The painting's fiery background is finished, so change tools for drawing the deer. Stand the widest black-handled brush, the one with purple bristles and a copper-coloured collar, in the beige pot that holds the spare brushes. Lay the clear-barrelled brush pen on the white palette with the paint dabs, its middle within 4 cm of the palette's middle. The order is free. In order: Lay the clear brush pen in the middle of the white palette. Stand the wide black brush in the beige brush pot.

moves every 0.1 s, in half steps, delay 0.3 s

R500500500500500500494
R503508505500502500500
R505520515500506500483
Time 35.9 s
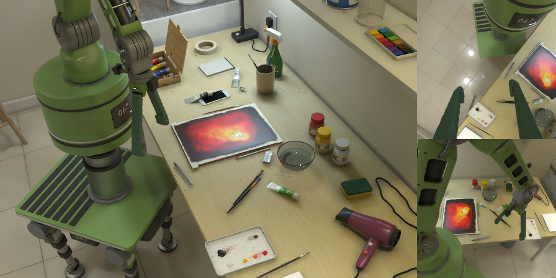C539 R439752565500600499537501593140e401599619

R509538526500512500500
R512552535500516500472
R517564541500518500500
R519570548500520500474
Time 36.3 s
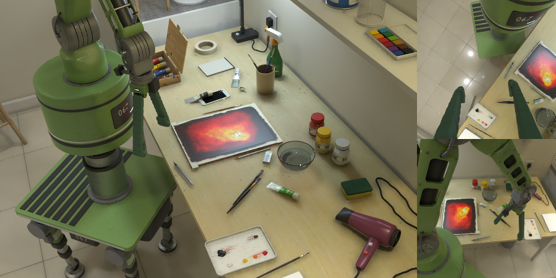C539 R441756569500600499542501591128e404600618

R521574552500522497500
R521574552500522497478
R518574553501522498500
R519576554501522498477
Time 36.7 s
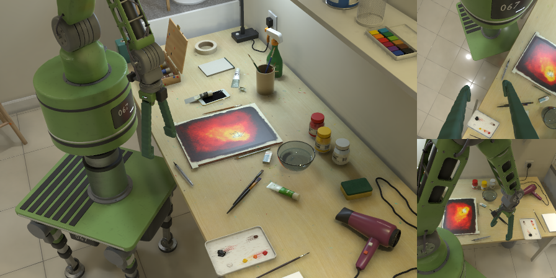C539 R445772579499600499555502583094e414604614

R521576555500524497500
R522574557500524497478
R520574557501522498500
R518574555501522498480
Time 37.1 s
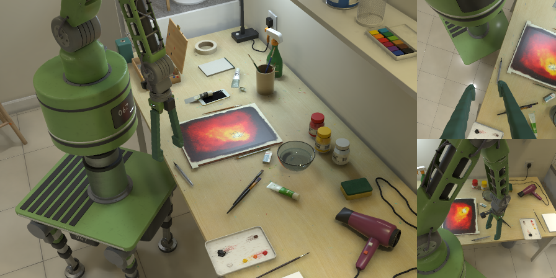C539 R449788591499600499569502572065e428613610

R518568550500520497500
R517556544500518497492
R514542533500514500500
R512528523500510500500
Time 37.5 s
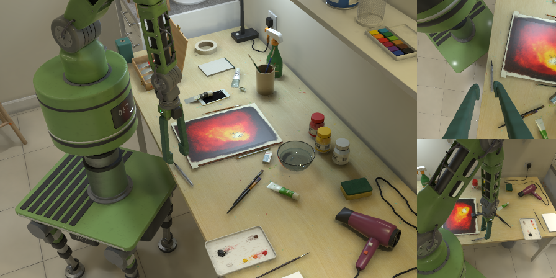C539 R453805604499600499580501560041e444625610

R508516515
hold
hold
hold
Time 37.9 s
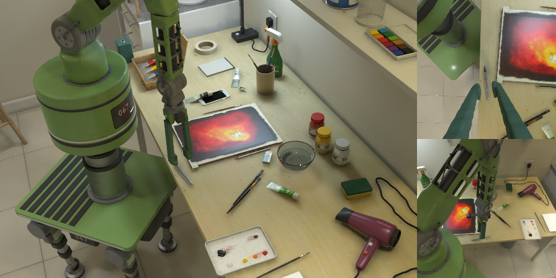C539 R455812610499600499584502554036e452632612

R500500500500502500503
R500510497
R500522494500500500497
R500534494
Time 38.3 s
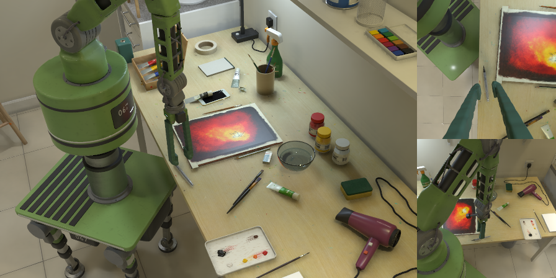C539 R455812610499600499585501553036e452632612

R498542493500500500493
R498544493
R501540493501500498493
R502530494
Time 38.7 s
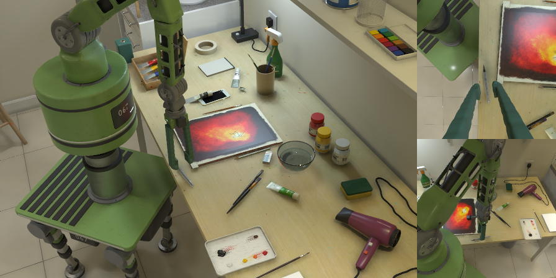C539 R455819609499600499585502553037e456639609

R500520494
R500510497
hold
hold
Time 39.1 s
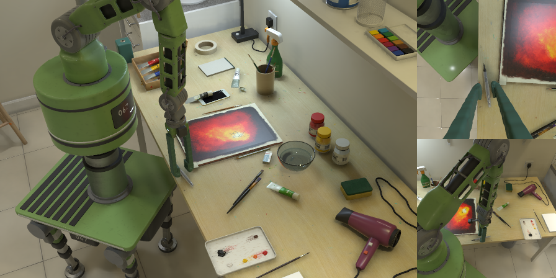C539 R455826607499600500585501553030e458646606

hold
R500504500
R502508501
R502508501
R500508500
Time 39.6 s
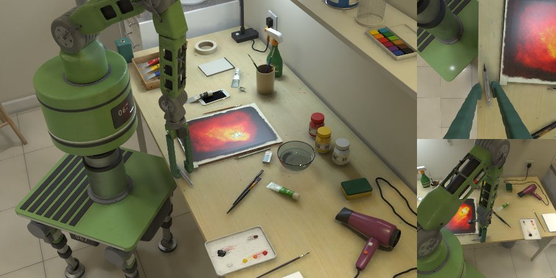C539 R455826607499600500585501553030e459646605

R498508499
R500506500
R500504500
R500504500
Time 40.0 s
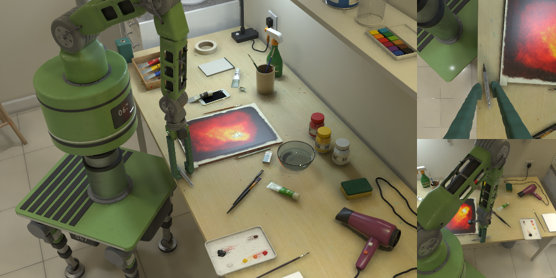C539 R455828607499600500585501553030e460648605

hold
R500502500
hold
hold
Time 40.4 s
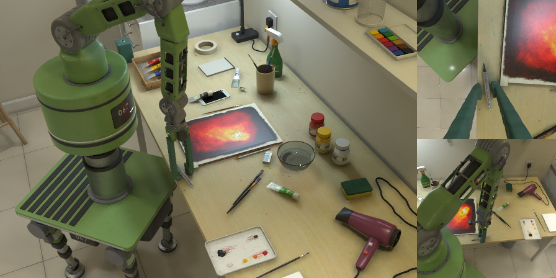C539 R455829607499600500585501553030e460649605

R500500500500502500478
hold
hold
hold
hold
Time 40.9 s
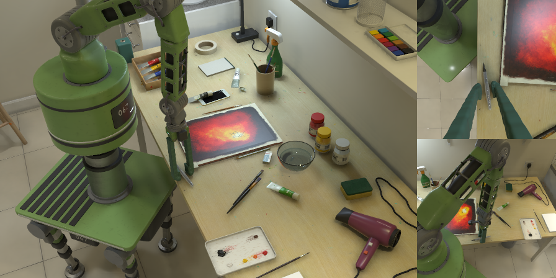C539 R456829607499600499585501552029e460649605

hold
hold
hold
R500500500500500500492
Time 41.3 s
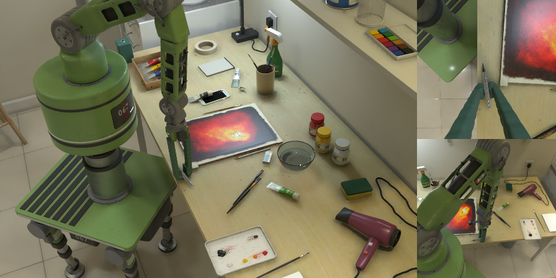C539 R456829607499600499585501552013e460649605

hold
hold
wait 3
R501480496500496500500
R504460493500494500500
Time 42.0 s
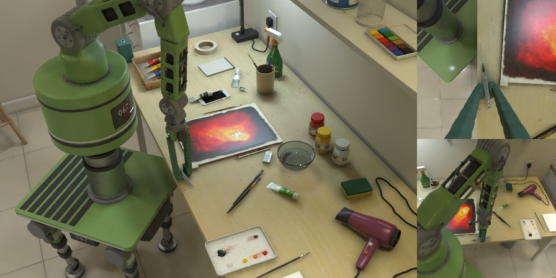C539 R456829607500600499585501552013e460649605

R506446487500492500500
R511446478499486502500
R520456465499476502500
R526468451500468500500
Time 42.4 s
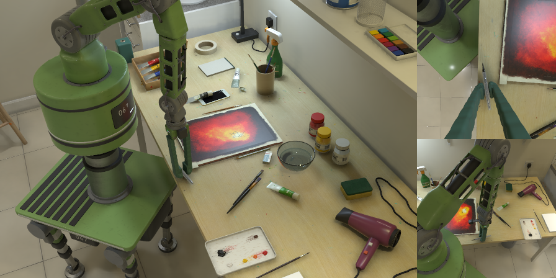C539 R456823606500600499584501555013e456642606

R533476441500464500500
R538480432500464500500
R541482425500464500500
R545486417497464500500
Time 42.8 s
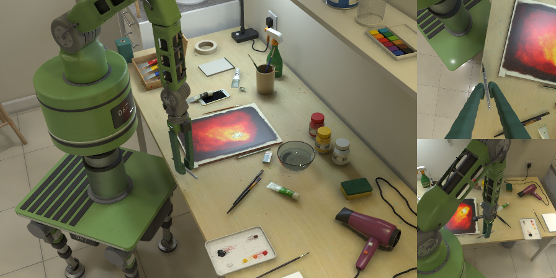C539 R460815597500600499571501570013e450635604

R546488416497464500500
R548488414498464499500
R549492413498464499500
R549496416498464499500
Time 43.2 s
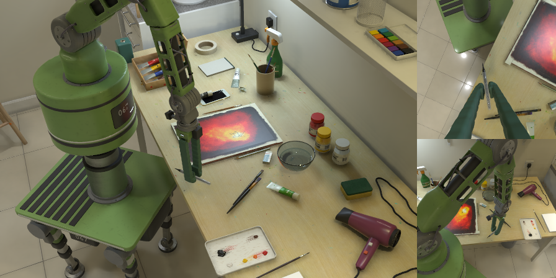C539 R470811580500600499549501587013e447637598

R545500420497464500500
R544500422497464500500
R547502419498464499500
R548506417498464499500
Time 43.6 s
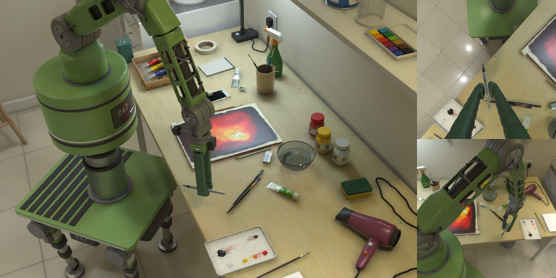C539 R481809560500600500523500597013e447643591

R548508414497464497500
R548510414497466497500
R548514417497466497500
R546518423497464497500
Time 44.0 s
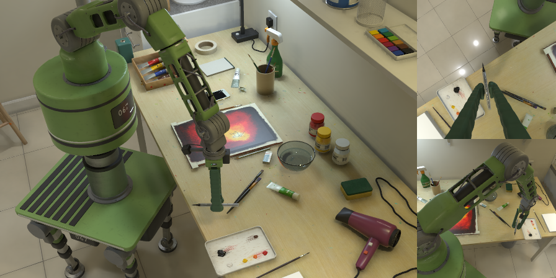C539 R491810542499600500496500600013e448655584

R541520432497464497500
R535524441497466497500
R528530455497472497500
R519534469498478499500
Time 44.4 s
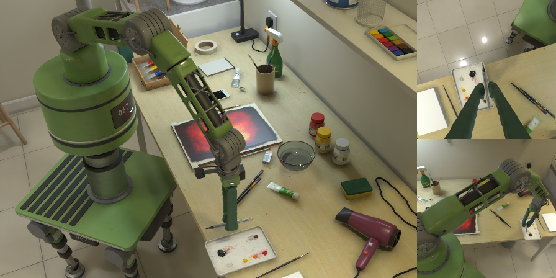C539 R501813524500600500469500595013e450672578

R511536481498486499500
R508536488498492499500
R504524495
hold
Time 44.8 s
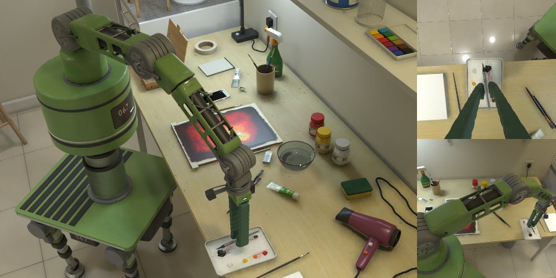C539 R507820515500600500451500587013e451688575

R500500500498500499500
hold
hold
hold
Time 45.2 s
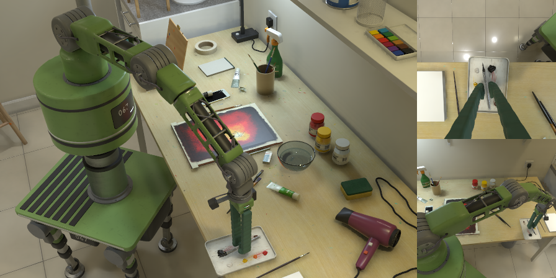C539 R508824514501600499449501586013e451690575

R500504500
R500510500
R500514500
R500512500
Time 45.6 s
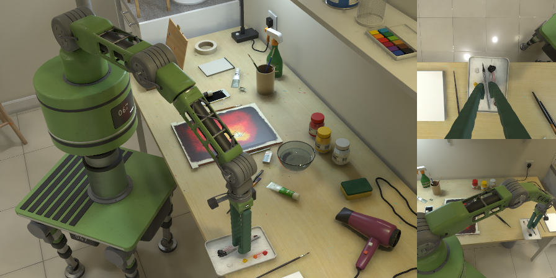C539 R508824514501600499449501586013e451691575

R501508498
R501508498
R500508500
R500508500
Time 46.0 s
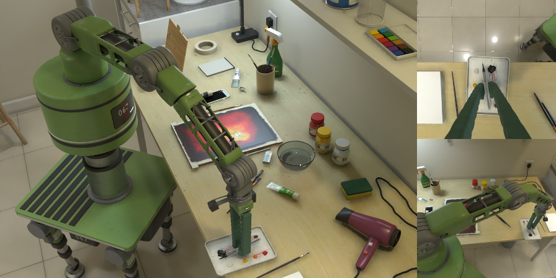C539 R508827514501600499449501586013e451693575

hold
R500504500
R500502500
R500504500
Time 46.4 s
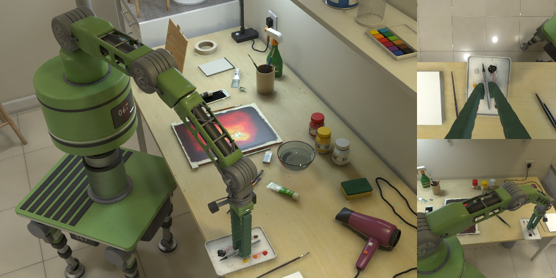C539 R508828514501600499449501586013e451695575

R500500500
hold
hold
hold
hold
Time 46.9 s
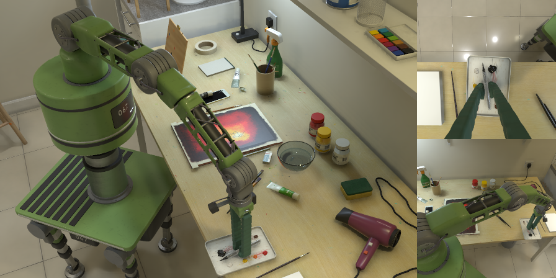C539 R508828513501600499449501586013e451695575

hold
R500500500500500500514
R500500500500500500511
hold
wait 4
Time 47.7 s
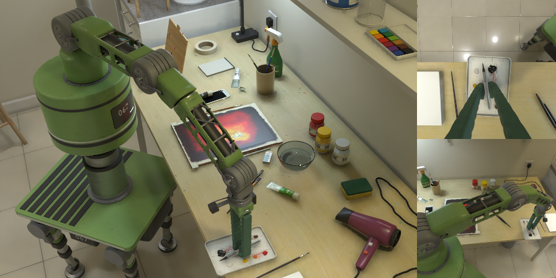C539 R508828514501600499449501586014e451695575

hold
hold
hold
hold
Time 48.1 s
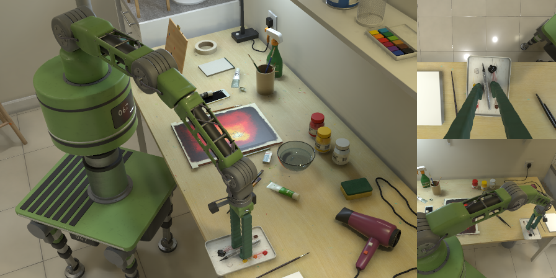C539 R508828514501600499449501586027e451695575

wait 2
R500488500
R500474500
R500464500500498500500
R499464502502496501500
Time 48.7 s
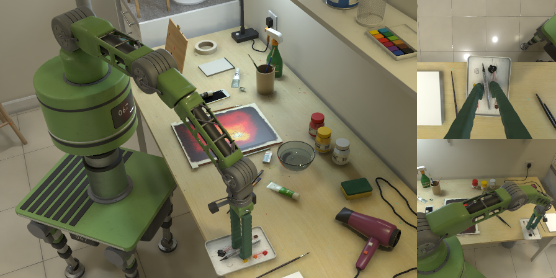C539 R508827513501600499449501586024e451694575

R496470517502490501500
R494476534500484500500
R488480556500482500500
R487486570502482501500
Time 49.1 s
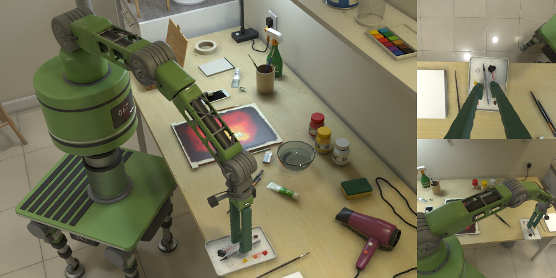C539 R508820515501600499445501584024e451686576

R487490576502482501500
R487494576502482501500
R488498572502484501500
R489504567502486501500
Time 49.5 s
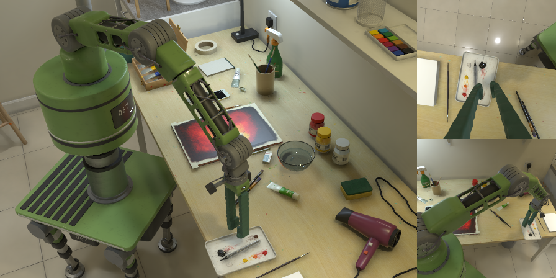C539 R505817529501600499434502575024e452670581

R488508569502484501500
R488510569502484501500
R487514563502486501500
R490518552503486500500
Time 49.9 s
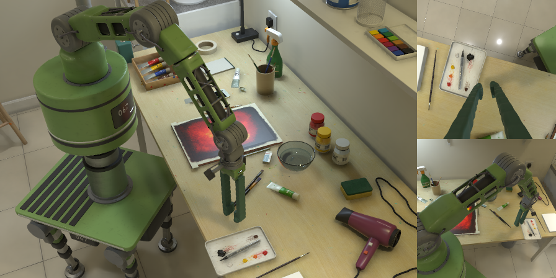C539 R503817544501600499426502567024e454661588

R493522536503490500500
R494522522502494501500
R498522511502496501500
R500520506
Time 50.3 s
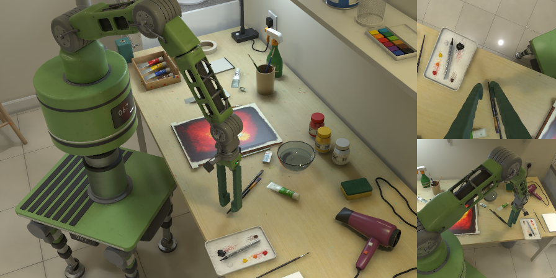C539 R501821556502600499419502559024e456659592

R502512501
R500504500
hold
hold
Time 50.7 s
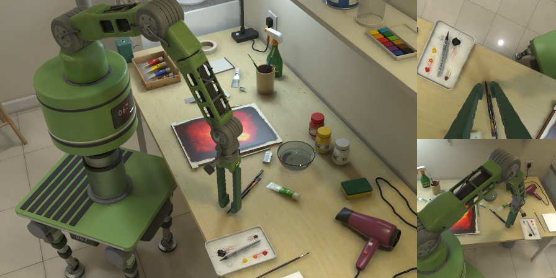C539 R501825557501600500418501558024e458662592

R500502500
R499506502
R497510500
R498512499
R498512499
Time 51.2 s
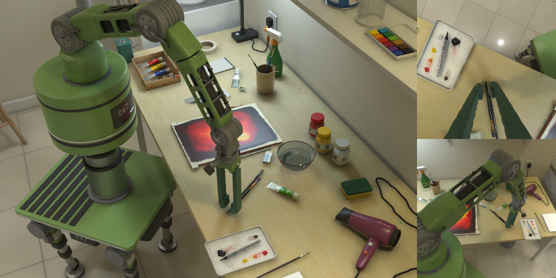C539 R501826557501600500418501558024e458662591

R498510499
R501508498
R501506498
R500506500
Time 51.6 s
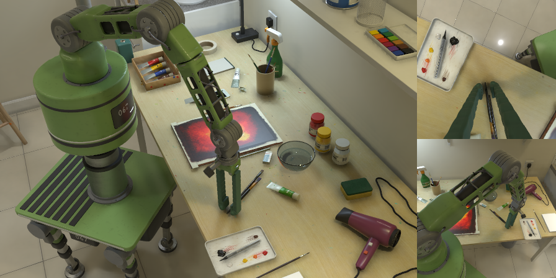C539 R500828557501600500418501558024e458664591

hold
R500502500
hold
R500500500
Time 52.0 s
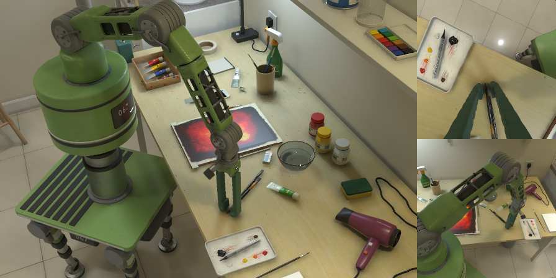C539 R501829557501600500418501558024e458665591

hold
hold
hold
hold
hold
R500500500500500500488
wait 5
R500500500500500500488
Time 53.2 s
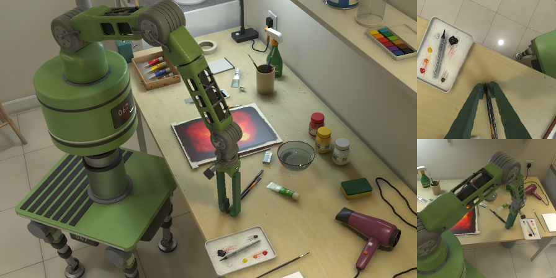C539 R501829557501600500418501558013e458665591

hold
hold
hold
hold
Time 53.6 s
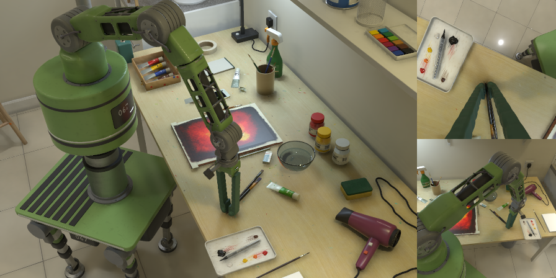C539 R501829557501600500418501558004e458665591

hold
hold
hold
R501496498
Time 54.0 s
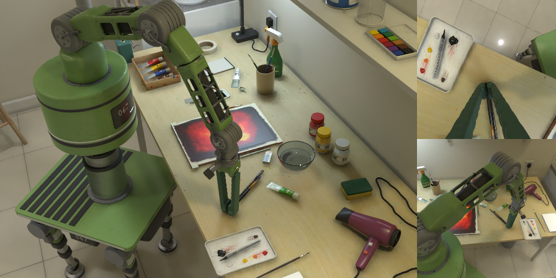C539 R501829557501600500418501558002e458665591

R501492498
R501486498
R501482498
R500474500
R500506500
hold
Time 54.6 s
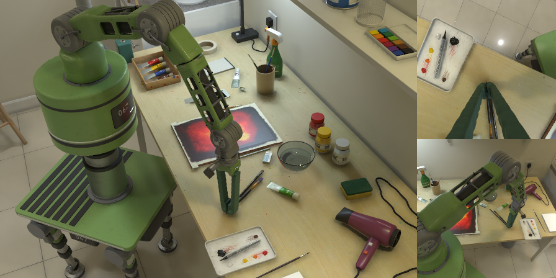C539 R501827557501600500418501558000e458663591

hold
hold
R499498502
R500500500500500500516
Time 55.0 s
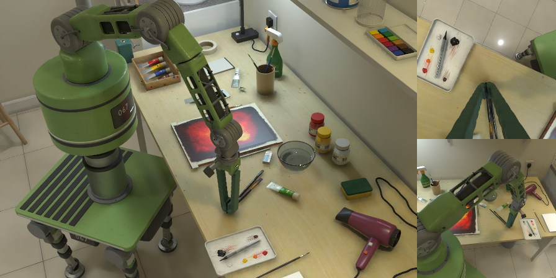C539 R501828557501600500418501558000e458663591

hold
hold
hold
hold
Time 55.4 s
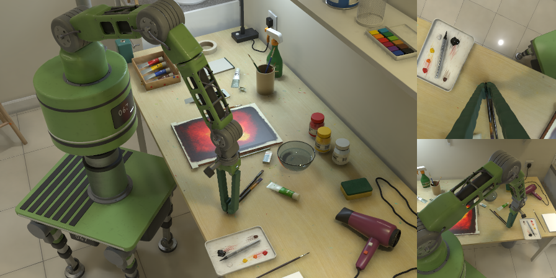C539 R501827557501600500418501558000e458663591

hold
hold
hold
hold
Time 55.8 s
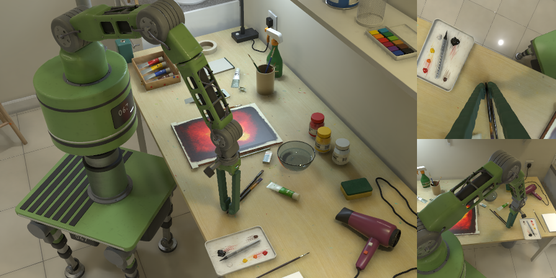C539 R501827557501600500418501558015e458663591

hold
R500504500500502500500
R500506500498504499500
R500508500
R500506500
R499506502
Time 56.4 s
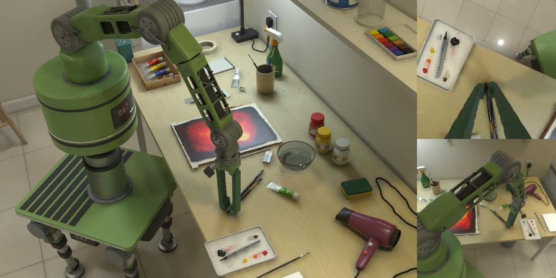C539 R501828557501600500419501559016e458663591

hold
hold
R500500500500500500491
hold
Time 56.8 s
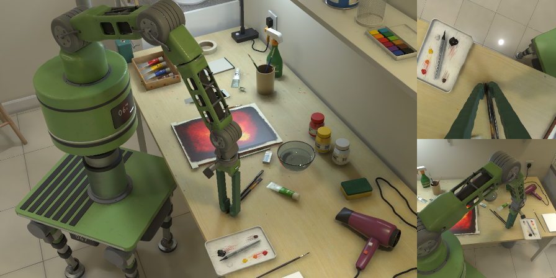C539 R501829557501600499419502559016e458664591

hold
hold
hold
hold
hold
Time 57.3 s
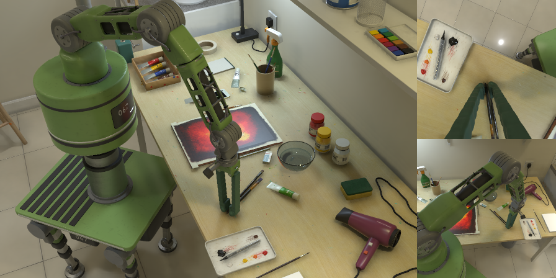C539 R501829557502600499419502559006e458664591

hold
hold
R501500498
R504500498
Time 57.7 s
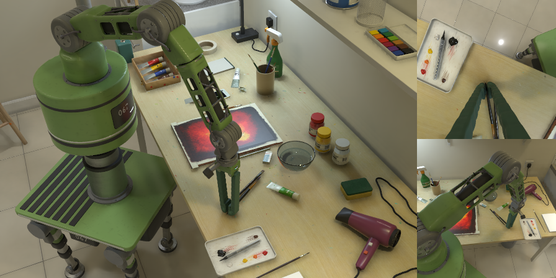C539 R501829557501600499419502559004e458664591

R505500497
R507500495
R508500494
R509500492
R511500494
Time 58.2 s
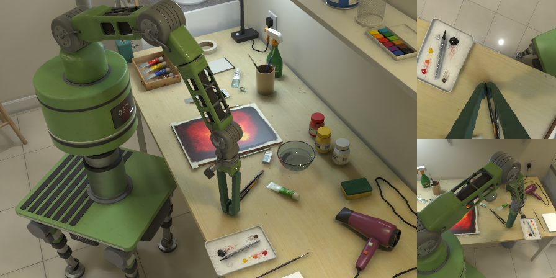C539 R502829556501600499419502559004e458665591

R511500494
R508500494
R509500492
R509500492
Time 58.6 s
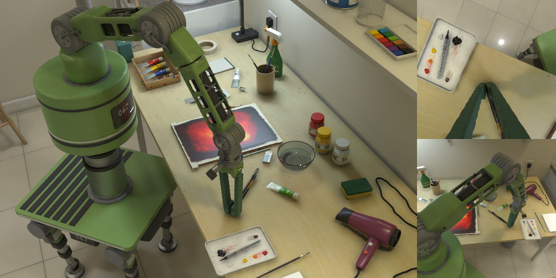C539 R504829555501600499419501559004e459666590

R508502494
R507502495
R505502497
hold
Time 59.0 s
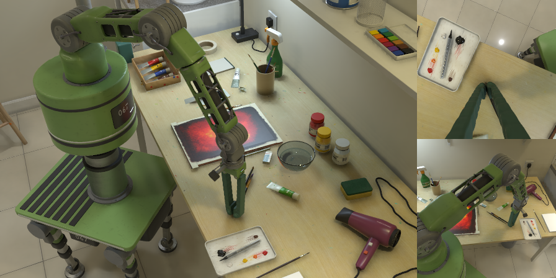C539 R505829553501600499419501559003e459668590

R501502498
hold
hold
R500498500
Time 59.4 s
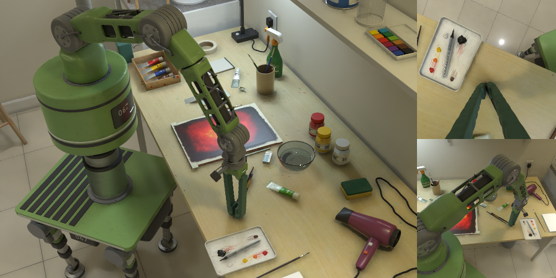C539 R506829553501600499419501559004e459668590

R500492500
R500486500
R500480500500502500500
R502482504500506500500
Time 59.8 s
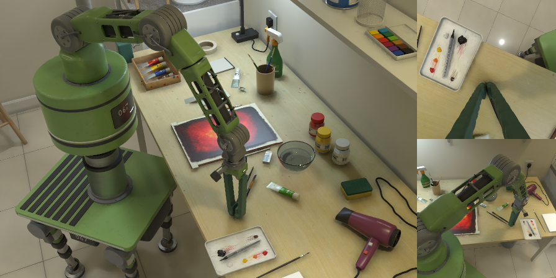C539 R506828553502600499419502559004e459667590

R505486510502512501500
R505486515502520501500
R506484518500528500500
R504488522500532500500
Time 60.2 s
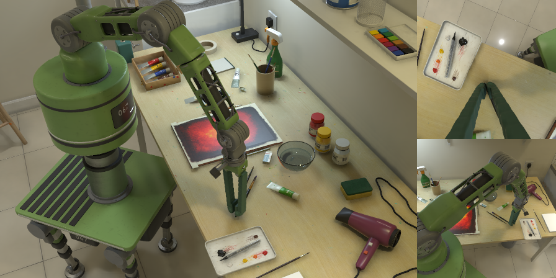C539 R506825553502600499421502562004e459665591

R506492524500534500500
R505498525500536500500
R503500527500536500500
R506500527500536500500
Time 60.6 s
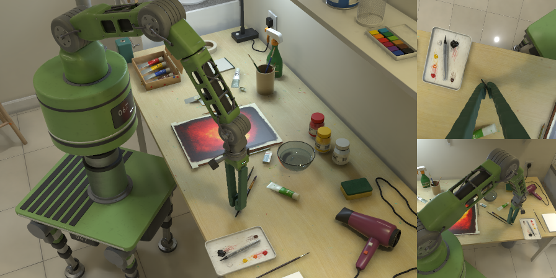C539 R507822558501600499436502577004e459661594

R505500525503536500500
R505500525503534500500
R506500527500534500500
R506502527500536500500
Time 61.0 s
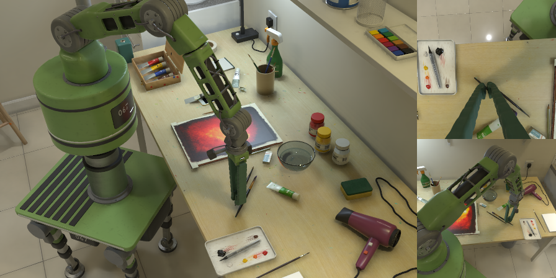C539 R508822564501600499460502592004e461660597

R503502527500536500500
R503502527500536500500
R505502528500536500500
R505502525502536501500
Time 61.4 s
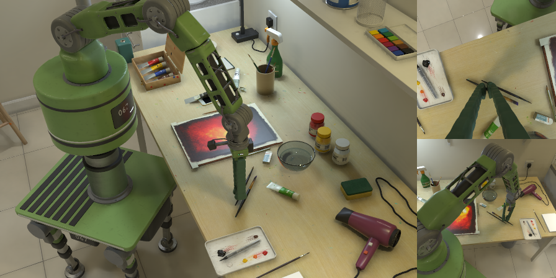C539 R508822570501600499486502599004e462659600

R504502522503534500500
R504502522501530498500
R503502518500524500500
R502502513500518500500
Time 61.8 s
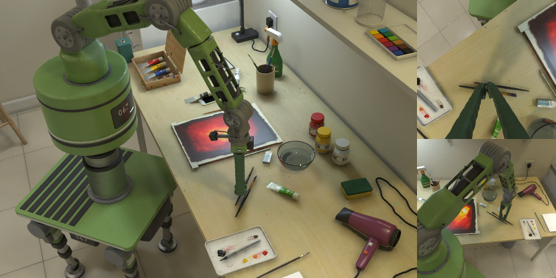C539 R509822576500600499514501599004e464658603

R501502508500514500500
hold
hold
hold
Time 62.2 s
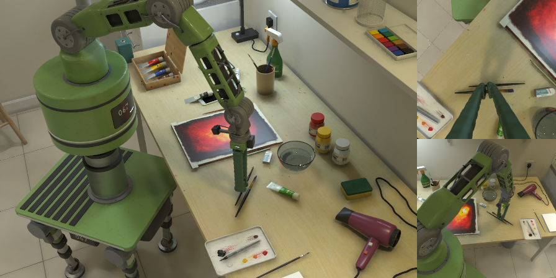C539 R509823580500600498531501595004e465658605

R503502500500502500500
R504506498500504500500
R505508497500506500500
R505508497500506500500
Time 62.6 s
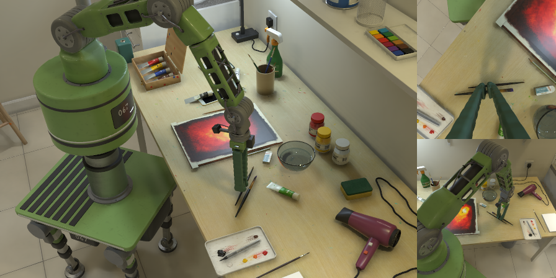C539 R509823580500600498533501594004e465658605

R505508497500504500500
R505508497500504500500
R504506498
R501506498
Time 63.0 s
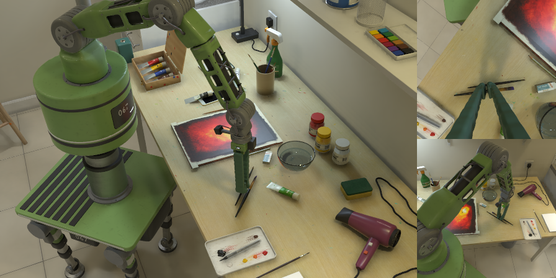C539 R510825580500600498536501593004e466661605

R500506500
hold
R502504501
R500504500
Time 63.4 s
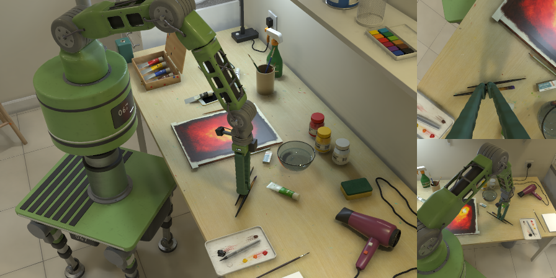C539 R511826580500600499538501593004e466662605

R500504500
hold
R500500500
hold
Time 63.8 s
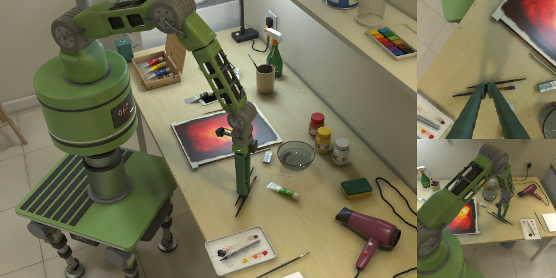C539 R511827580500600498538501593004e466663605

hold
hold
hold
hold
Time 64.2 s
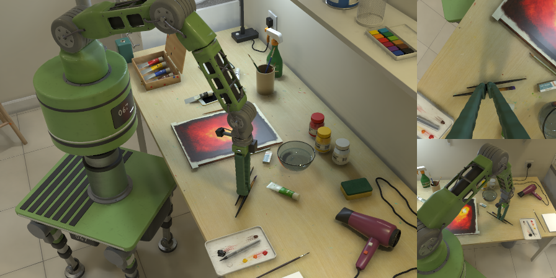C539 R511827580500600498538501593004e466662605

hold
R503500500
R505502497
R508502497
R510504495
R512504495
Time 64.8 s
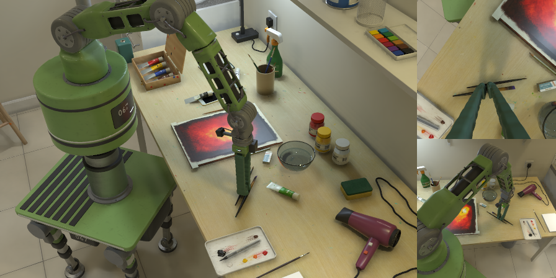C539 R512827579500600498538501593004e466663605

R512502495
R514502493
R514502493
R512502495
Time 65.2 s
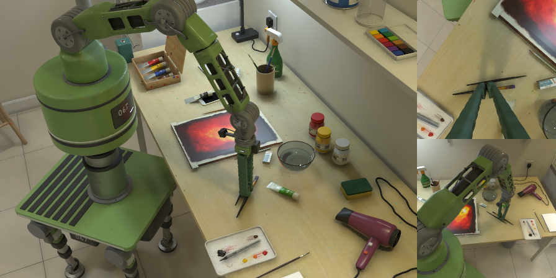C539 R514826578500600498538502593004e467664605

R515502495
R517502493
R517502493
R515502495
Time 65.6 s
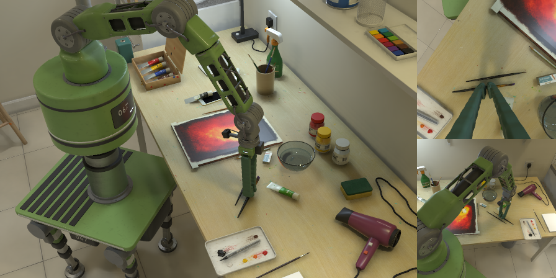C539 R517827577500600499538501593004e467666604

R515502495
R512502495
R511502496
R510500495
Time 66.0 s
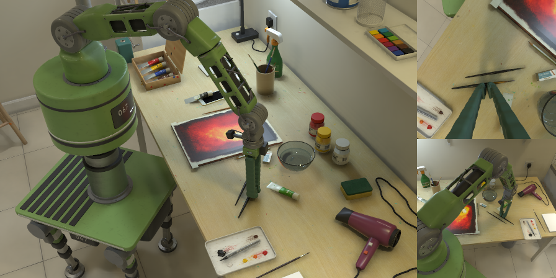C539 R520827576500600498538502593004e468669604

R510502495
R508500497
R504500498
hold
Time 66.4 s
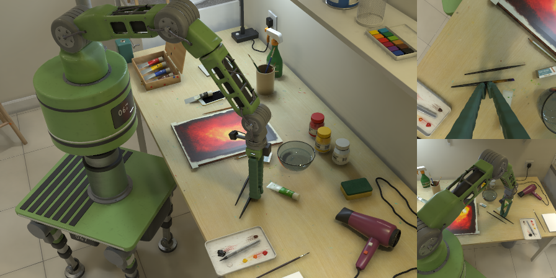C539 R523827575500600498538501593004e468671604

hold
hold
R500492500
R499484502
R498482506
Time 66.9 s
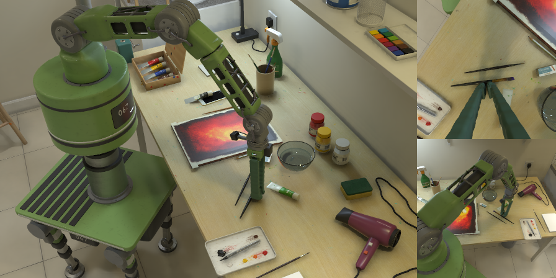C539 R523827574500600498538501593004e469671604

R495486512
R487490524
R479494537
R476494543
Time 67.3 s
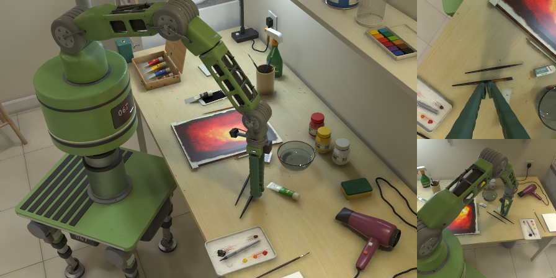C539 R523824576500600498538501593004e468667605

R476498543
R479502540
R479506537
R482506532
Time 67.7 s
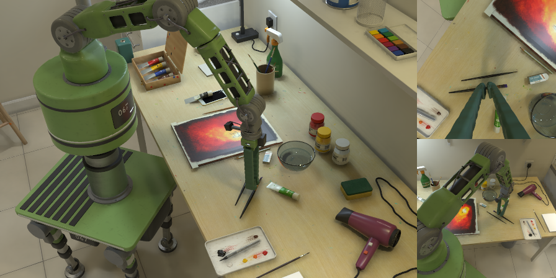C539 R518822584500600498538502593004e468661609

R485506527
R486506519
R491506513
R496504507
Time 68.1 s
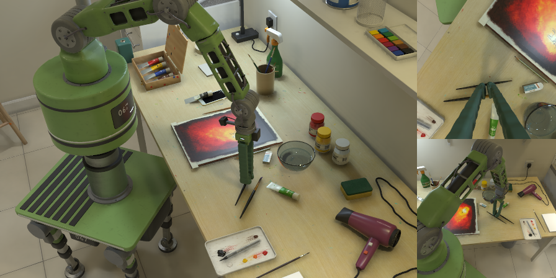C539 R514824592500600498538502593004e468659613

hold
hold
hold
R500504500
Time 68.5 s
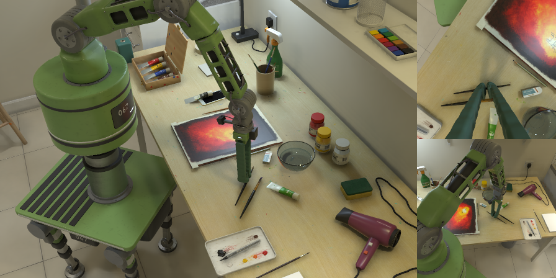C539 R512824593500600498538502593004e468658613

R500508500
R500508500
R500508500
R500506500
R502504501
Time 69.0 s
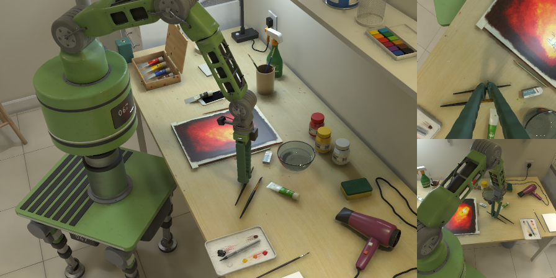C539 R513826593500600498538501593004e469660613

R502504501
hold
R500502500
R500502500
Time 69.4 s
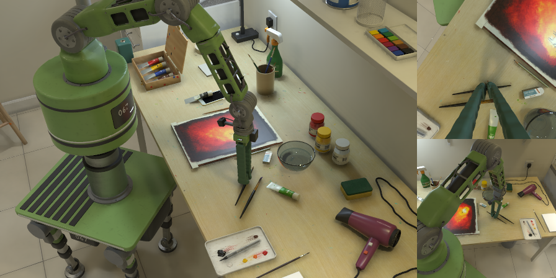C539 R513827594500600498538501593004e469661613

R498504499
R500500500
hold
hold
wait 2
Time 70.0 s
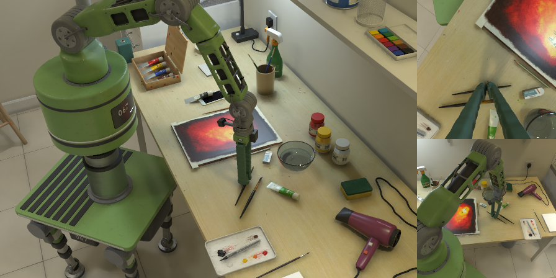C539 R513827594500600498538501593004e469661613

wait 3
R501502498
R504502498
R505502497
R508502497
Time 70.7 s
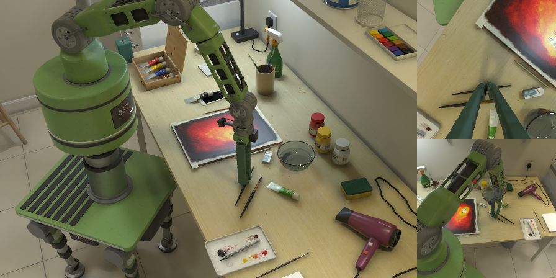C539 R513827593500600498538501593004e469661613

R508502497
R508502497
R508502497
R507502495
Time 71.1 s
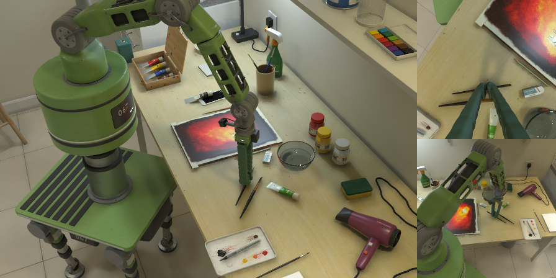C539 R514827593500600498538501593003e469662613

R505502497
R504502498
R503500500
hold
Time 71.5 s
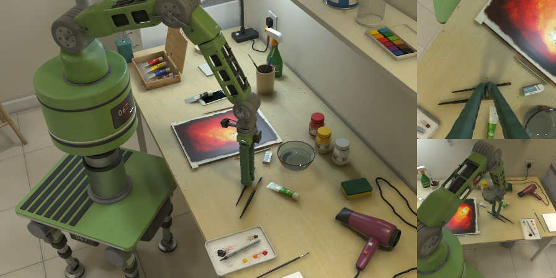C539 R516827592500600498538501593004e470662613

hold
hold
R500502500
hold
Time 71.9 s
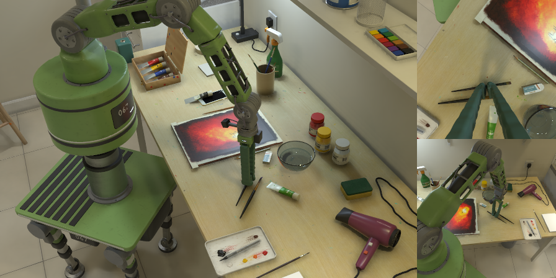C539 R516827592500600498538501593004e470663613

R500504500
hold
R500502500
R501502498
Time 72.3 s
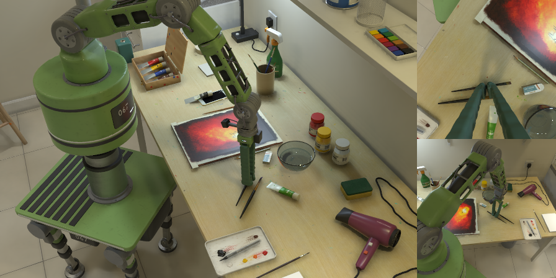C539 R516827592500600498538502593004e470663613

R503502500
R504502498
R504502498
R505502497
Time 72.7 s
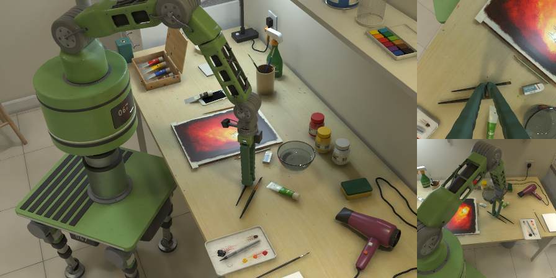C539 R516827592500600498538502593003e470663613

R507502498
R505502497
R504502498
hold
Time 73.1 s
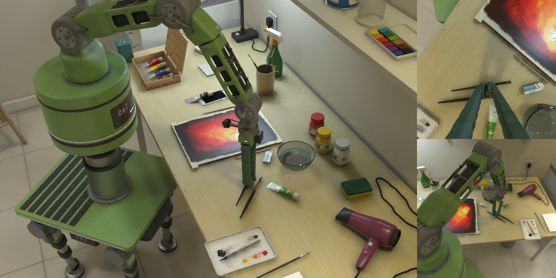C539 R517827592500600498538502593004e470663613

hold
hold
R503502500
R504502498
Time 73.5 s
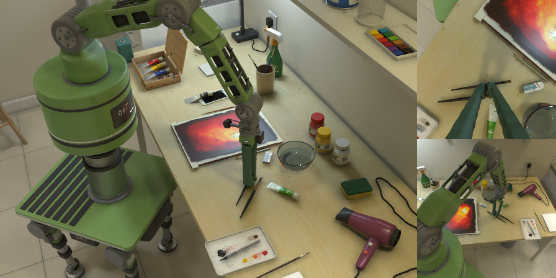C539 R517827591500600498538502593004e470664613

hold
R504502498
R505502497
R505502497
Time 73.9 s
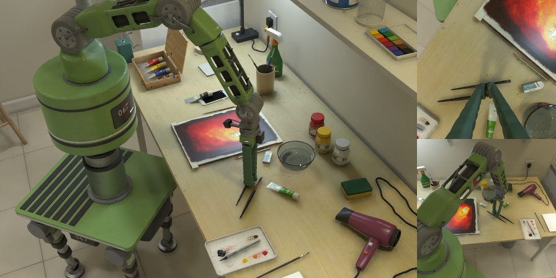C539 R518827591500600498538502593003e470664613

R504502498
R503502500
hold
hold
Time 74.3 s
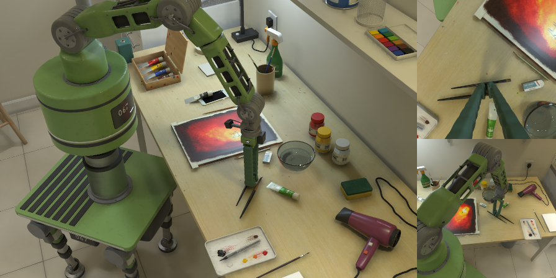C539 R519827591500600498538502593004e470664612

hold
R501492498
R502484501
R503482508
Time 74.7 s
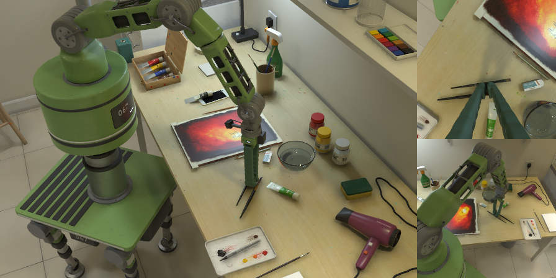C539 R519827591500600498538502593004e470665612

R504486520
R507492538
R509494553
R511498555
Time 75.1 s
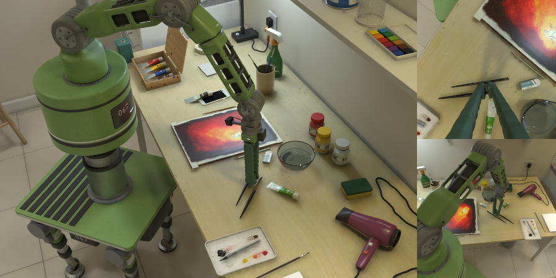C539 R520824593500600498538501593004e470662614

R509502550
R507508541
R507508532
R505508525
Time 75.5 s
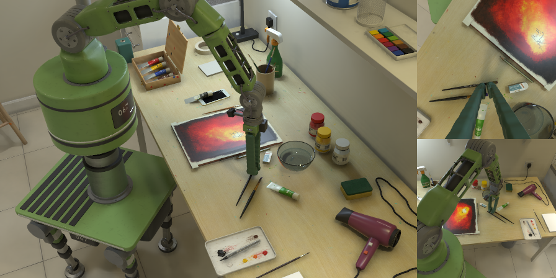C539 R522824604500600498538502593004e472660621

R501506517
R501502508
hold
hold
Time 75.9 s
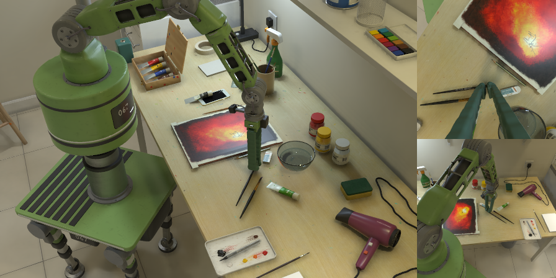C539 R523825610500600498538502593004e473661625

hold
R500504500
R500508500
R501510498
R501508498
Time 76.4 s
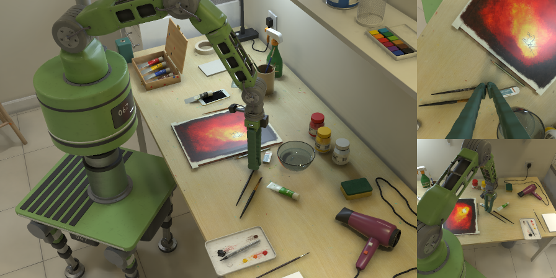C539 R523825610500600498538501593004e473662625

R500506500
R502504501
R502504501
R500506500
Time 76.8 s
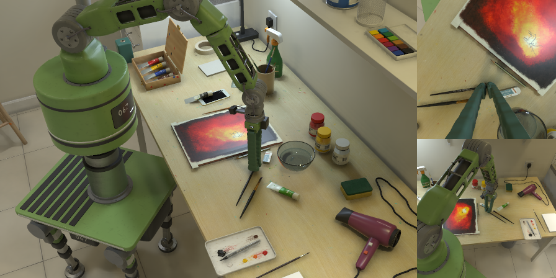C539 R523827610500600499538501593004e474663624

hold
R500504500
hold
R500504500
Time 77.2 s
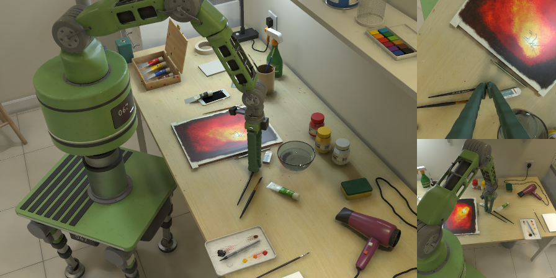C539 R523828610500600498538501593004e474664624

R500500500
hold
hold
hold
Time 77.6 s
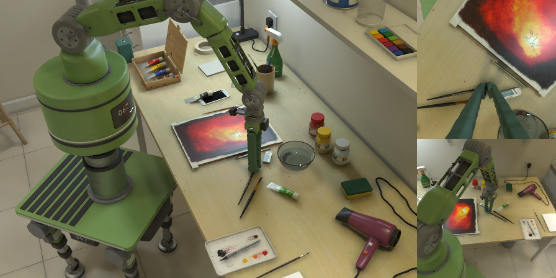C539 R523828610500600498538502593004e474664624

hold
hold
hold
R501498498
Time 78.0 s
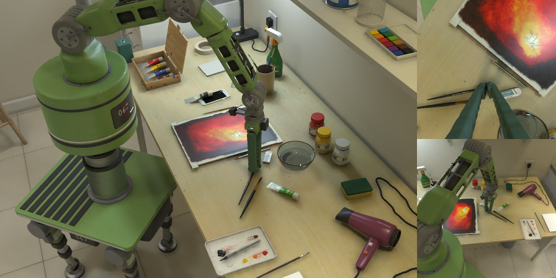C539 R523828610500600498538501593004e474664624

R501496498
R500494500
R500492500
R500486500
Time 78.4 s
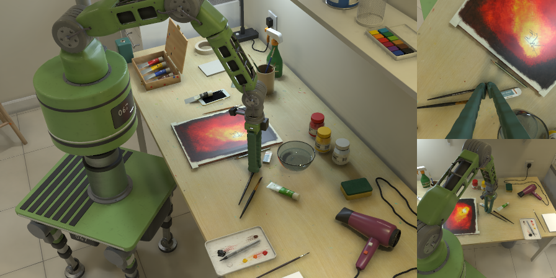C539 R523828610500600498538501593004e474664624

R498480499500498500500
R498484496500494500500
R498490490500488500504
R497490485500480500500
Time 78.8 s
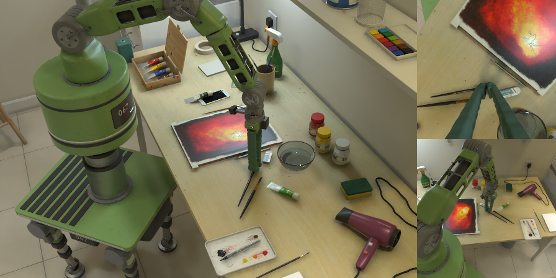C539 R523826610500600498537501593004e473661625

R496486478500472500505
R495486475500468500500
R495488475500466500500
R497492476500464500500
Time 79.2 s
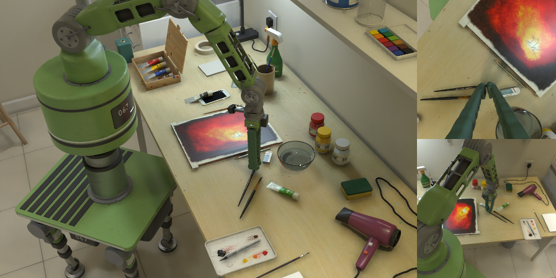C539 R523823607501600498526501597004e472659623

R497496476500464500500
R497500476499464502500
R497502476499464502503
R498500475500464500500
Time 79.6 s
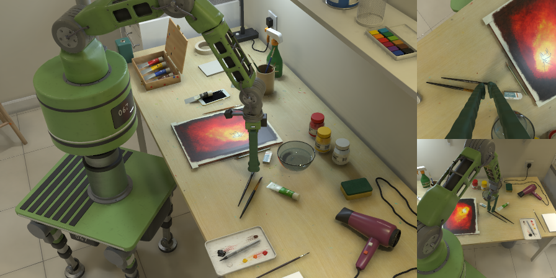C539 R522820601501600499500501600008e470658619

R498500475500464500500
R498500475500464500500
R498500475500464500500
R498500475500464500500
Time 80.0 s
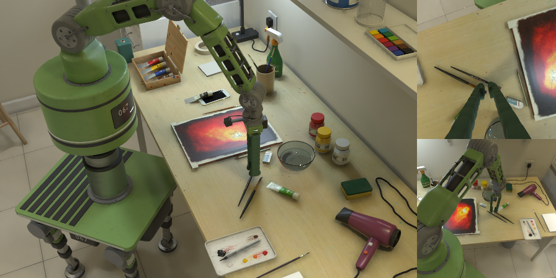C539 R522820595501600499472501596011e470659616

R498500475499464502503
R500500476497464500500
R501500477498464499504
R498502477500464500500
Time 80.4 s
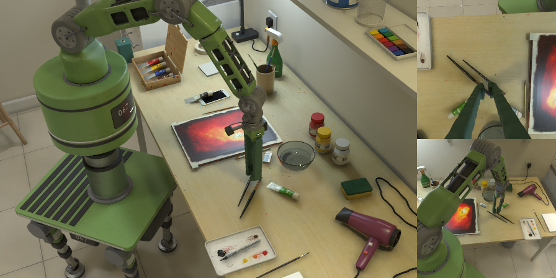C539 R522821589501600500447501585011e469660613

R498504477500466500500
R497504479500466500500
R497506479500464500500
R499512480500468500500
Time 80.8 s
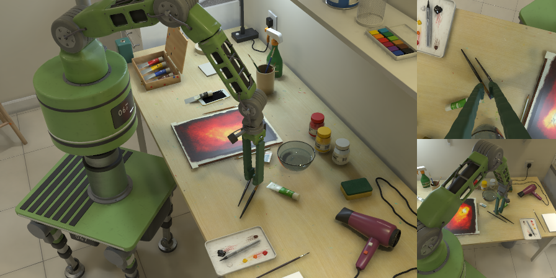C539 R523821584501600500426501567015e468661610

R500516484500474500504
R501514487498482499500
R499510492498488499500
R498506496
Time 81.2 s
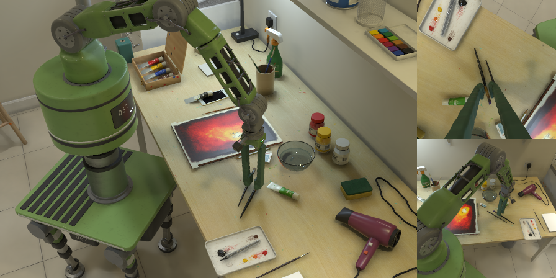C539 R523823579501600500411501546015e468664607

R501504498500498500504
R500500500
R500500500500500500497
R500500500
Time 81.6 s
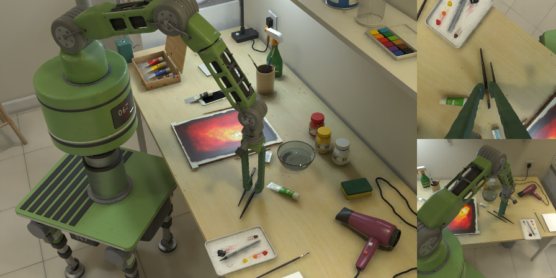C539 R523825578501600500408501539019e468666606

hold
hold
hold
R500502500
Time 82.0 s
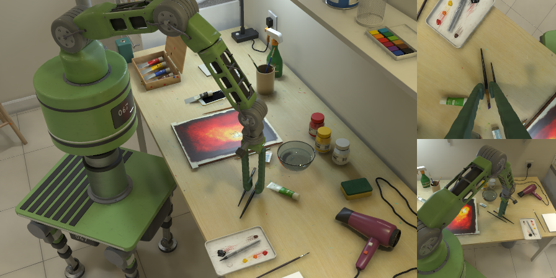C539 R523825578501600500408501539016e468666606

R502506501
R502508501500498500500
R502508501
R502508501
R502508501
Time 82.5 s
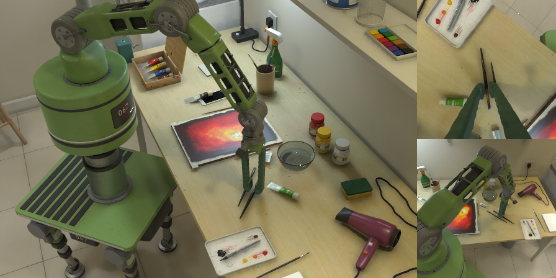C539 R523826578501600500408501538016e468667606

R503508500
hold
R500504500
hold
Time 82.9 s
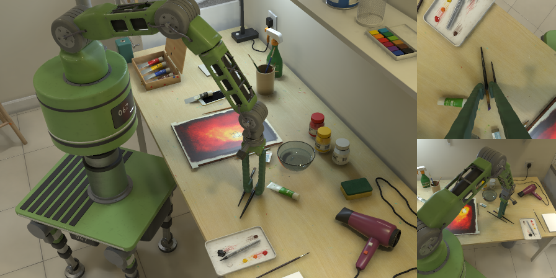C539 R524828578501600500408501538016e469668606

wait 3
R501500498
R503502497
R505502497
R504502498
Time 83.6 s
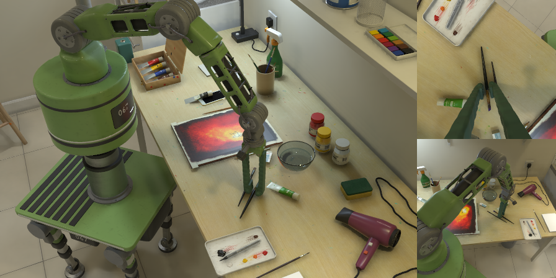C539 R524828578501600500408501538016e469669606

R503502500
R501504498
hold
hold
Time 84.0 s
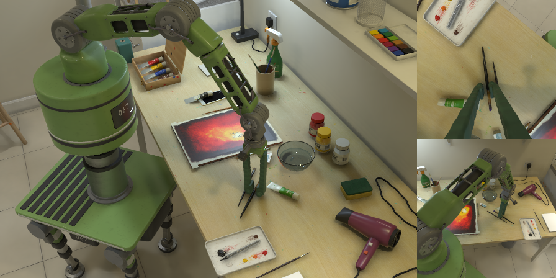C539 R524829578501600500408501538016e469670606

R500502500
hold
R500502500
hold
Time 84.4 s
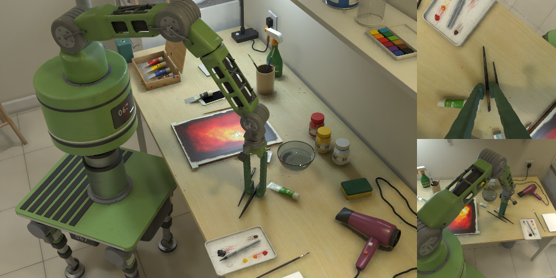C539 R524829578501600500408501538016e469670606

hold
R500500500500500500492
hold
hold
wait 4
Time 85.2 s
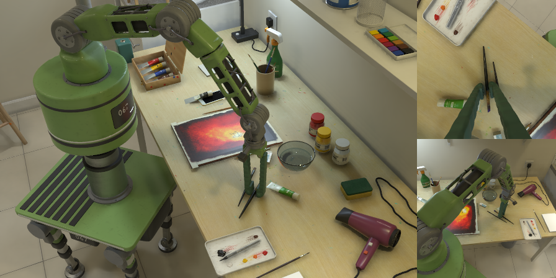C539 R524829578501600500408501538010e469670606

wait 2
R500498500
R500494500
R500488500
R500486500
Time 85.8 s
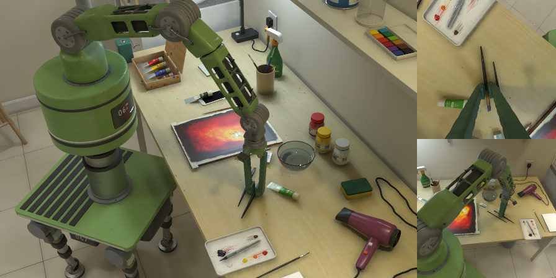C539 R524829578501600500408501538008e469670606

R500484500
R499486502
R500504500
hold
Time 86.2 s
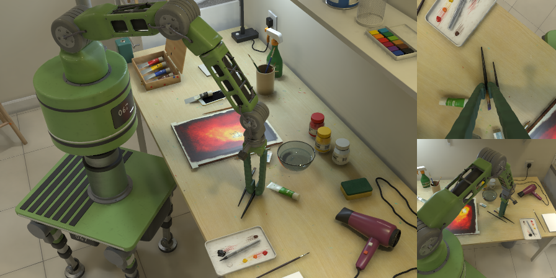C539 R524827578502600500408501538006e469668606

hold
hold
hold
R500502500500500500509
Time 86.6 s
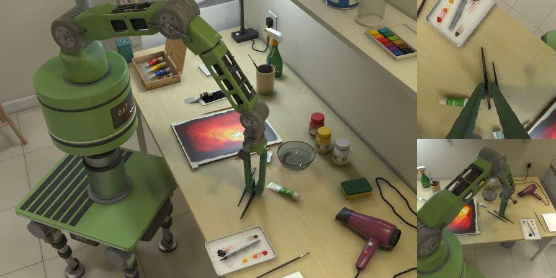C539 R525827578501600500408501538006e469668606

hold
R500500500
hold
hold
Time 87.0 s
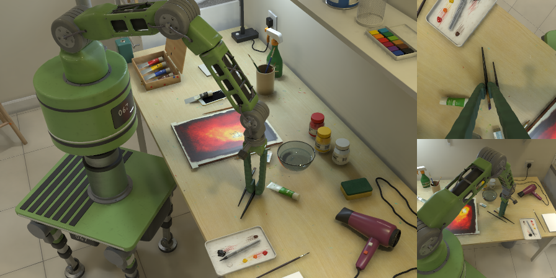C539 R524827578501600500408501538006e469668606

hold
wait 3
R498504496500502500500
R497508495
R497508495500502500500
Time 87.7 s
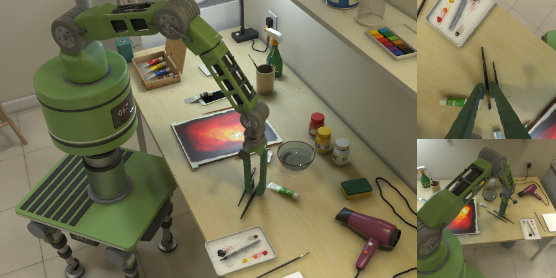C539 R524827578501600500408501538015e469668606

R500506497
R500506500
R502506501
hold
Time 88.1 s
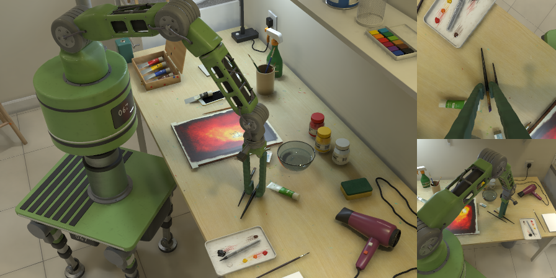C539 R524828577501600500408501540015e469670605

R500502500
hold
hold
hold
R500502500500500500497
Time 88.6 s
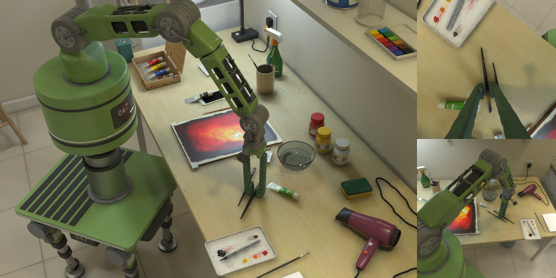C539 R524829577501600500408501540015e469670605

hold
R500502500500500500507
R498502499500500500505
R497504500500500500514
hold
R496504502
hold
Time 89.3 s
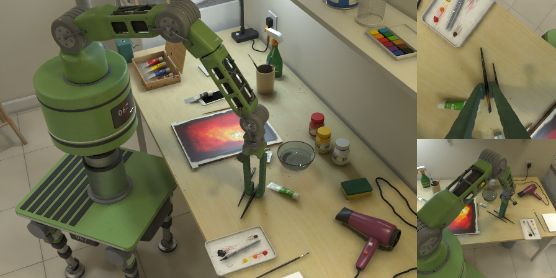C539 R524829577501600500408501540012e469670605

hold
hold
R495506503500500500487
R496506502
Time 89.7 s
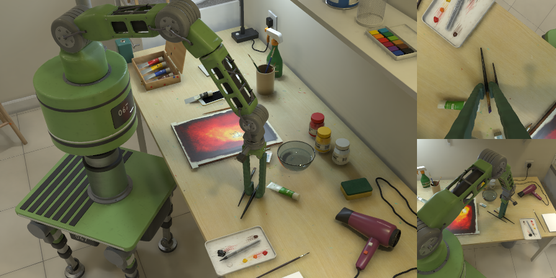C539 R524829577501600500408501540021e469670605

hold
hold
hold
hold
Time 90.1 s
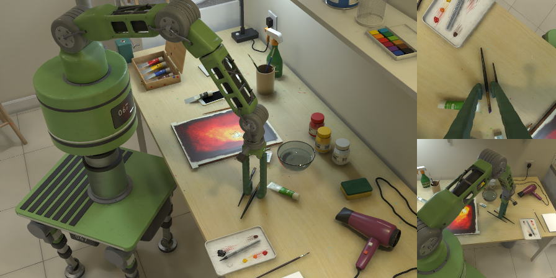C539 R524829577502600500408501540026e469670605

hold
hold
hold
R500504500500500500497
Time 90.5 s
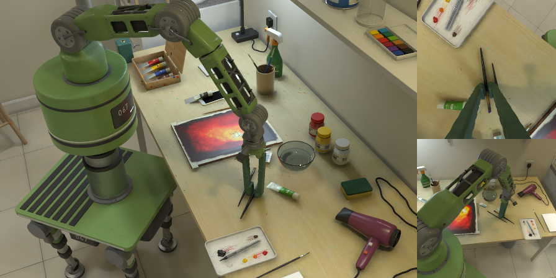C539 R523829577501600500408501540009e469670606

hold
hold
hold
hold
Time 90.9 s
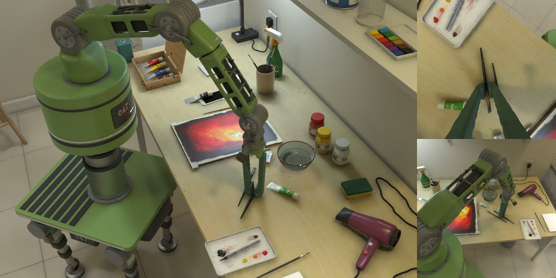C539 R524829577501600500408501539008e469670606

hold
R497506500
R497506495
R496506489
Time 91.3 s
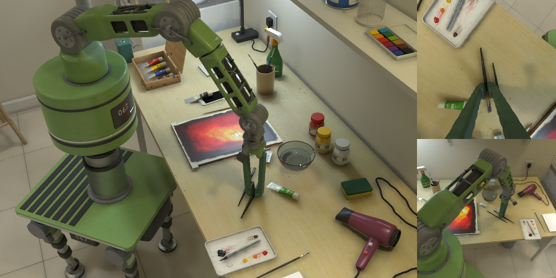C539 R524829577502600500408502539007e469670606

R496506483
R496508478500502500500
R495508472
R494508471500504500500
R493508475
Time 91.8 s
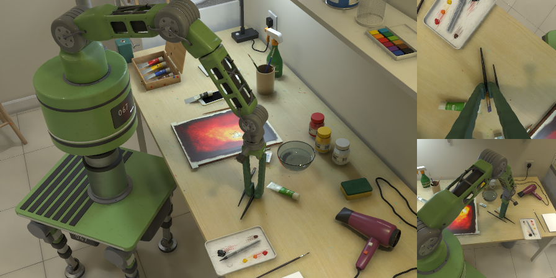C539 R523829575502600500408501540006e468670604

R493508481
R492508485500502500500
R494508489
hold
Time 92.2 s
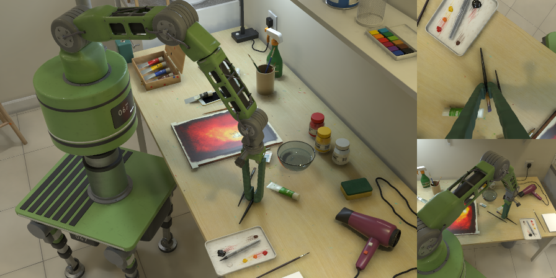C539 R522829569502600500409502542006e467671601

hold
hold
R497506495499502502500
R497506492499506502500
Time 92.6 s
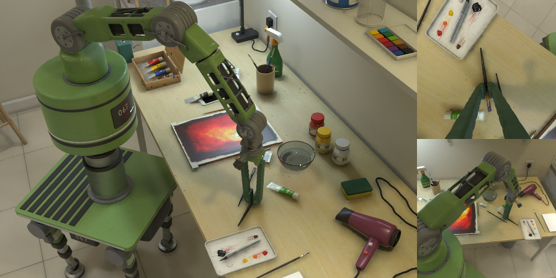C539 R522829568502600500409502542006e467671600

R495508488502510501500
R494508482502514501500
R493508478500518500500
R493508475500520500500
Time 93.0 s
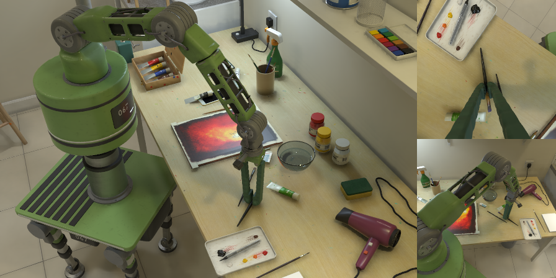C539 R521829566501600500411501546005e466672600

R491510474500520500500
R487510475500520500500
R486510477500520500500
R484510476499520502500
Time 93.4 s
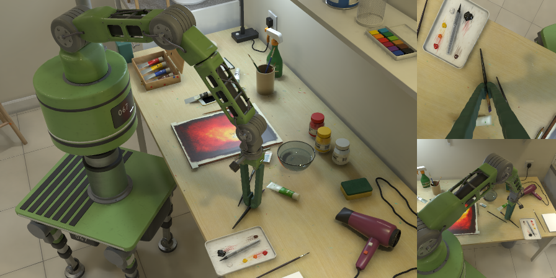C539 R520828562501600500419501558001e465672597

R483510477499520502500
R483510480500520500500
R480508480500520500500
R480508480500522500500
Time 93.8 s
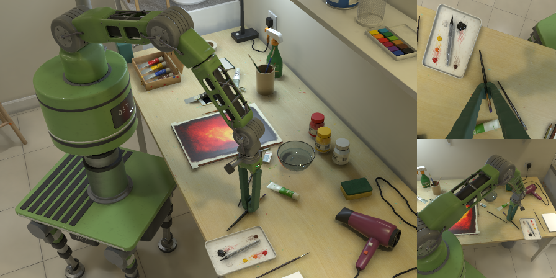C539 R517828557501600499428501569000e463672595

R480510480502520501500
R479508482502516501500
R475508483499514502500
R471508485499514502500
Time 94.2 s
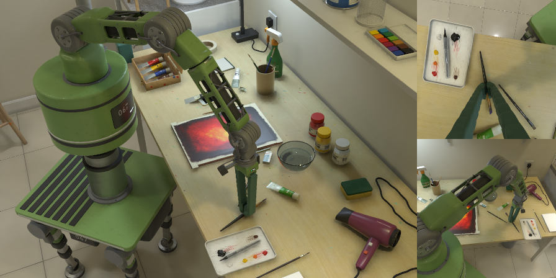C539 R514828553502600499439501580000e461672592

R468508488502514501505
R467508490502514501500
R507500504500496500500
R522500508
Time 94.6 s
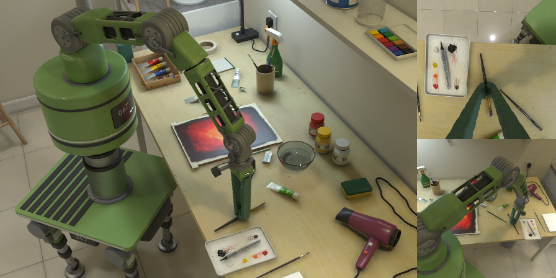C539 R509828550501600499448502585002e459670589

R513500503499496502504
R500500500500500500497
hold
R500500503500500500504
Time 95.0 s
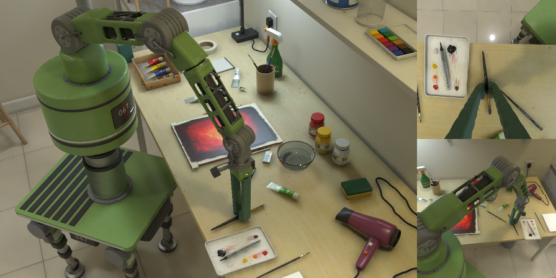C539 R510828550501600499446501584011e460671590

R496500505500504500500
R495498506
hold
R500502503
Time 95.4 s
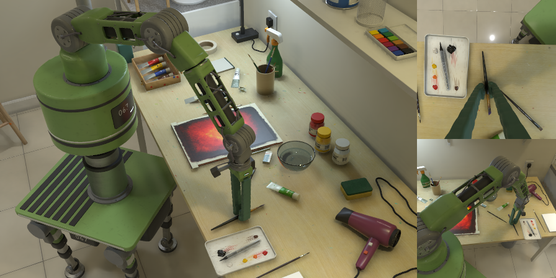C539 R509828551501600499448501585011e460670590

R500504500
R501506498
R500506500
R500506500500502500500
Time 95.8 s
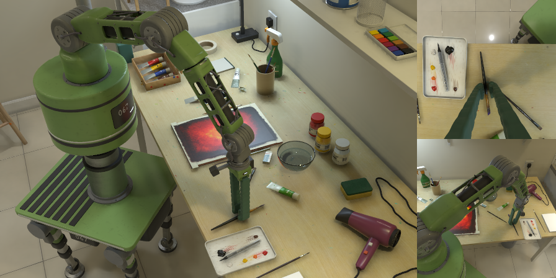C539 R509828552501600499448501585015e460670590

R500504500
R500504500
hold
R500504500
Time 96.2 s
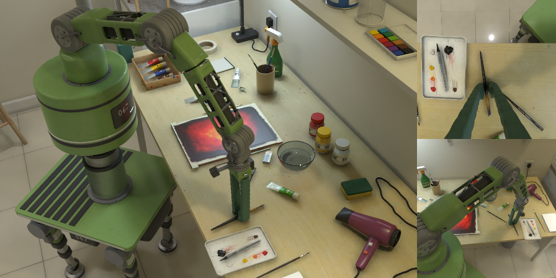C539 R509829551501600499449501586015e460671590

hold
R500500500
hold
hold
hold
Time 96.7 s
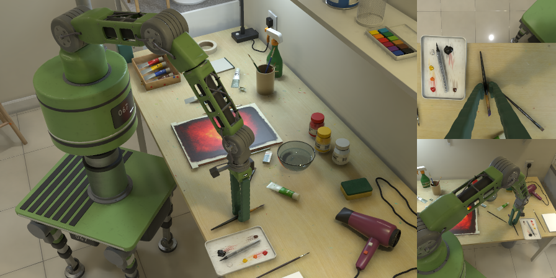C539 R509829551501600499449501586015e460671590

hold
hold
R500500500500500500494
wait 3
R500500500500500500504
R499502502500500500507
hold
hold
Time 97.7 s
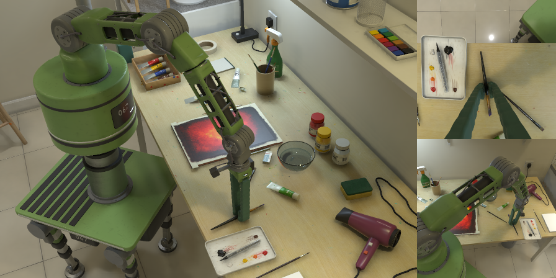C539 R509829551501600499449501586009e460671590

hold
R500502500500500500509
R500504500501500498490
hold
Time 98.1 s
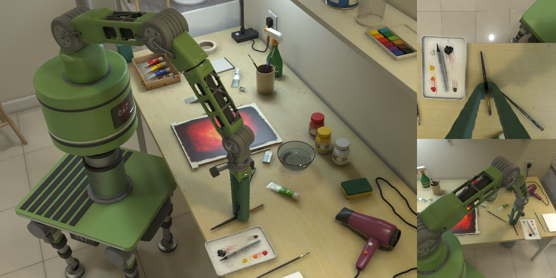C539 R509829551501600499449502586009e460671590

hold
R497504500
R493504496500502500514
R487506494502506501500
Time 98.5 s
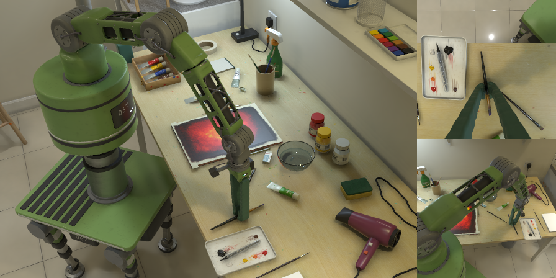C539 R509829551502600499449502586008e460671590

R479510490502508501500
R474514488500508500500
R466514487500510500500
R471510488502512501500
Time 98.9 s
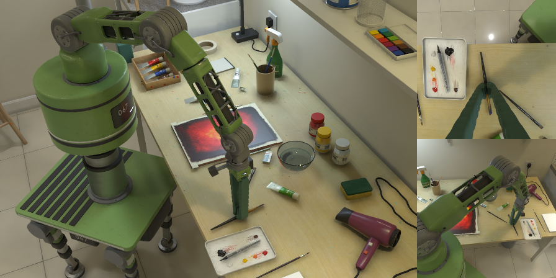C539 R508828551502600499451501587000e459669589

R476500487500510500495
R500500500500500500500
hold
hold
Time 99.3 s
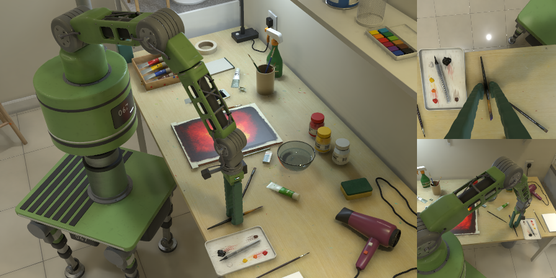C539 R502829548502600500458501591022e456669586

R502500501
hold
R500502500500500500497
R498502499
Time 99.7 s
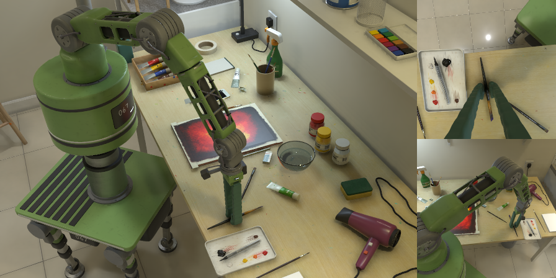C539 R503829549502600500457501590010e457669587

R497502497499500502500
R493506496
R488508495
R481508491
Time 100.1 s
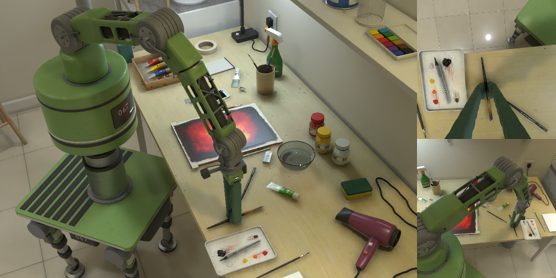C539 R503828549502600500457501590006e457669587

R477508490
R474510491
R474512491
R474512491500500503506
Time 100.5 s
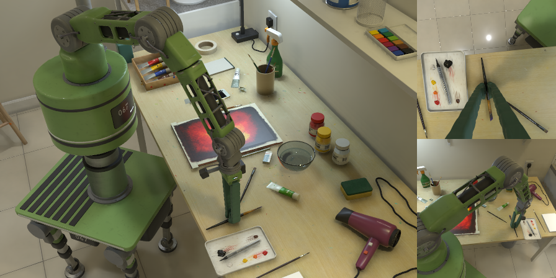C539 R501828547502600499457502590003e456667586

R471510491
R504500501500500500500
hold
hold
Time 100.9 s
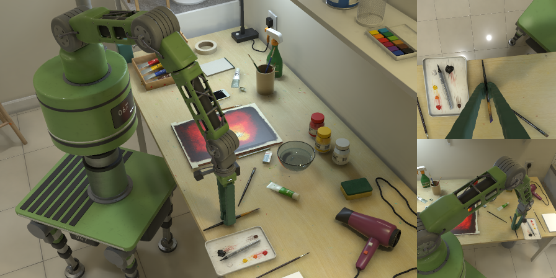C539 R496828545502600499457502590004e454666584

hold
R498498499
R500500500500500500508
R500498500
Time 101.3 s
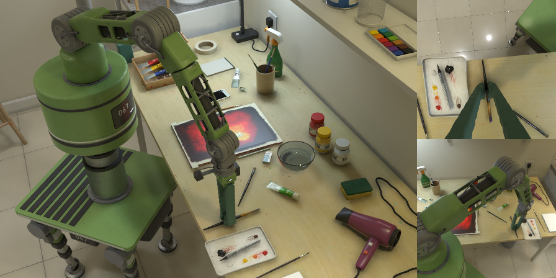C539 R498828546502600499457502590008e454667585

R498496499500502503500
R507496504
R519500509
R522500511
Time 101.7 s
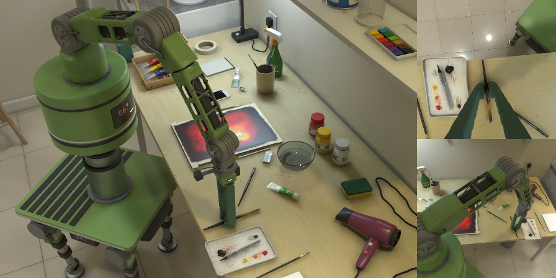C539 R497828546502600499457502590016e454666585

R522498511
R518500510
R513504506
R507504504
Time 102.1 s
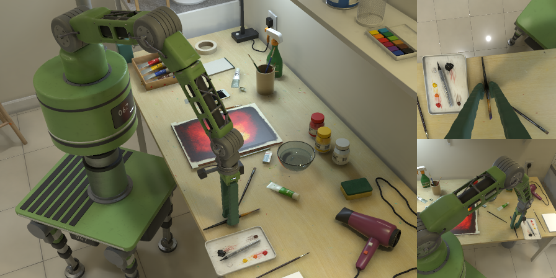C539 R501827547501600499458501591016e457668587

hold
hold
hold
hold
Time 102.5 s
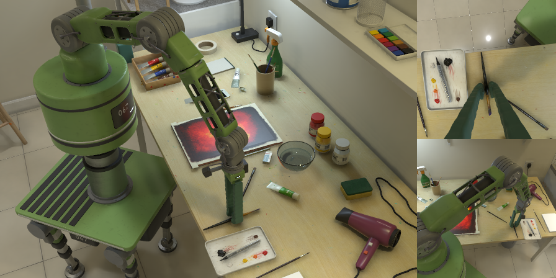C539 R504828549501600499458501591016e458669588

R500504500
R500506500
R500506500
R500504500
R500504500
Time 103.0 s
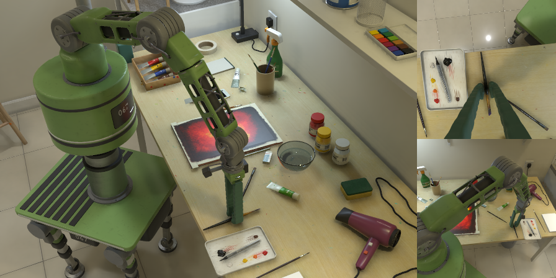C539 R504829549501600499458501591016e458669588

hold
R500502500
R500504500
R500506500
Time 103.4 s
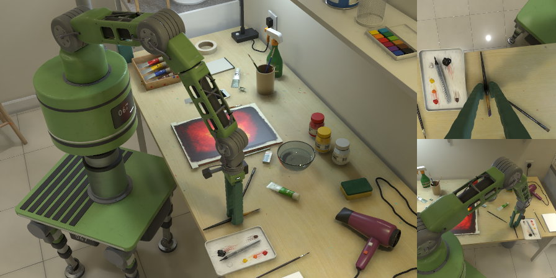C539 R504829549501600499458501591016e458670588

R500500500
hold
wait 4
R500502500
R500504500
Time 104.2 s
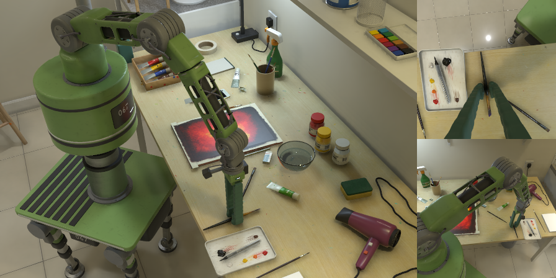C539 R503829549501600499458501591016e458670588

R500506500
R500506500500500500493
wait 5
R500506500500500500497
hold
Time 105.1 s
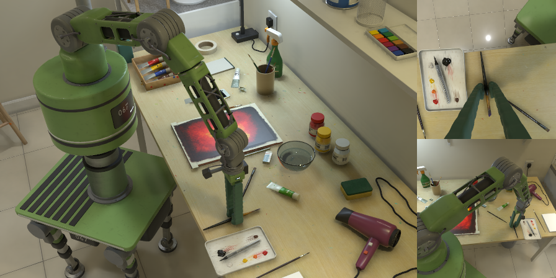C539 R504829549501600499458501591010e458670587

hold
hold
hold
R497508500
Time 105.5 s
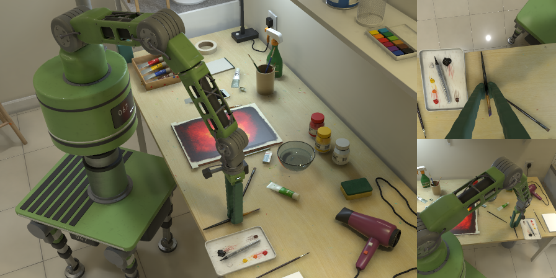C539 R504829549501600499458501591008e458670588

R496508499
R490508496
R485508495
R481510494
R478510492
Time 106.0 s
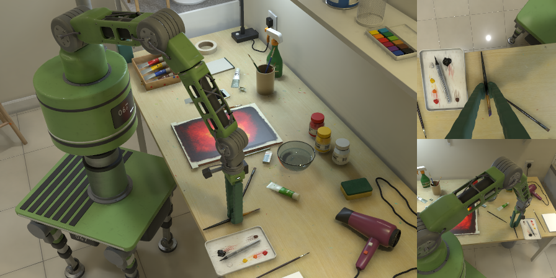C539 R504829548501600499458501591008e457669587

R475510492
R474512491
R472512492
R472512492
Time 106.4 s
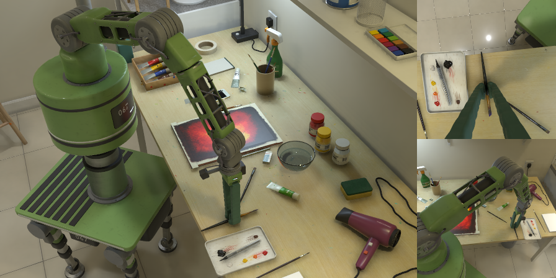C539 R501829547501600499458502591007e456668586

R472512492
R472512492
R474510493
R474510493502500501503
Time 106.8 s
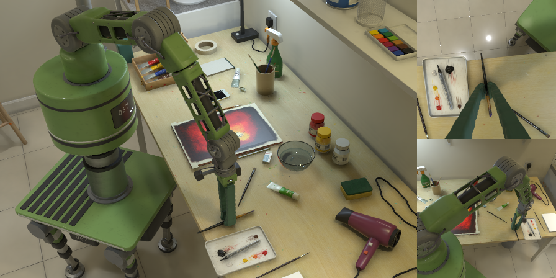C539 R497828545502600499458502591007e454667584

R500500500500500500500
hold
hold
hold
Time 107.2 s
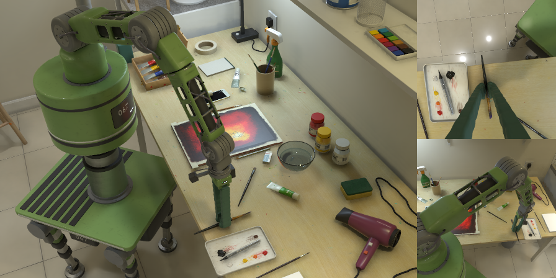C539 R493828544502600499458502591006e452665583

hold
R500500500500500500510
R500496500
R498492499502500501500
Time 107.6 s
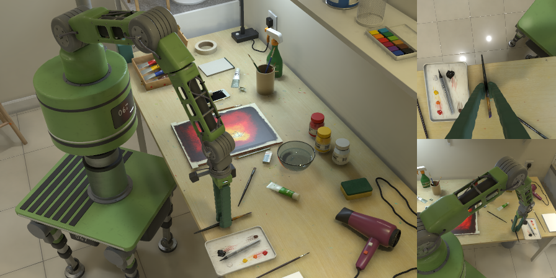C539 R494828544502600499458502591009e453666583

R491490495
R481490491
R468490485
R457490479
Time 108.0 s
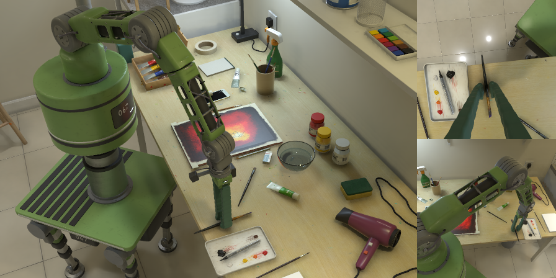C539 R494827544501600499458501591019e452665583

R449494477
R440500474
R439502476
R442500476
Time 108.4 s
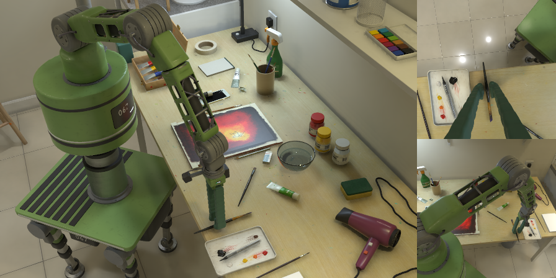C539 R486825540501600499458501591019e447661580

R453502481
R466504487499500502500
R478512492
R488516495
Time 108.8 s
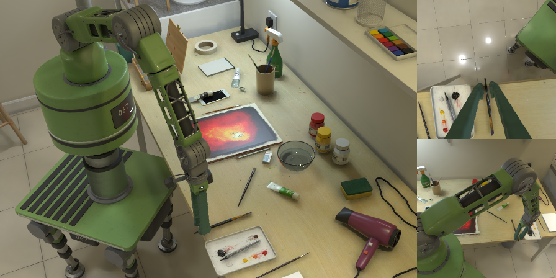C539 R473825535502600500458501591019e441659575

R495512496
R500504497
hold
hold
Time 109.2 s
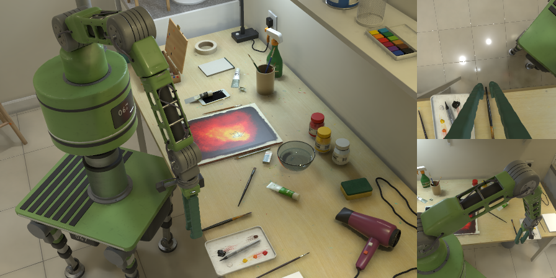C539 R469828533501600499458501591019e440661573

hold
R503504503
R503508503
R503510503
R502510501
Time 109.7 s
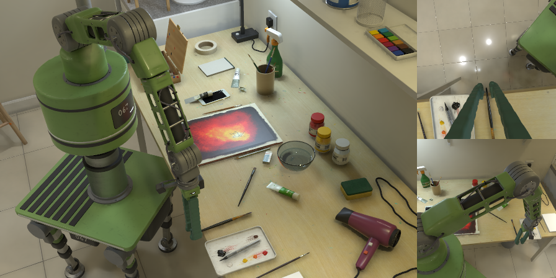C539 R469828533501600499458501591019e440661573

R502508501
R500508500
R500506500
R500506500
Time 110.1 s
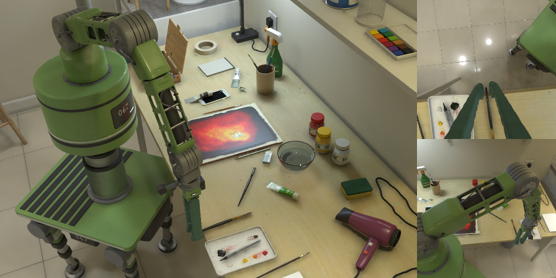C539 R470830534501600499458501591019e441663573

R500504500
hold
hold
R500500500500500500494
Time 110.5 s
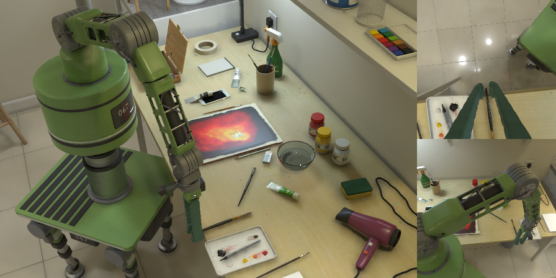C539 R470832534501600499458501591019e441664573

hold
hold
R498498499500500500504
R498498499500500500490
R500500500500500500488
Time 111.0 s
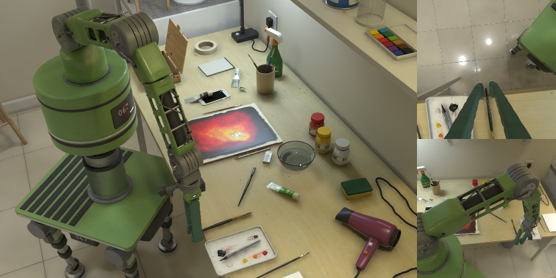C539 R470832534501600499458501591013e441664573

hold
hold
hold
hold
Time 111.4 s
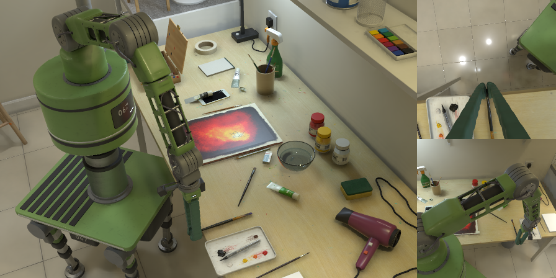C539 R470831534501600499458501591002e441664573

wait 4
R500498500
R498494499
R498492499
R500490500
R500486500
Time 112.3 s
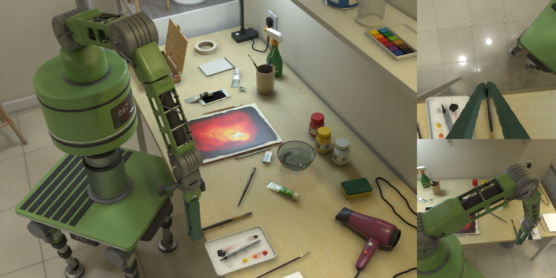C539 R469831533501600499458501591002e441663573

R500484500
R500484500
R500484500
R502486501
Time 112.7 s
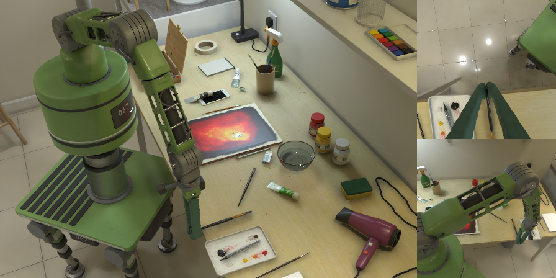C539 R469828533501600499458501591004e440661573

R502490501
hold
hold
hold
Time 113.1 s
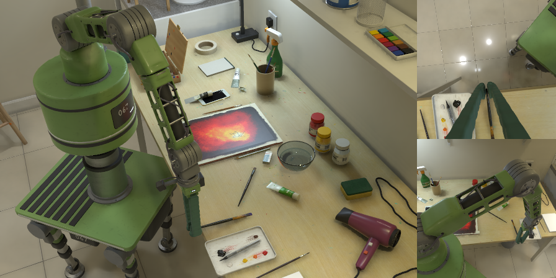C539 R470825534501600499458501591006e440658574

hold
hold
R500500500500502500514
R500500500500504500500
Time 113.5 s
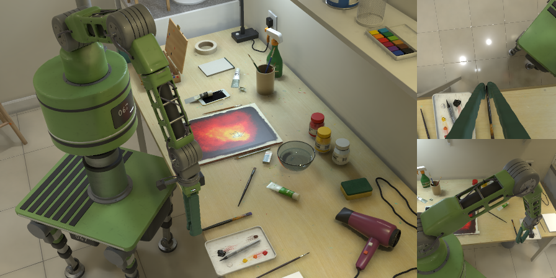C539 R470825534501600499458501591005e440658574

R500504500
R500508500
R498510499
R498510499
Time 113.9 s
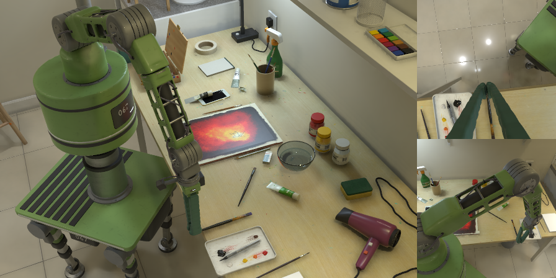C539 R470825534501600499460501591000e440659574

R500510500
R500512500
R500512500
R500510500
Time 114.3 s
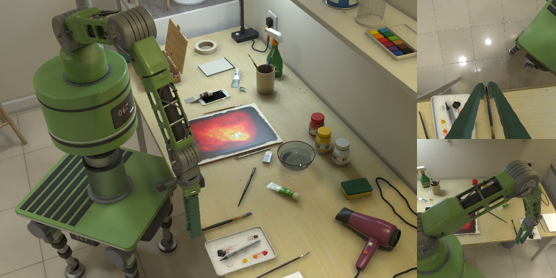C539 R469827534501600499460501591016e440661573

R500510500
R500510500
hold
R500502500
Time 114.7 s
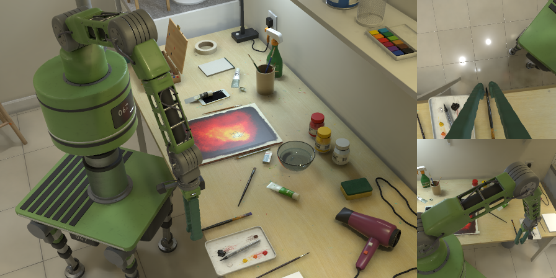C539 R469830533501600499460501591016e440663573

hold
hold
R500500500500500500484
hold
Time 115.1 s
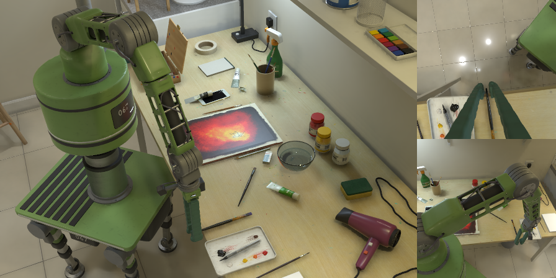C539 R469831533501600499460501591016e441663573

hold
hold
hold
hold
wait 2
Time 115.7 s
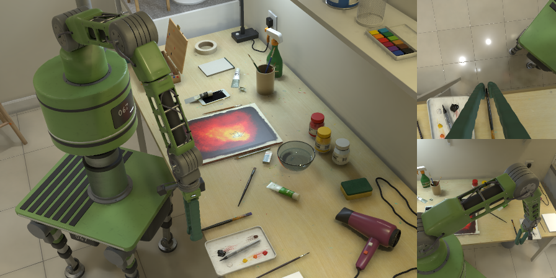C539 R469831534501600499460501591003e441663573

hold
R496500499
R487500497
R478500492
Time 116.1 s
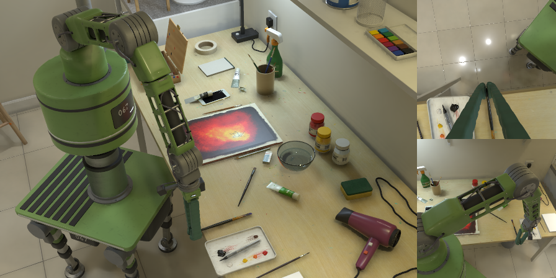C539 R469831534501600499460501591002e441663573

R469500487
R468500485
R468500485
R472500489
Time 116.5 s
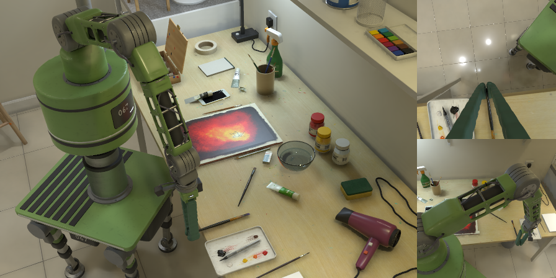C539 R466831532501600499460501591002e438663571

R480500493
R488500495
R497500497500500500514
hold
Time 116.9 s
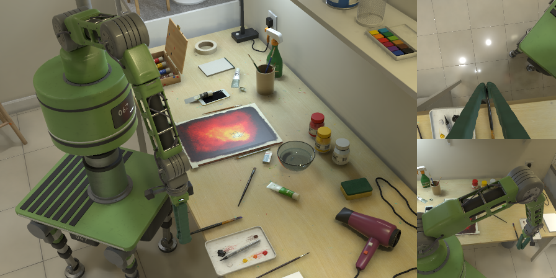C539 R459831530501600499460501591002e434662569

hold
hold
hold
hold
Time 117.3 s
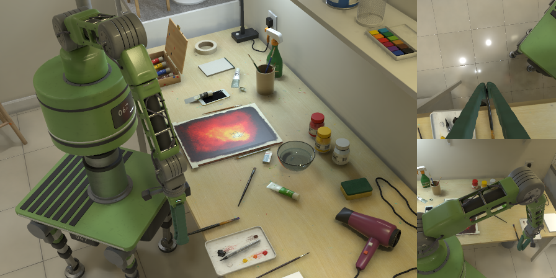C539 R459831529501600499460501591002e434662568

hold
hold
hold
hold
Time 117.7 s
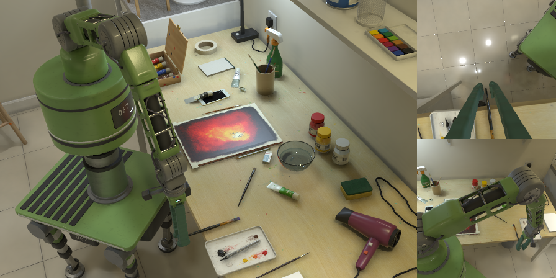C539 R459831529501600499460501591020e434662568

R506500502
R512500505
R519500509
R524502513
R528502514
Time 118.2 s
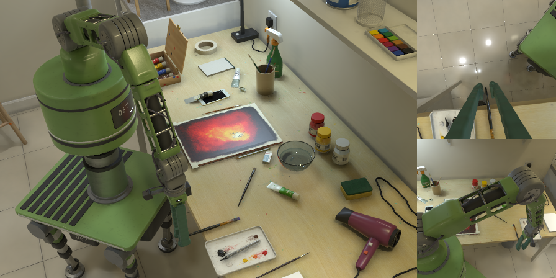C539 R460831530501600499459501591020e435662569

R528500514
R525500511
R520502507
R515502505
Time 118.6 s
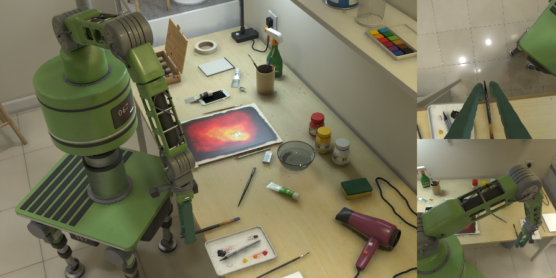C539 R465831532501600499460501591020e438663571

R509500502
R504498501
R502500501
hold
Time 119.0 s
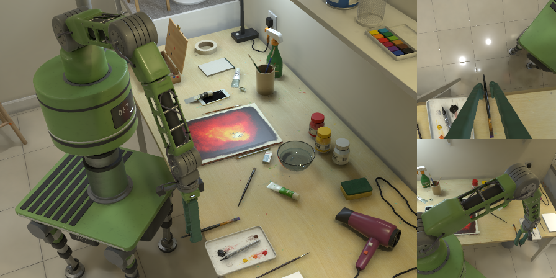C539 R469831534501600499460501591020e440663572

hold
R500500497500500500495
R501498496500500500480
hold
hold
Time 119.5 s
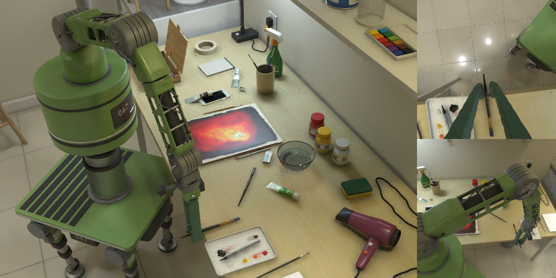C539 R469831534501600499460501591020e440663573

hold
hold
hold
hold
hold
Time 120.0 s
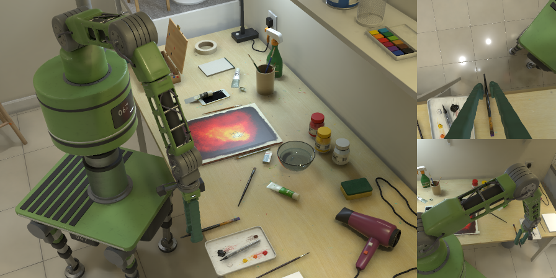C539 R469831533501600499460501591020e440663572

hold
hold
hold
hold
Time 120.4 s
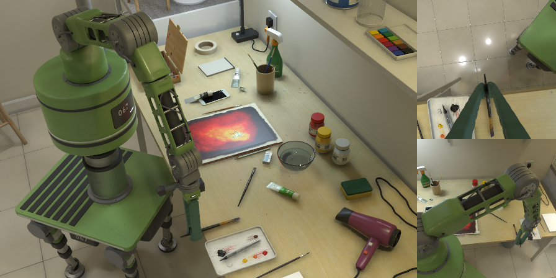C539 R469831533501600499460501591006e440663572

R500498500
R500496500
R500492500
R500490500
R498488499
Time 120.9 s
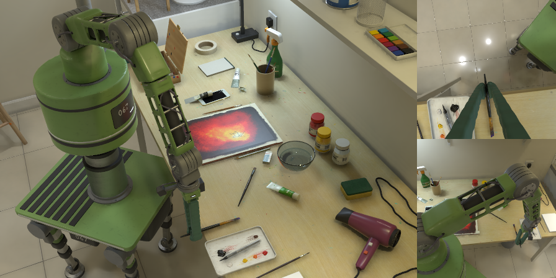C539 R469831533501600499460501591005e440663573

R498486499
R500484500
R503484500
R503486500
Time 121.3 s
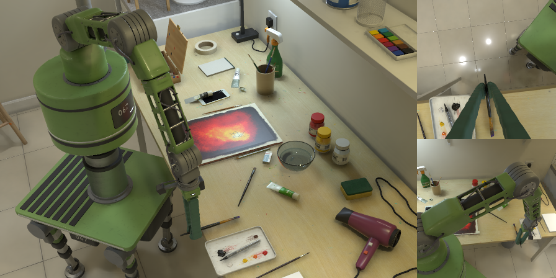C539 R469828533501600499459501591005e440661573

R500488500
hold
hold
hold
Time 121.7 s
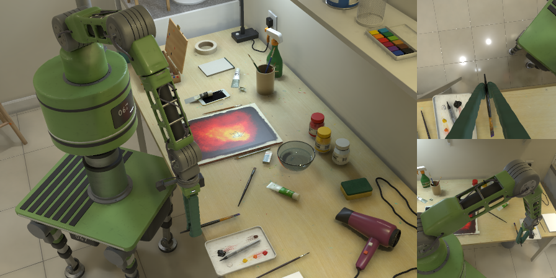C539 R469825533501600499460501591005e439658574

hold
R505494507500506500500
R507488514500514500500
R510484519500520500500
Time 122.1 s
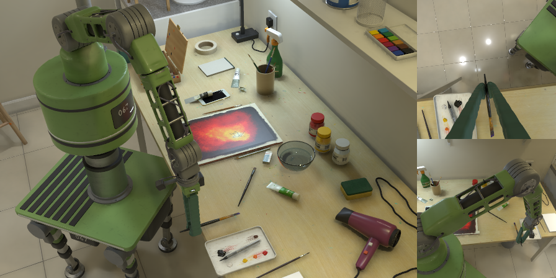C539 R469825533501600499460501591005e439658574

R513484525500524500500
R515490526502530501500
R513494525502534501500
R513496522501534498500
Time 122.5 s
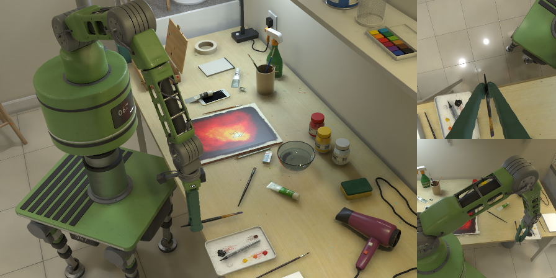C539 R471822537501600498473502596005e441655577

R511496520501534498500
R511496520500534500500
R511496520502534501500
R510496519502534501500
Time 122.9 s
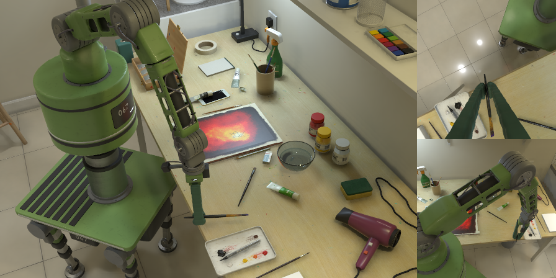C539 R473821543501600499499501600005e443653580

R510498519501534498500
R510500519501534498500
R510500519500534500500
R510500519500534500500
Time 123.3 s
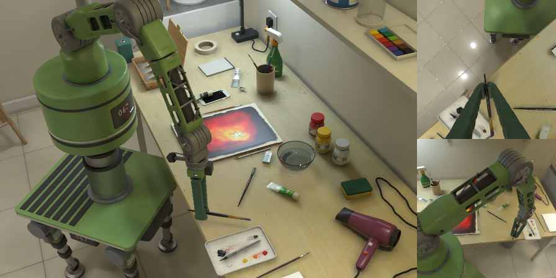C539 R475820548500600499525501597005e445652582

R510500519500534500500
R510500519500536500500
R513502519500536500500
R513504519500534500500
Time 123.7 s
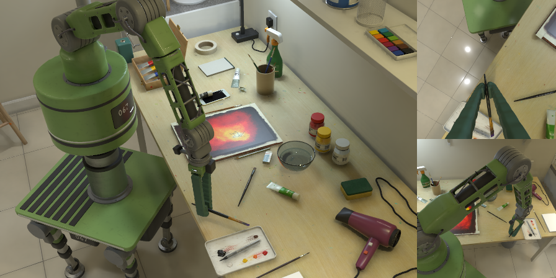C539 R477820552500600499549501587005e446652585

R510504519501534498500
R510506519501534498500
R510508519500532500500
R508510518500528500500
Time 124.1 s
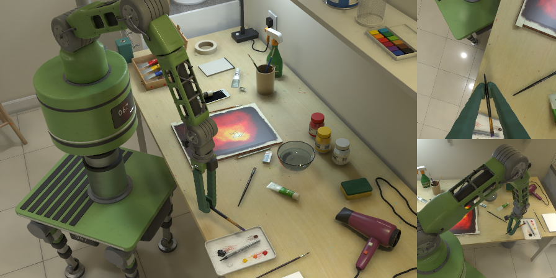C539 R480821557500600499571501571005e449652587

R505512512500524500500
R502518507500516500500
R502524504500508500500
R502516501
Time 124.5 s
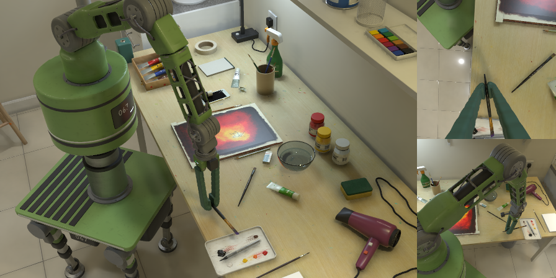C539 R482823561499600499585501553005e451653589

hold
hold
hold
R500502500
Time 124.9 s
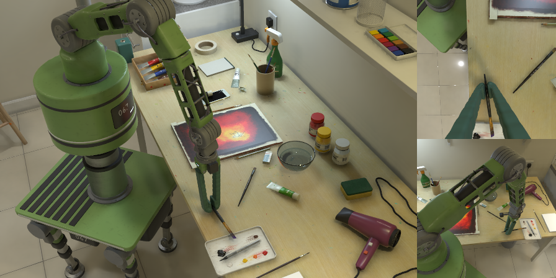C539 R482826562499600499586501550005e452655588

R500504503
R499506504
R499508504
R499508502
R500506500
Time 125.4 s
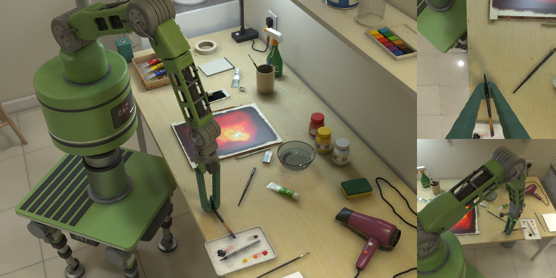C539 R482826562499600499586501550005e452656588

R500504500
R500504500
R502504501
hold
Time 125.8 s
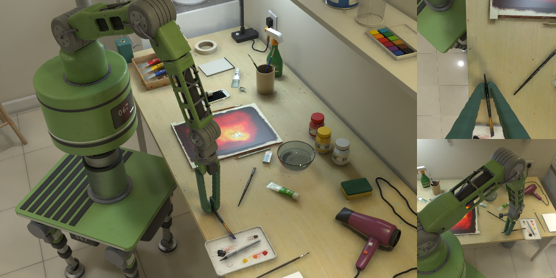C539 R482828563499600499586501550005e453657588

hold
hold
R501500498500502500514
R501500498500502500512
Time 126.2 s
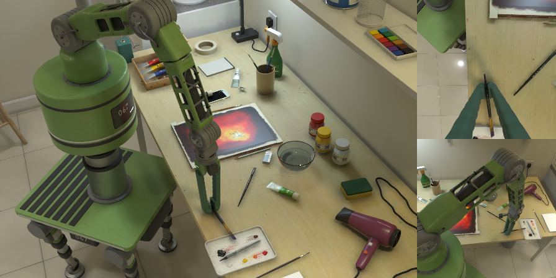C539 R482829563499600499586501550005e453657588

hold
hold
hold
hold
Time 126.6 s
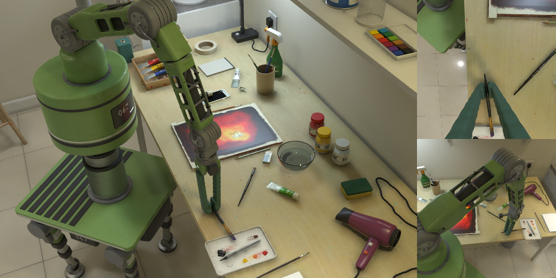C539 R482829563499600499587501550014e453658588

hold
hold
hold
hold
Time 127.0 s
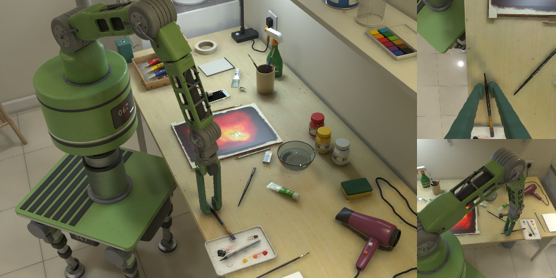C539 R482829563499600499587501550018e453658588

hold
R504498493500500500504
R506496484
R511494475500502500500
R516494469500504500505
R519496463
R523500459
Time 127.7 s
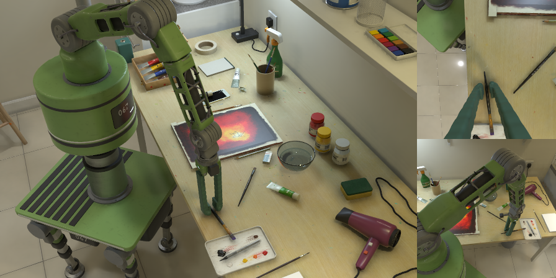C539 R483828561499600499587501550018e452658587

R524502457
R523502459
R520502465
R518500470
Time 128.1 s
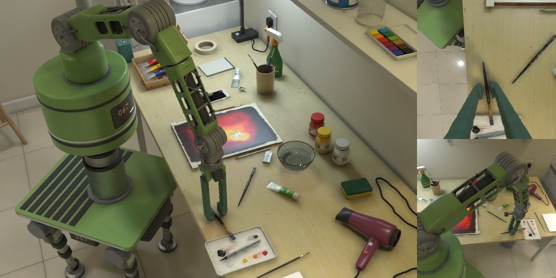C539 R488827552499600499588501548023e452662584

R513500476
R507500482
hold
R503500497
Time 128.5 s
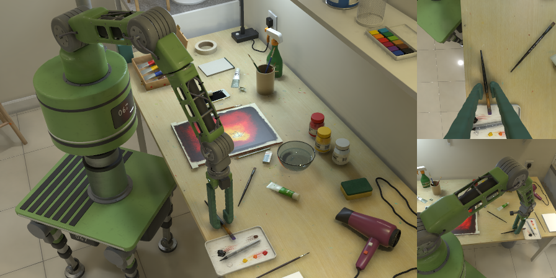C539 R492828545499600499588501548023e452667582

hold
hold
hold
R500504500
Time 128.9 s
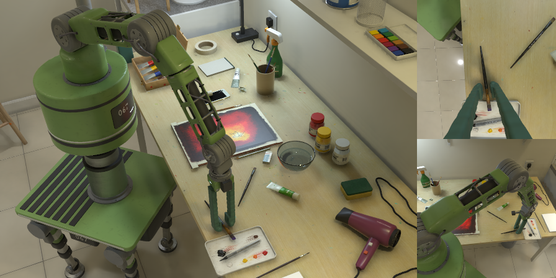C539 R493828543499600499588501548023e452667582

R500508500
R500508500
R499506502
R499506502
R500506500
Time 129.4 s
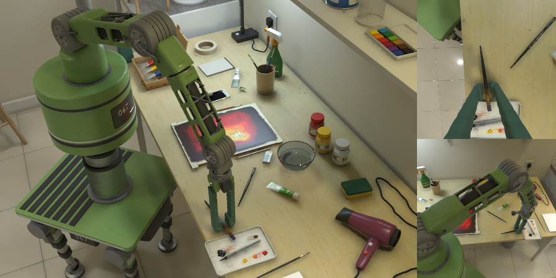C539 R493829543499600499588501548023e452668582

R500500500
hold
hold
hold
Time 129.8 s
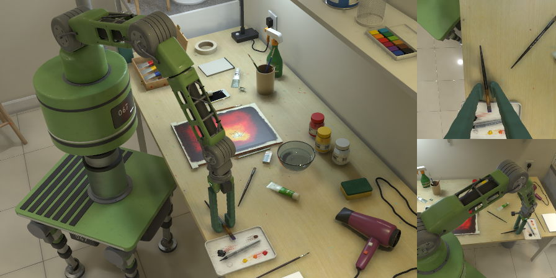C539 R493829543499600499588501548023e452669582

hold
hold
R500500500500500500477
hold
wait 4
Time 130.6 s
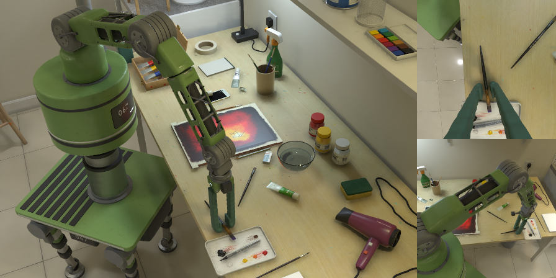C539 R493829543499600499588501548023e452668582

hold
hold
hold
hold
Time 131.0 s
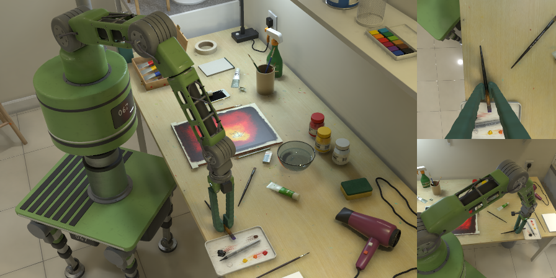C539 R493829543499600499588501548009e452668582

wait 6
R500496500
R500492500
R500488500
R502484501
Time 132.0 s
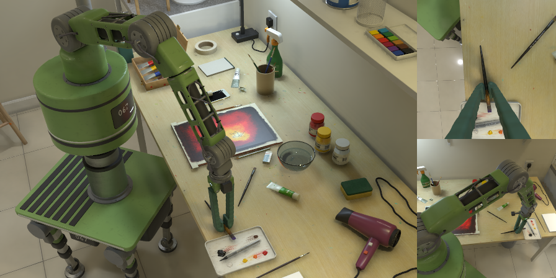C539 R493829543499600499588501548009e452668582

R503478500
R501478498
R500482500
R499486502
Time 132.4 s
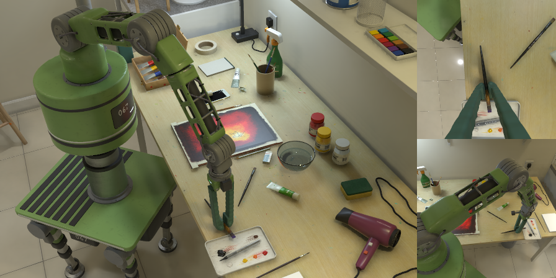C539 R493826543499600499588501548009e452665582

hold
R500496500
hold
hold
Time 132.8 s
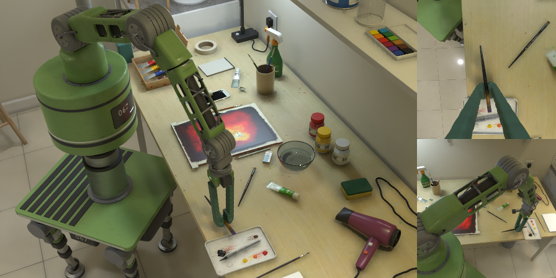C539 R493822543499600499588501548009e451663583

R497490516503496500500
R497480534506492500500
R501474551510488501500
R503474566513482501500
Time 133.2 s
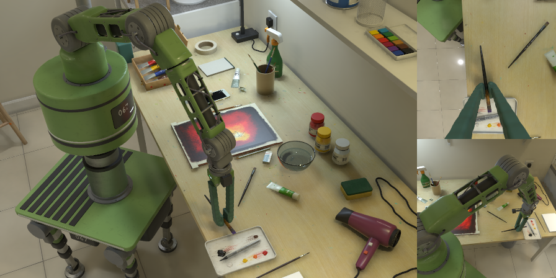C539 R493822544499600499587501549009e451662583

R505474586517476502500
R509472600518472500500
R510474604523472498500
R512476603524472497500
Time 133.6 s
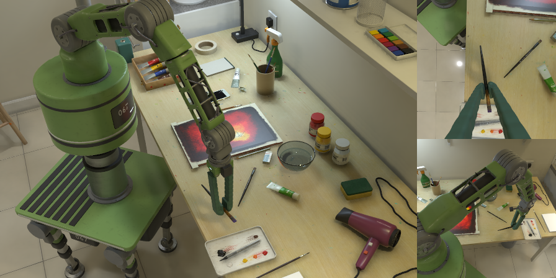C539 R493817556499600506581497558009e452655588

R510476604524472494500
R510474604522472493500
R510476601522472493500
R511478597523472491500
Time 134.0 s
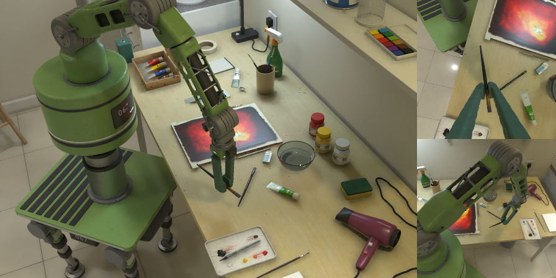C539 R495811578498598520567487573009e454650595

R511478597525472490500
R514478597523472488500
R517478597523474486500
R515478595523474486500
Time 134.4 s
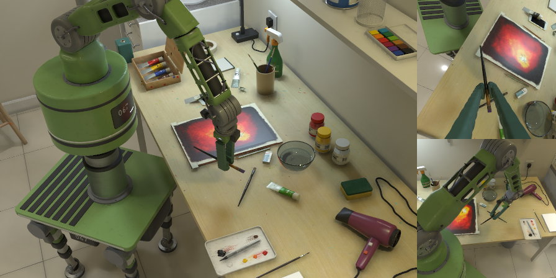C539 R497806600498594534549471582009e456647601

R515476593523474483500
R515476593523476483500
R516476591523478483500
R518476587523478480500
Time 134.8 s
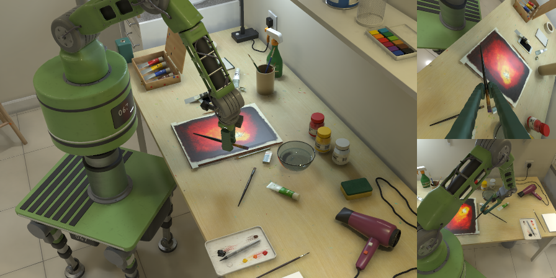C539 R500801621499588548527454585009e459646606

R517474584522478477500
R519474582522478477500
R519474582520480477500
R518474580521482476500
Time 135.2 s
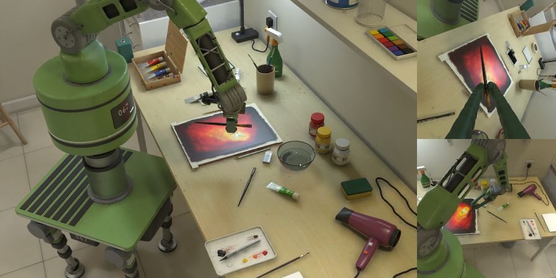C539 R504796640501580561505439579009e462646611

R518472580519482475500
R523472578519484472500
R525474578519484472500
R525474575519486472500
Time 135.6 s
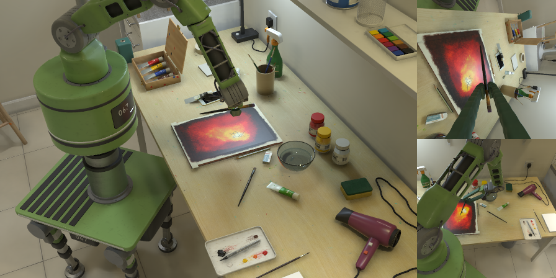C539 R509791658504570572482430569009e464647617

R526474570518488470500
R525472569518488470500
R523474565516488469500
R523476562516490469500
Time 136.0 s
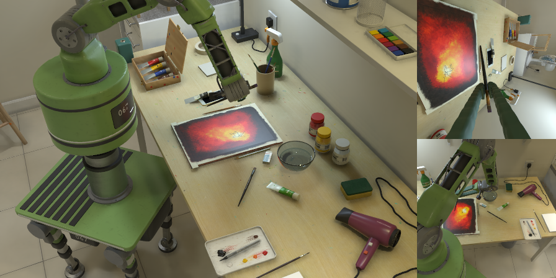C539 R515785675508558581459428556009e468649623

R524474561515492468500
R525472559513494466500
R525474556513496466500
R524474555513496466500
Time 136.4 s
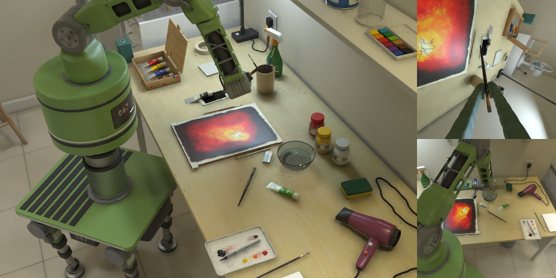C539 R521780690512546588438434544009e471653628

R525476551512496465500
R526476549512498465500
R526476546512500465500
R526476546510502464500
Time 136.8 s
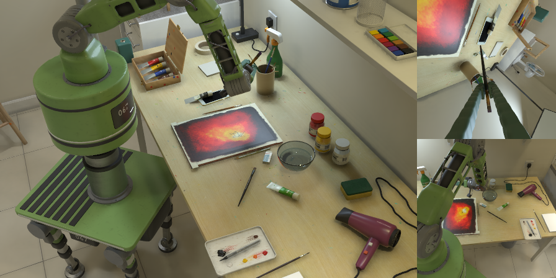C539 R527774703519534592421449535009e473655634

R526476544507502464500
R524478542506504466500
R524480537506506466500
R521482534505506467500
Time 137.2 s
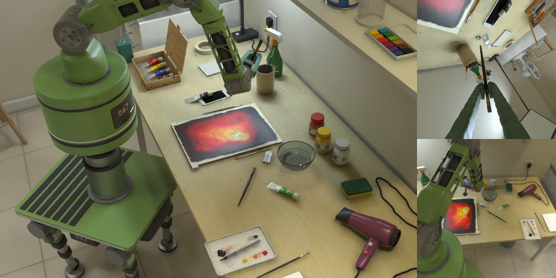C539 R533768713526522594410470532009e475659640

R517486526504504474500
R514488520503504479500
R511492515502504483500
R508492512502504489500
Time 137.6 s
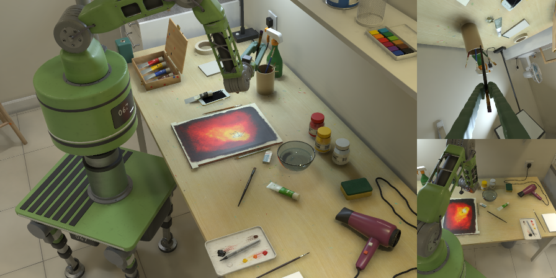C539 R539764721533511594406492534009e477662645

hold
R502500501500500497500
hold
R500500500
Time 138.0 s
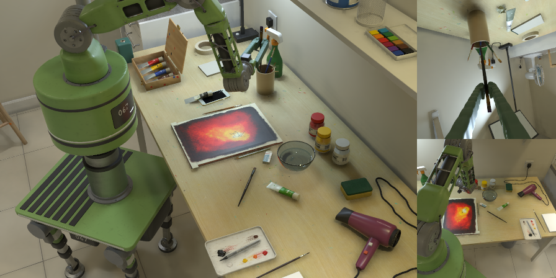C539 R541762724536506593407502536009e477664648

hold
R502500507500498500500
R505500515500494500500
R509502523500492497500
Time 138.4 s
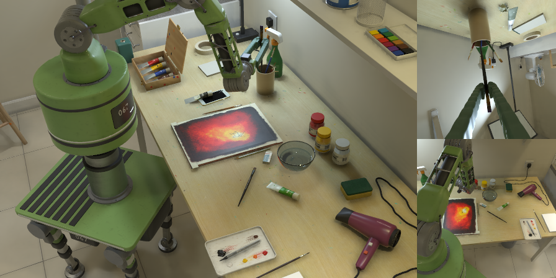C539 R541762724536506593407503536009e477664647

R510504528500490497500
R510504528500488497500
R508504528500486497500
R504506522501486496500
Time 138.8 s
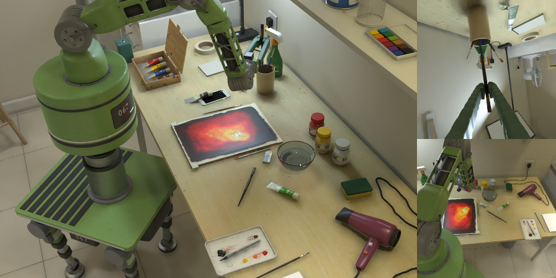C539 R543762729530505595405504530009e478667650

R504508517501488496500
R501512508503490497500
R496516502504490495500
R494528498504492493500
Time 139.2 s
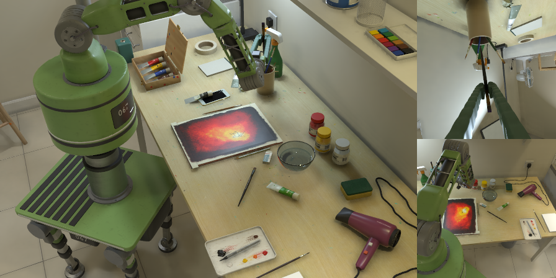C539 R545763734520504598402506519009e480673652

R494536498504492493500
R498538499504494495500
R501534498503496497500
R501528498
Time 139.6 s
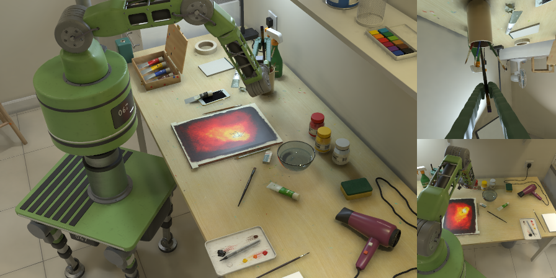C539 R544769735512501599401510512009e482684651

R501524498
R501520498
R501514498
hold
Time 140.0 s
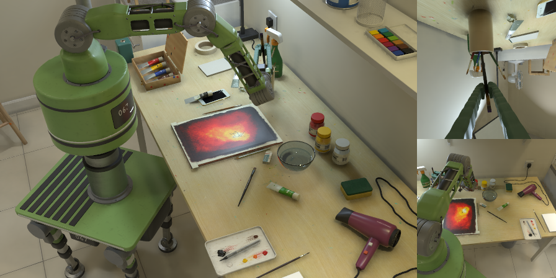C539 R544776734510500599401512510009e482692651

R500502500
hold
hold
R500502500
R500504500
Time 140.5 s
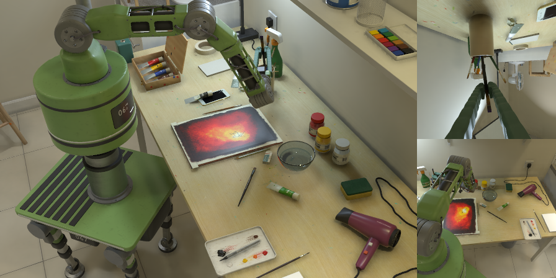C539 R544777734511500599401512511009e482694651

R500508500
R498510499
R498512499
R500512500
R500512500
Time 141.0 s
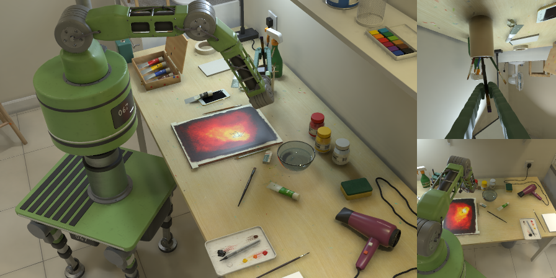C539 R544779734511500599401512510009e482695651

R500510500
R501510498
R501512498
R500512500
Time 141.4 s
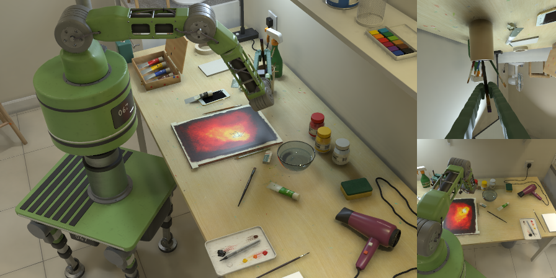C539 R544781734511500599401512510009e482698651

R500512500
R498510499
R498510499
R498510499
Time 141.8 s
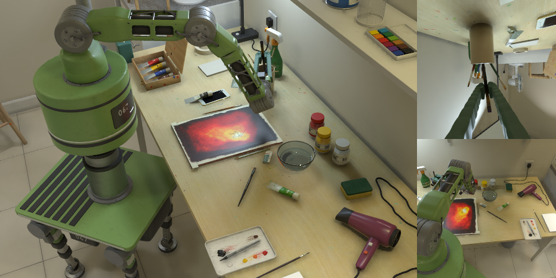C539 R544784734511500599401512511009e482701650

R500512500
R500512500
R498512499
R498512499
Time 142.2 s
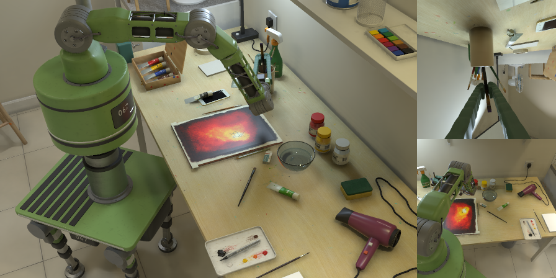C539 R544786734511500599401512511009e482703650

R500512500
R500512500
R499512502
R499512502
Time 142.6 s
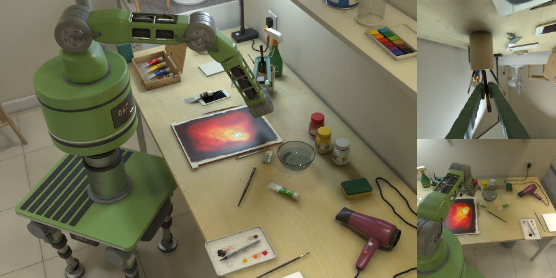C539 R543789733511500599401512511009e482706650

R500512500
R500510500
R500510500
R500510500
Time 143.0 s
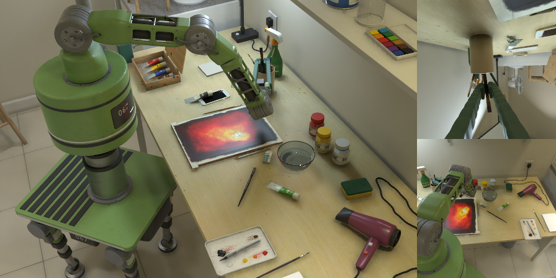C539 R543791734511500599401512511009e482708650

R500510500
R500510500
R500512500
R500512500
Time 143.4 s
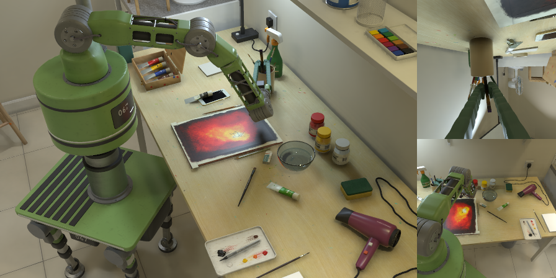C539 R543794734511500599401512511009e481711650

R500510500
R500506500
hold
R500500500
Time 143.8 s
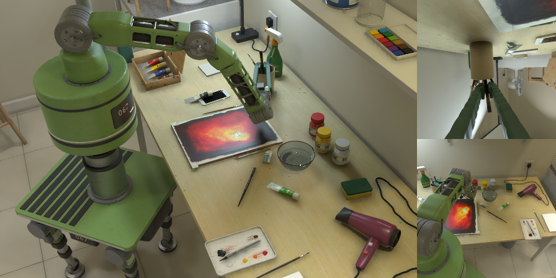C539 R543796734511500599401512510009e481713650

hold
hold
hold
hold
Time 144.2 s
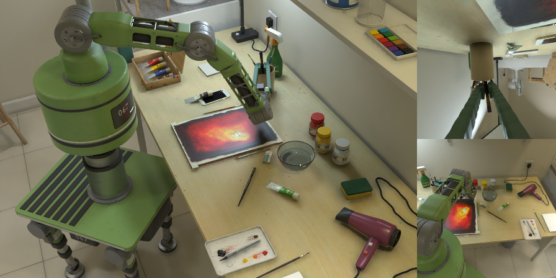C539 R543796734511500599401512511009e481713650

hold
R502500501500500500514
R503500500500500500507
hold
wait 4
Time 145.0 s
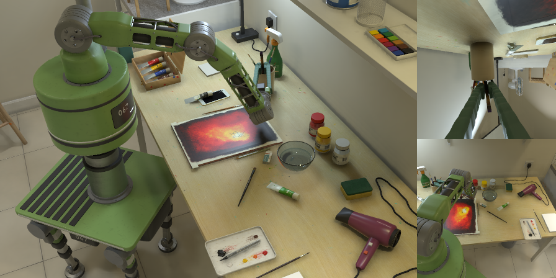C539 R544796734511500599401512511009e481714650

R503500500
hold
hold
hold
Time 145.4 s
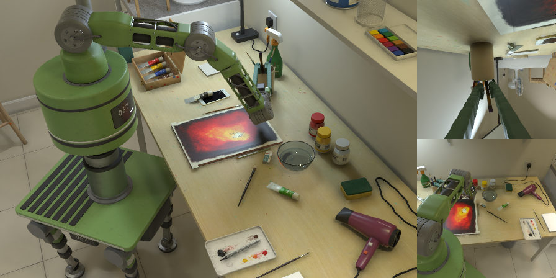C539 R544796734511500599401512511016e481714650

hold
R500500497
R500500494
R498500490
R498500487
R499498483
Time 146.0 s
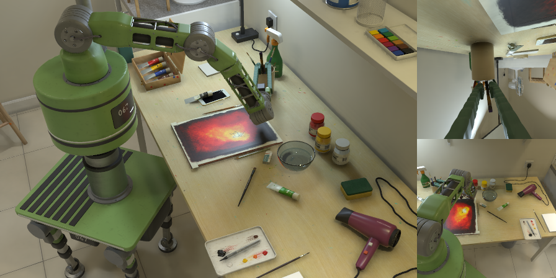C539 R544796733511500599401512511016e481714650

R499498480
R497496476
R498492472500500500505
R495488475499500502500
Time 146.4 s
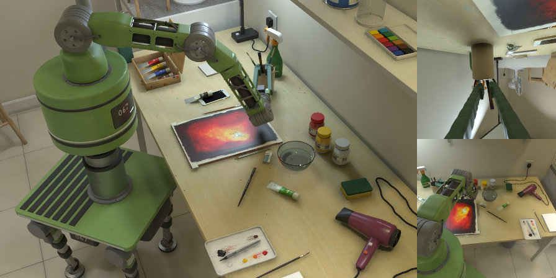C539 R544796729511500599401512511016e481713648

R493484478496502502507
R487478473495504503500
R479472466492504503513
R477466462489504506500
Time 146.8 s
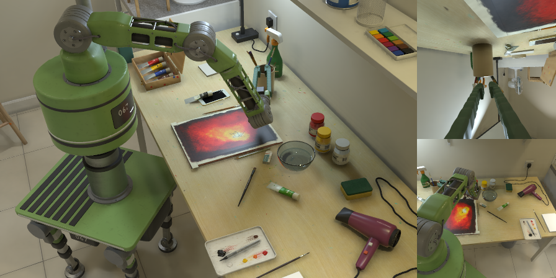C539 R542794724512501599401511512017e481708644

R477460459489504506512
R476458461489504506500
R475458462486506507515
R471456469486506507500
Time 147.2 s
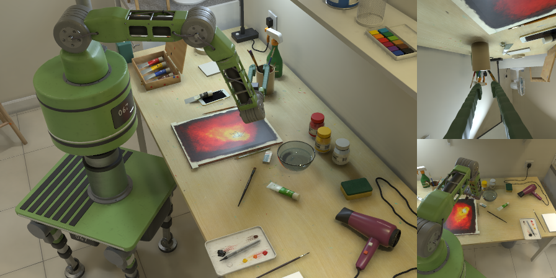C539 R538787715517509598402508516034e482690638

R467452474486504507516
R463452476488504508500
R459452480488504508513
R462456486489502506500
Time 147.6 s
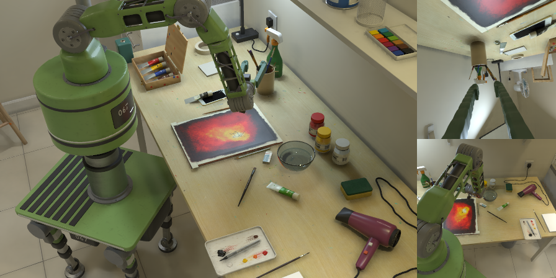C539 R531777708523519595403505522054e478669634

R468464491492502503505
R476474495493502502500
R481482497495500503500
R490490499
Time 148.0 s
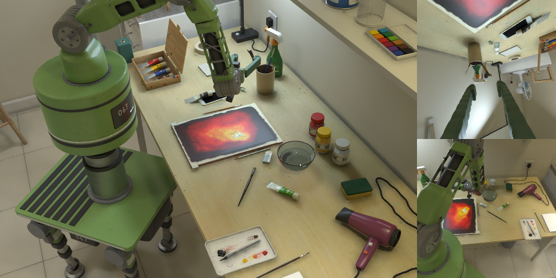C539 R523768704526528592404503526070e471651633

hold
hold
hold
hold
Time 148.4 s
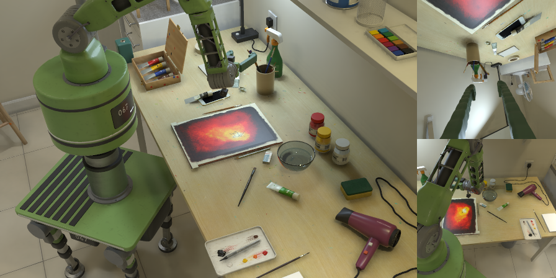C539 R520765704526531592404502527070e468646633

hold
hold
hold
hold
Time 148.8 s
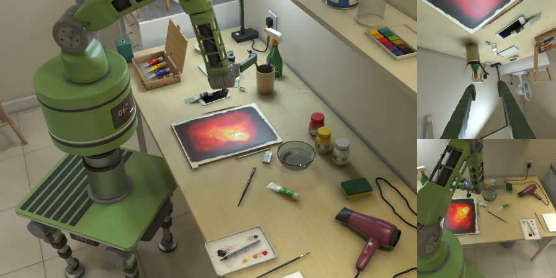C539 R520765704526530592403502526070e468646633

hold
hold
hold
hold
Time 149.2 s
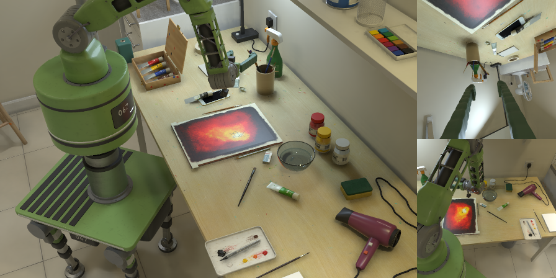C539 R520765704525530592403502526070e468646633

hold
hold
hold
hold
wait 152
done
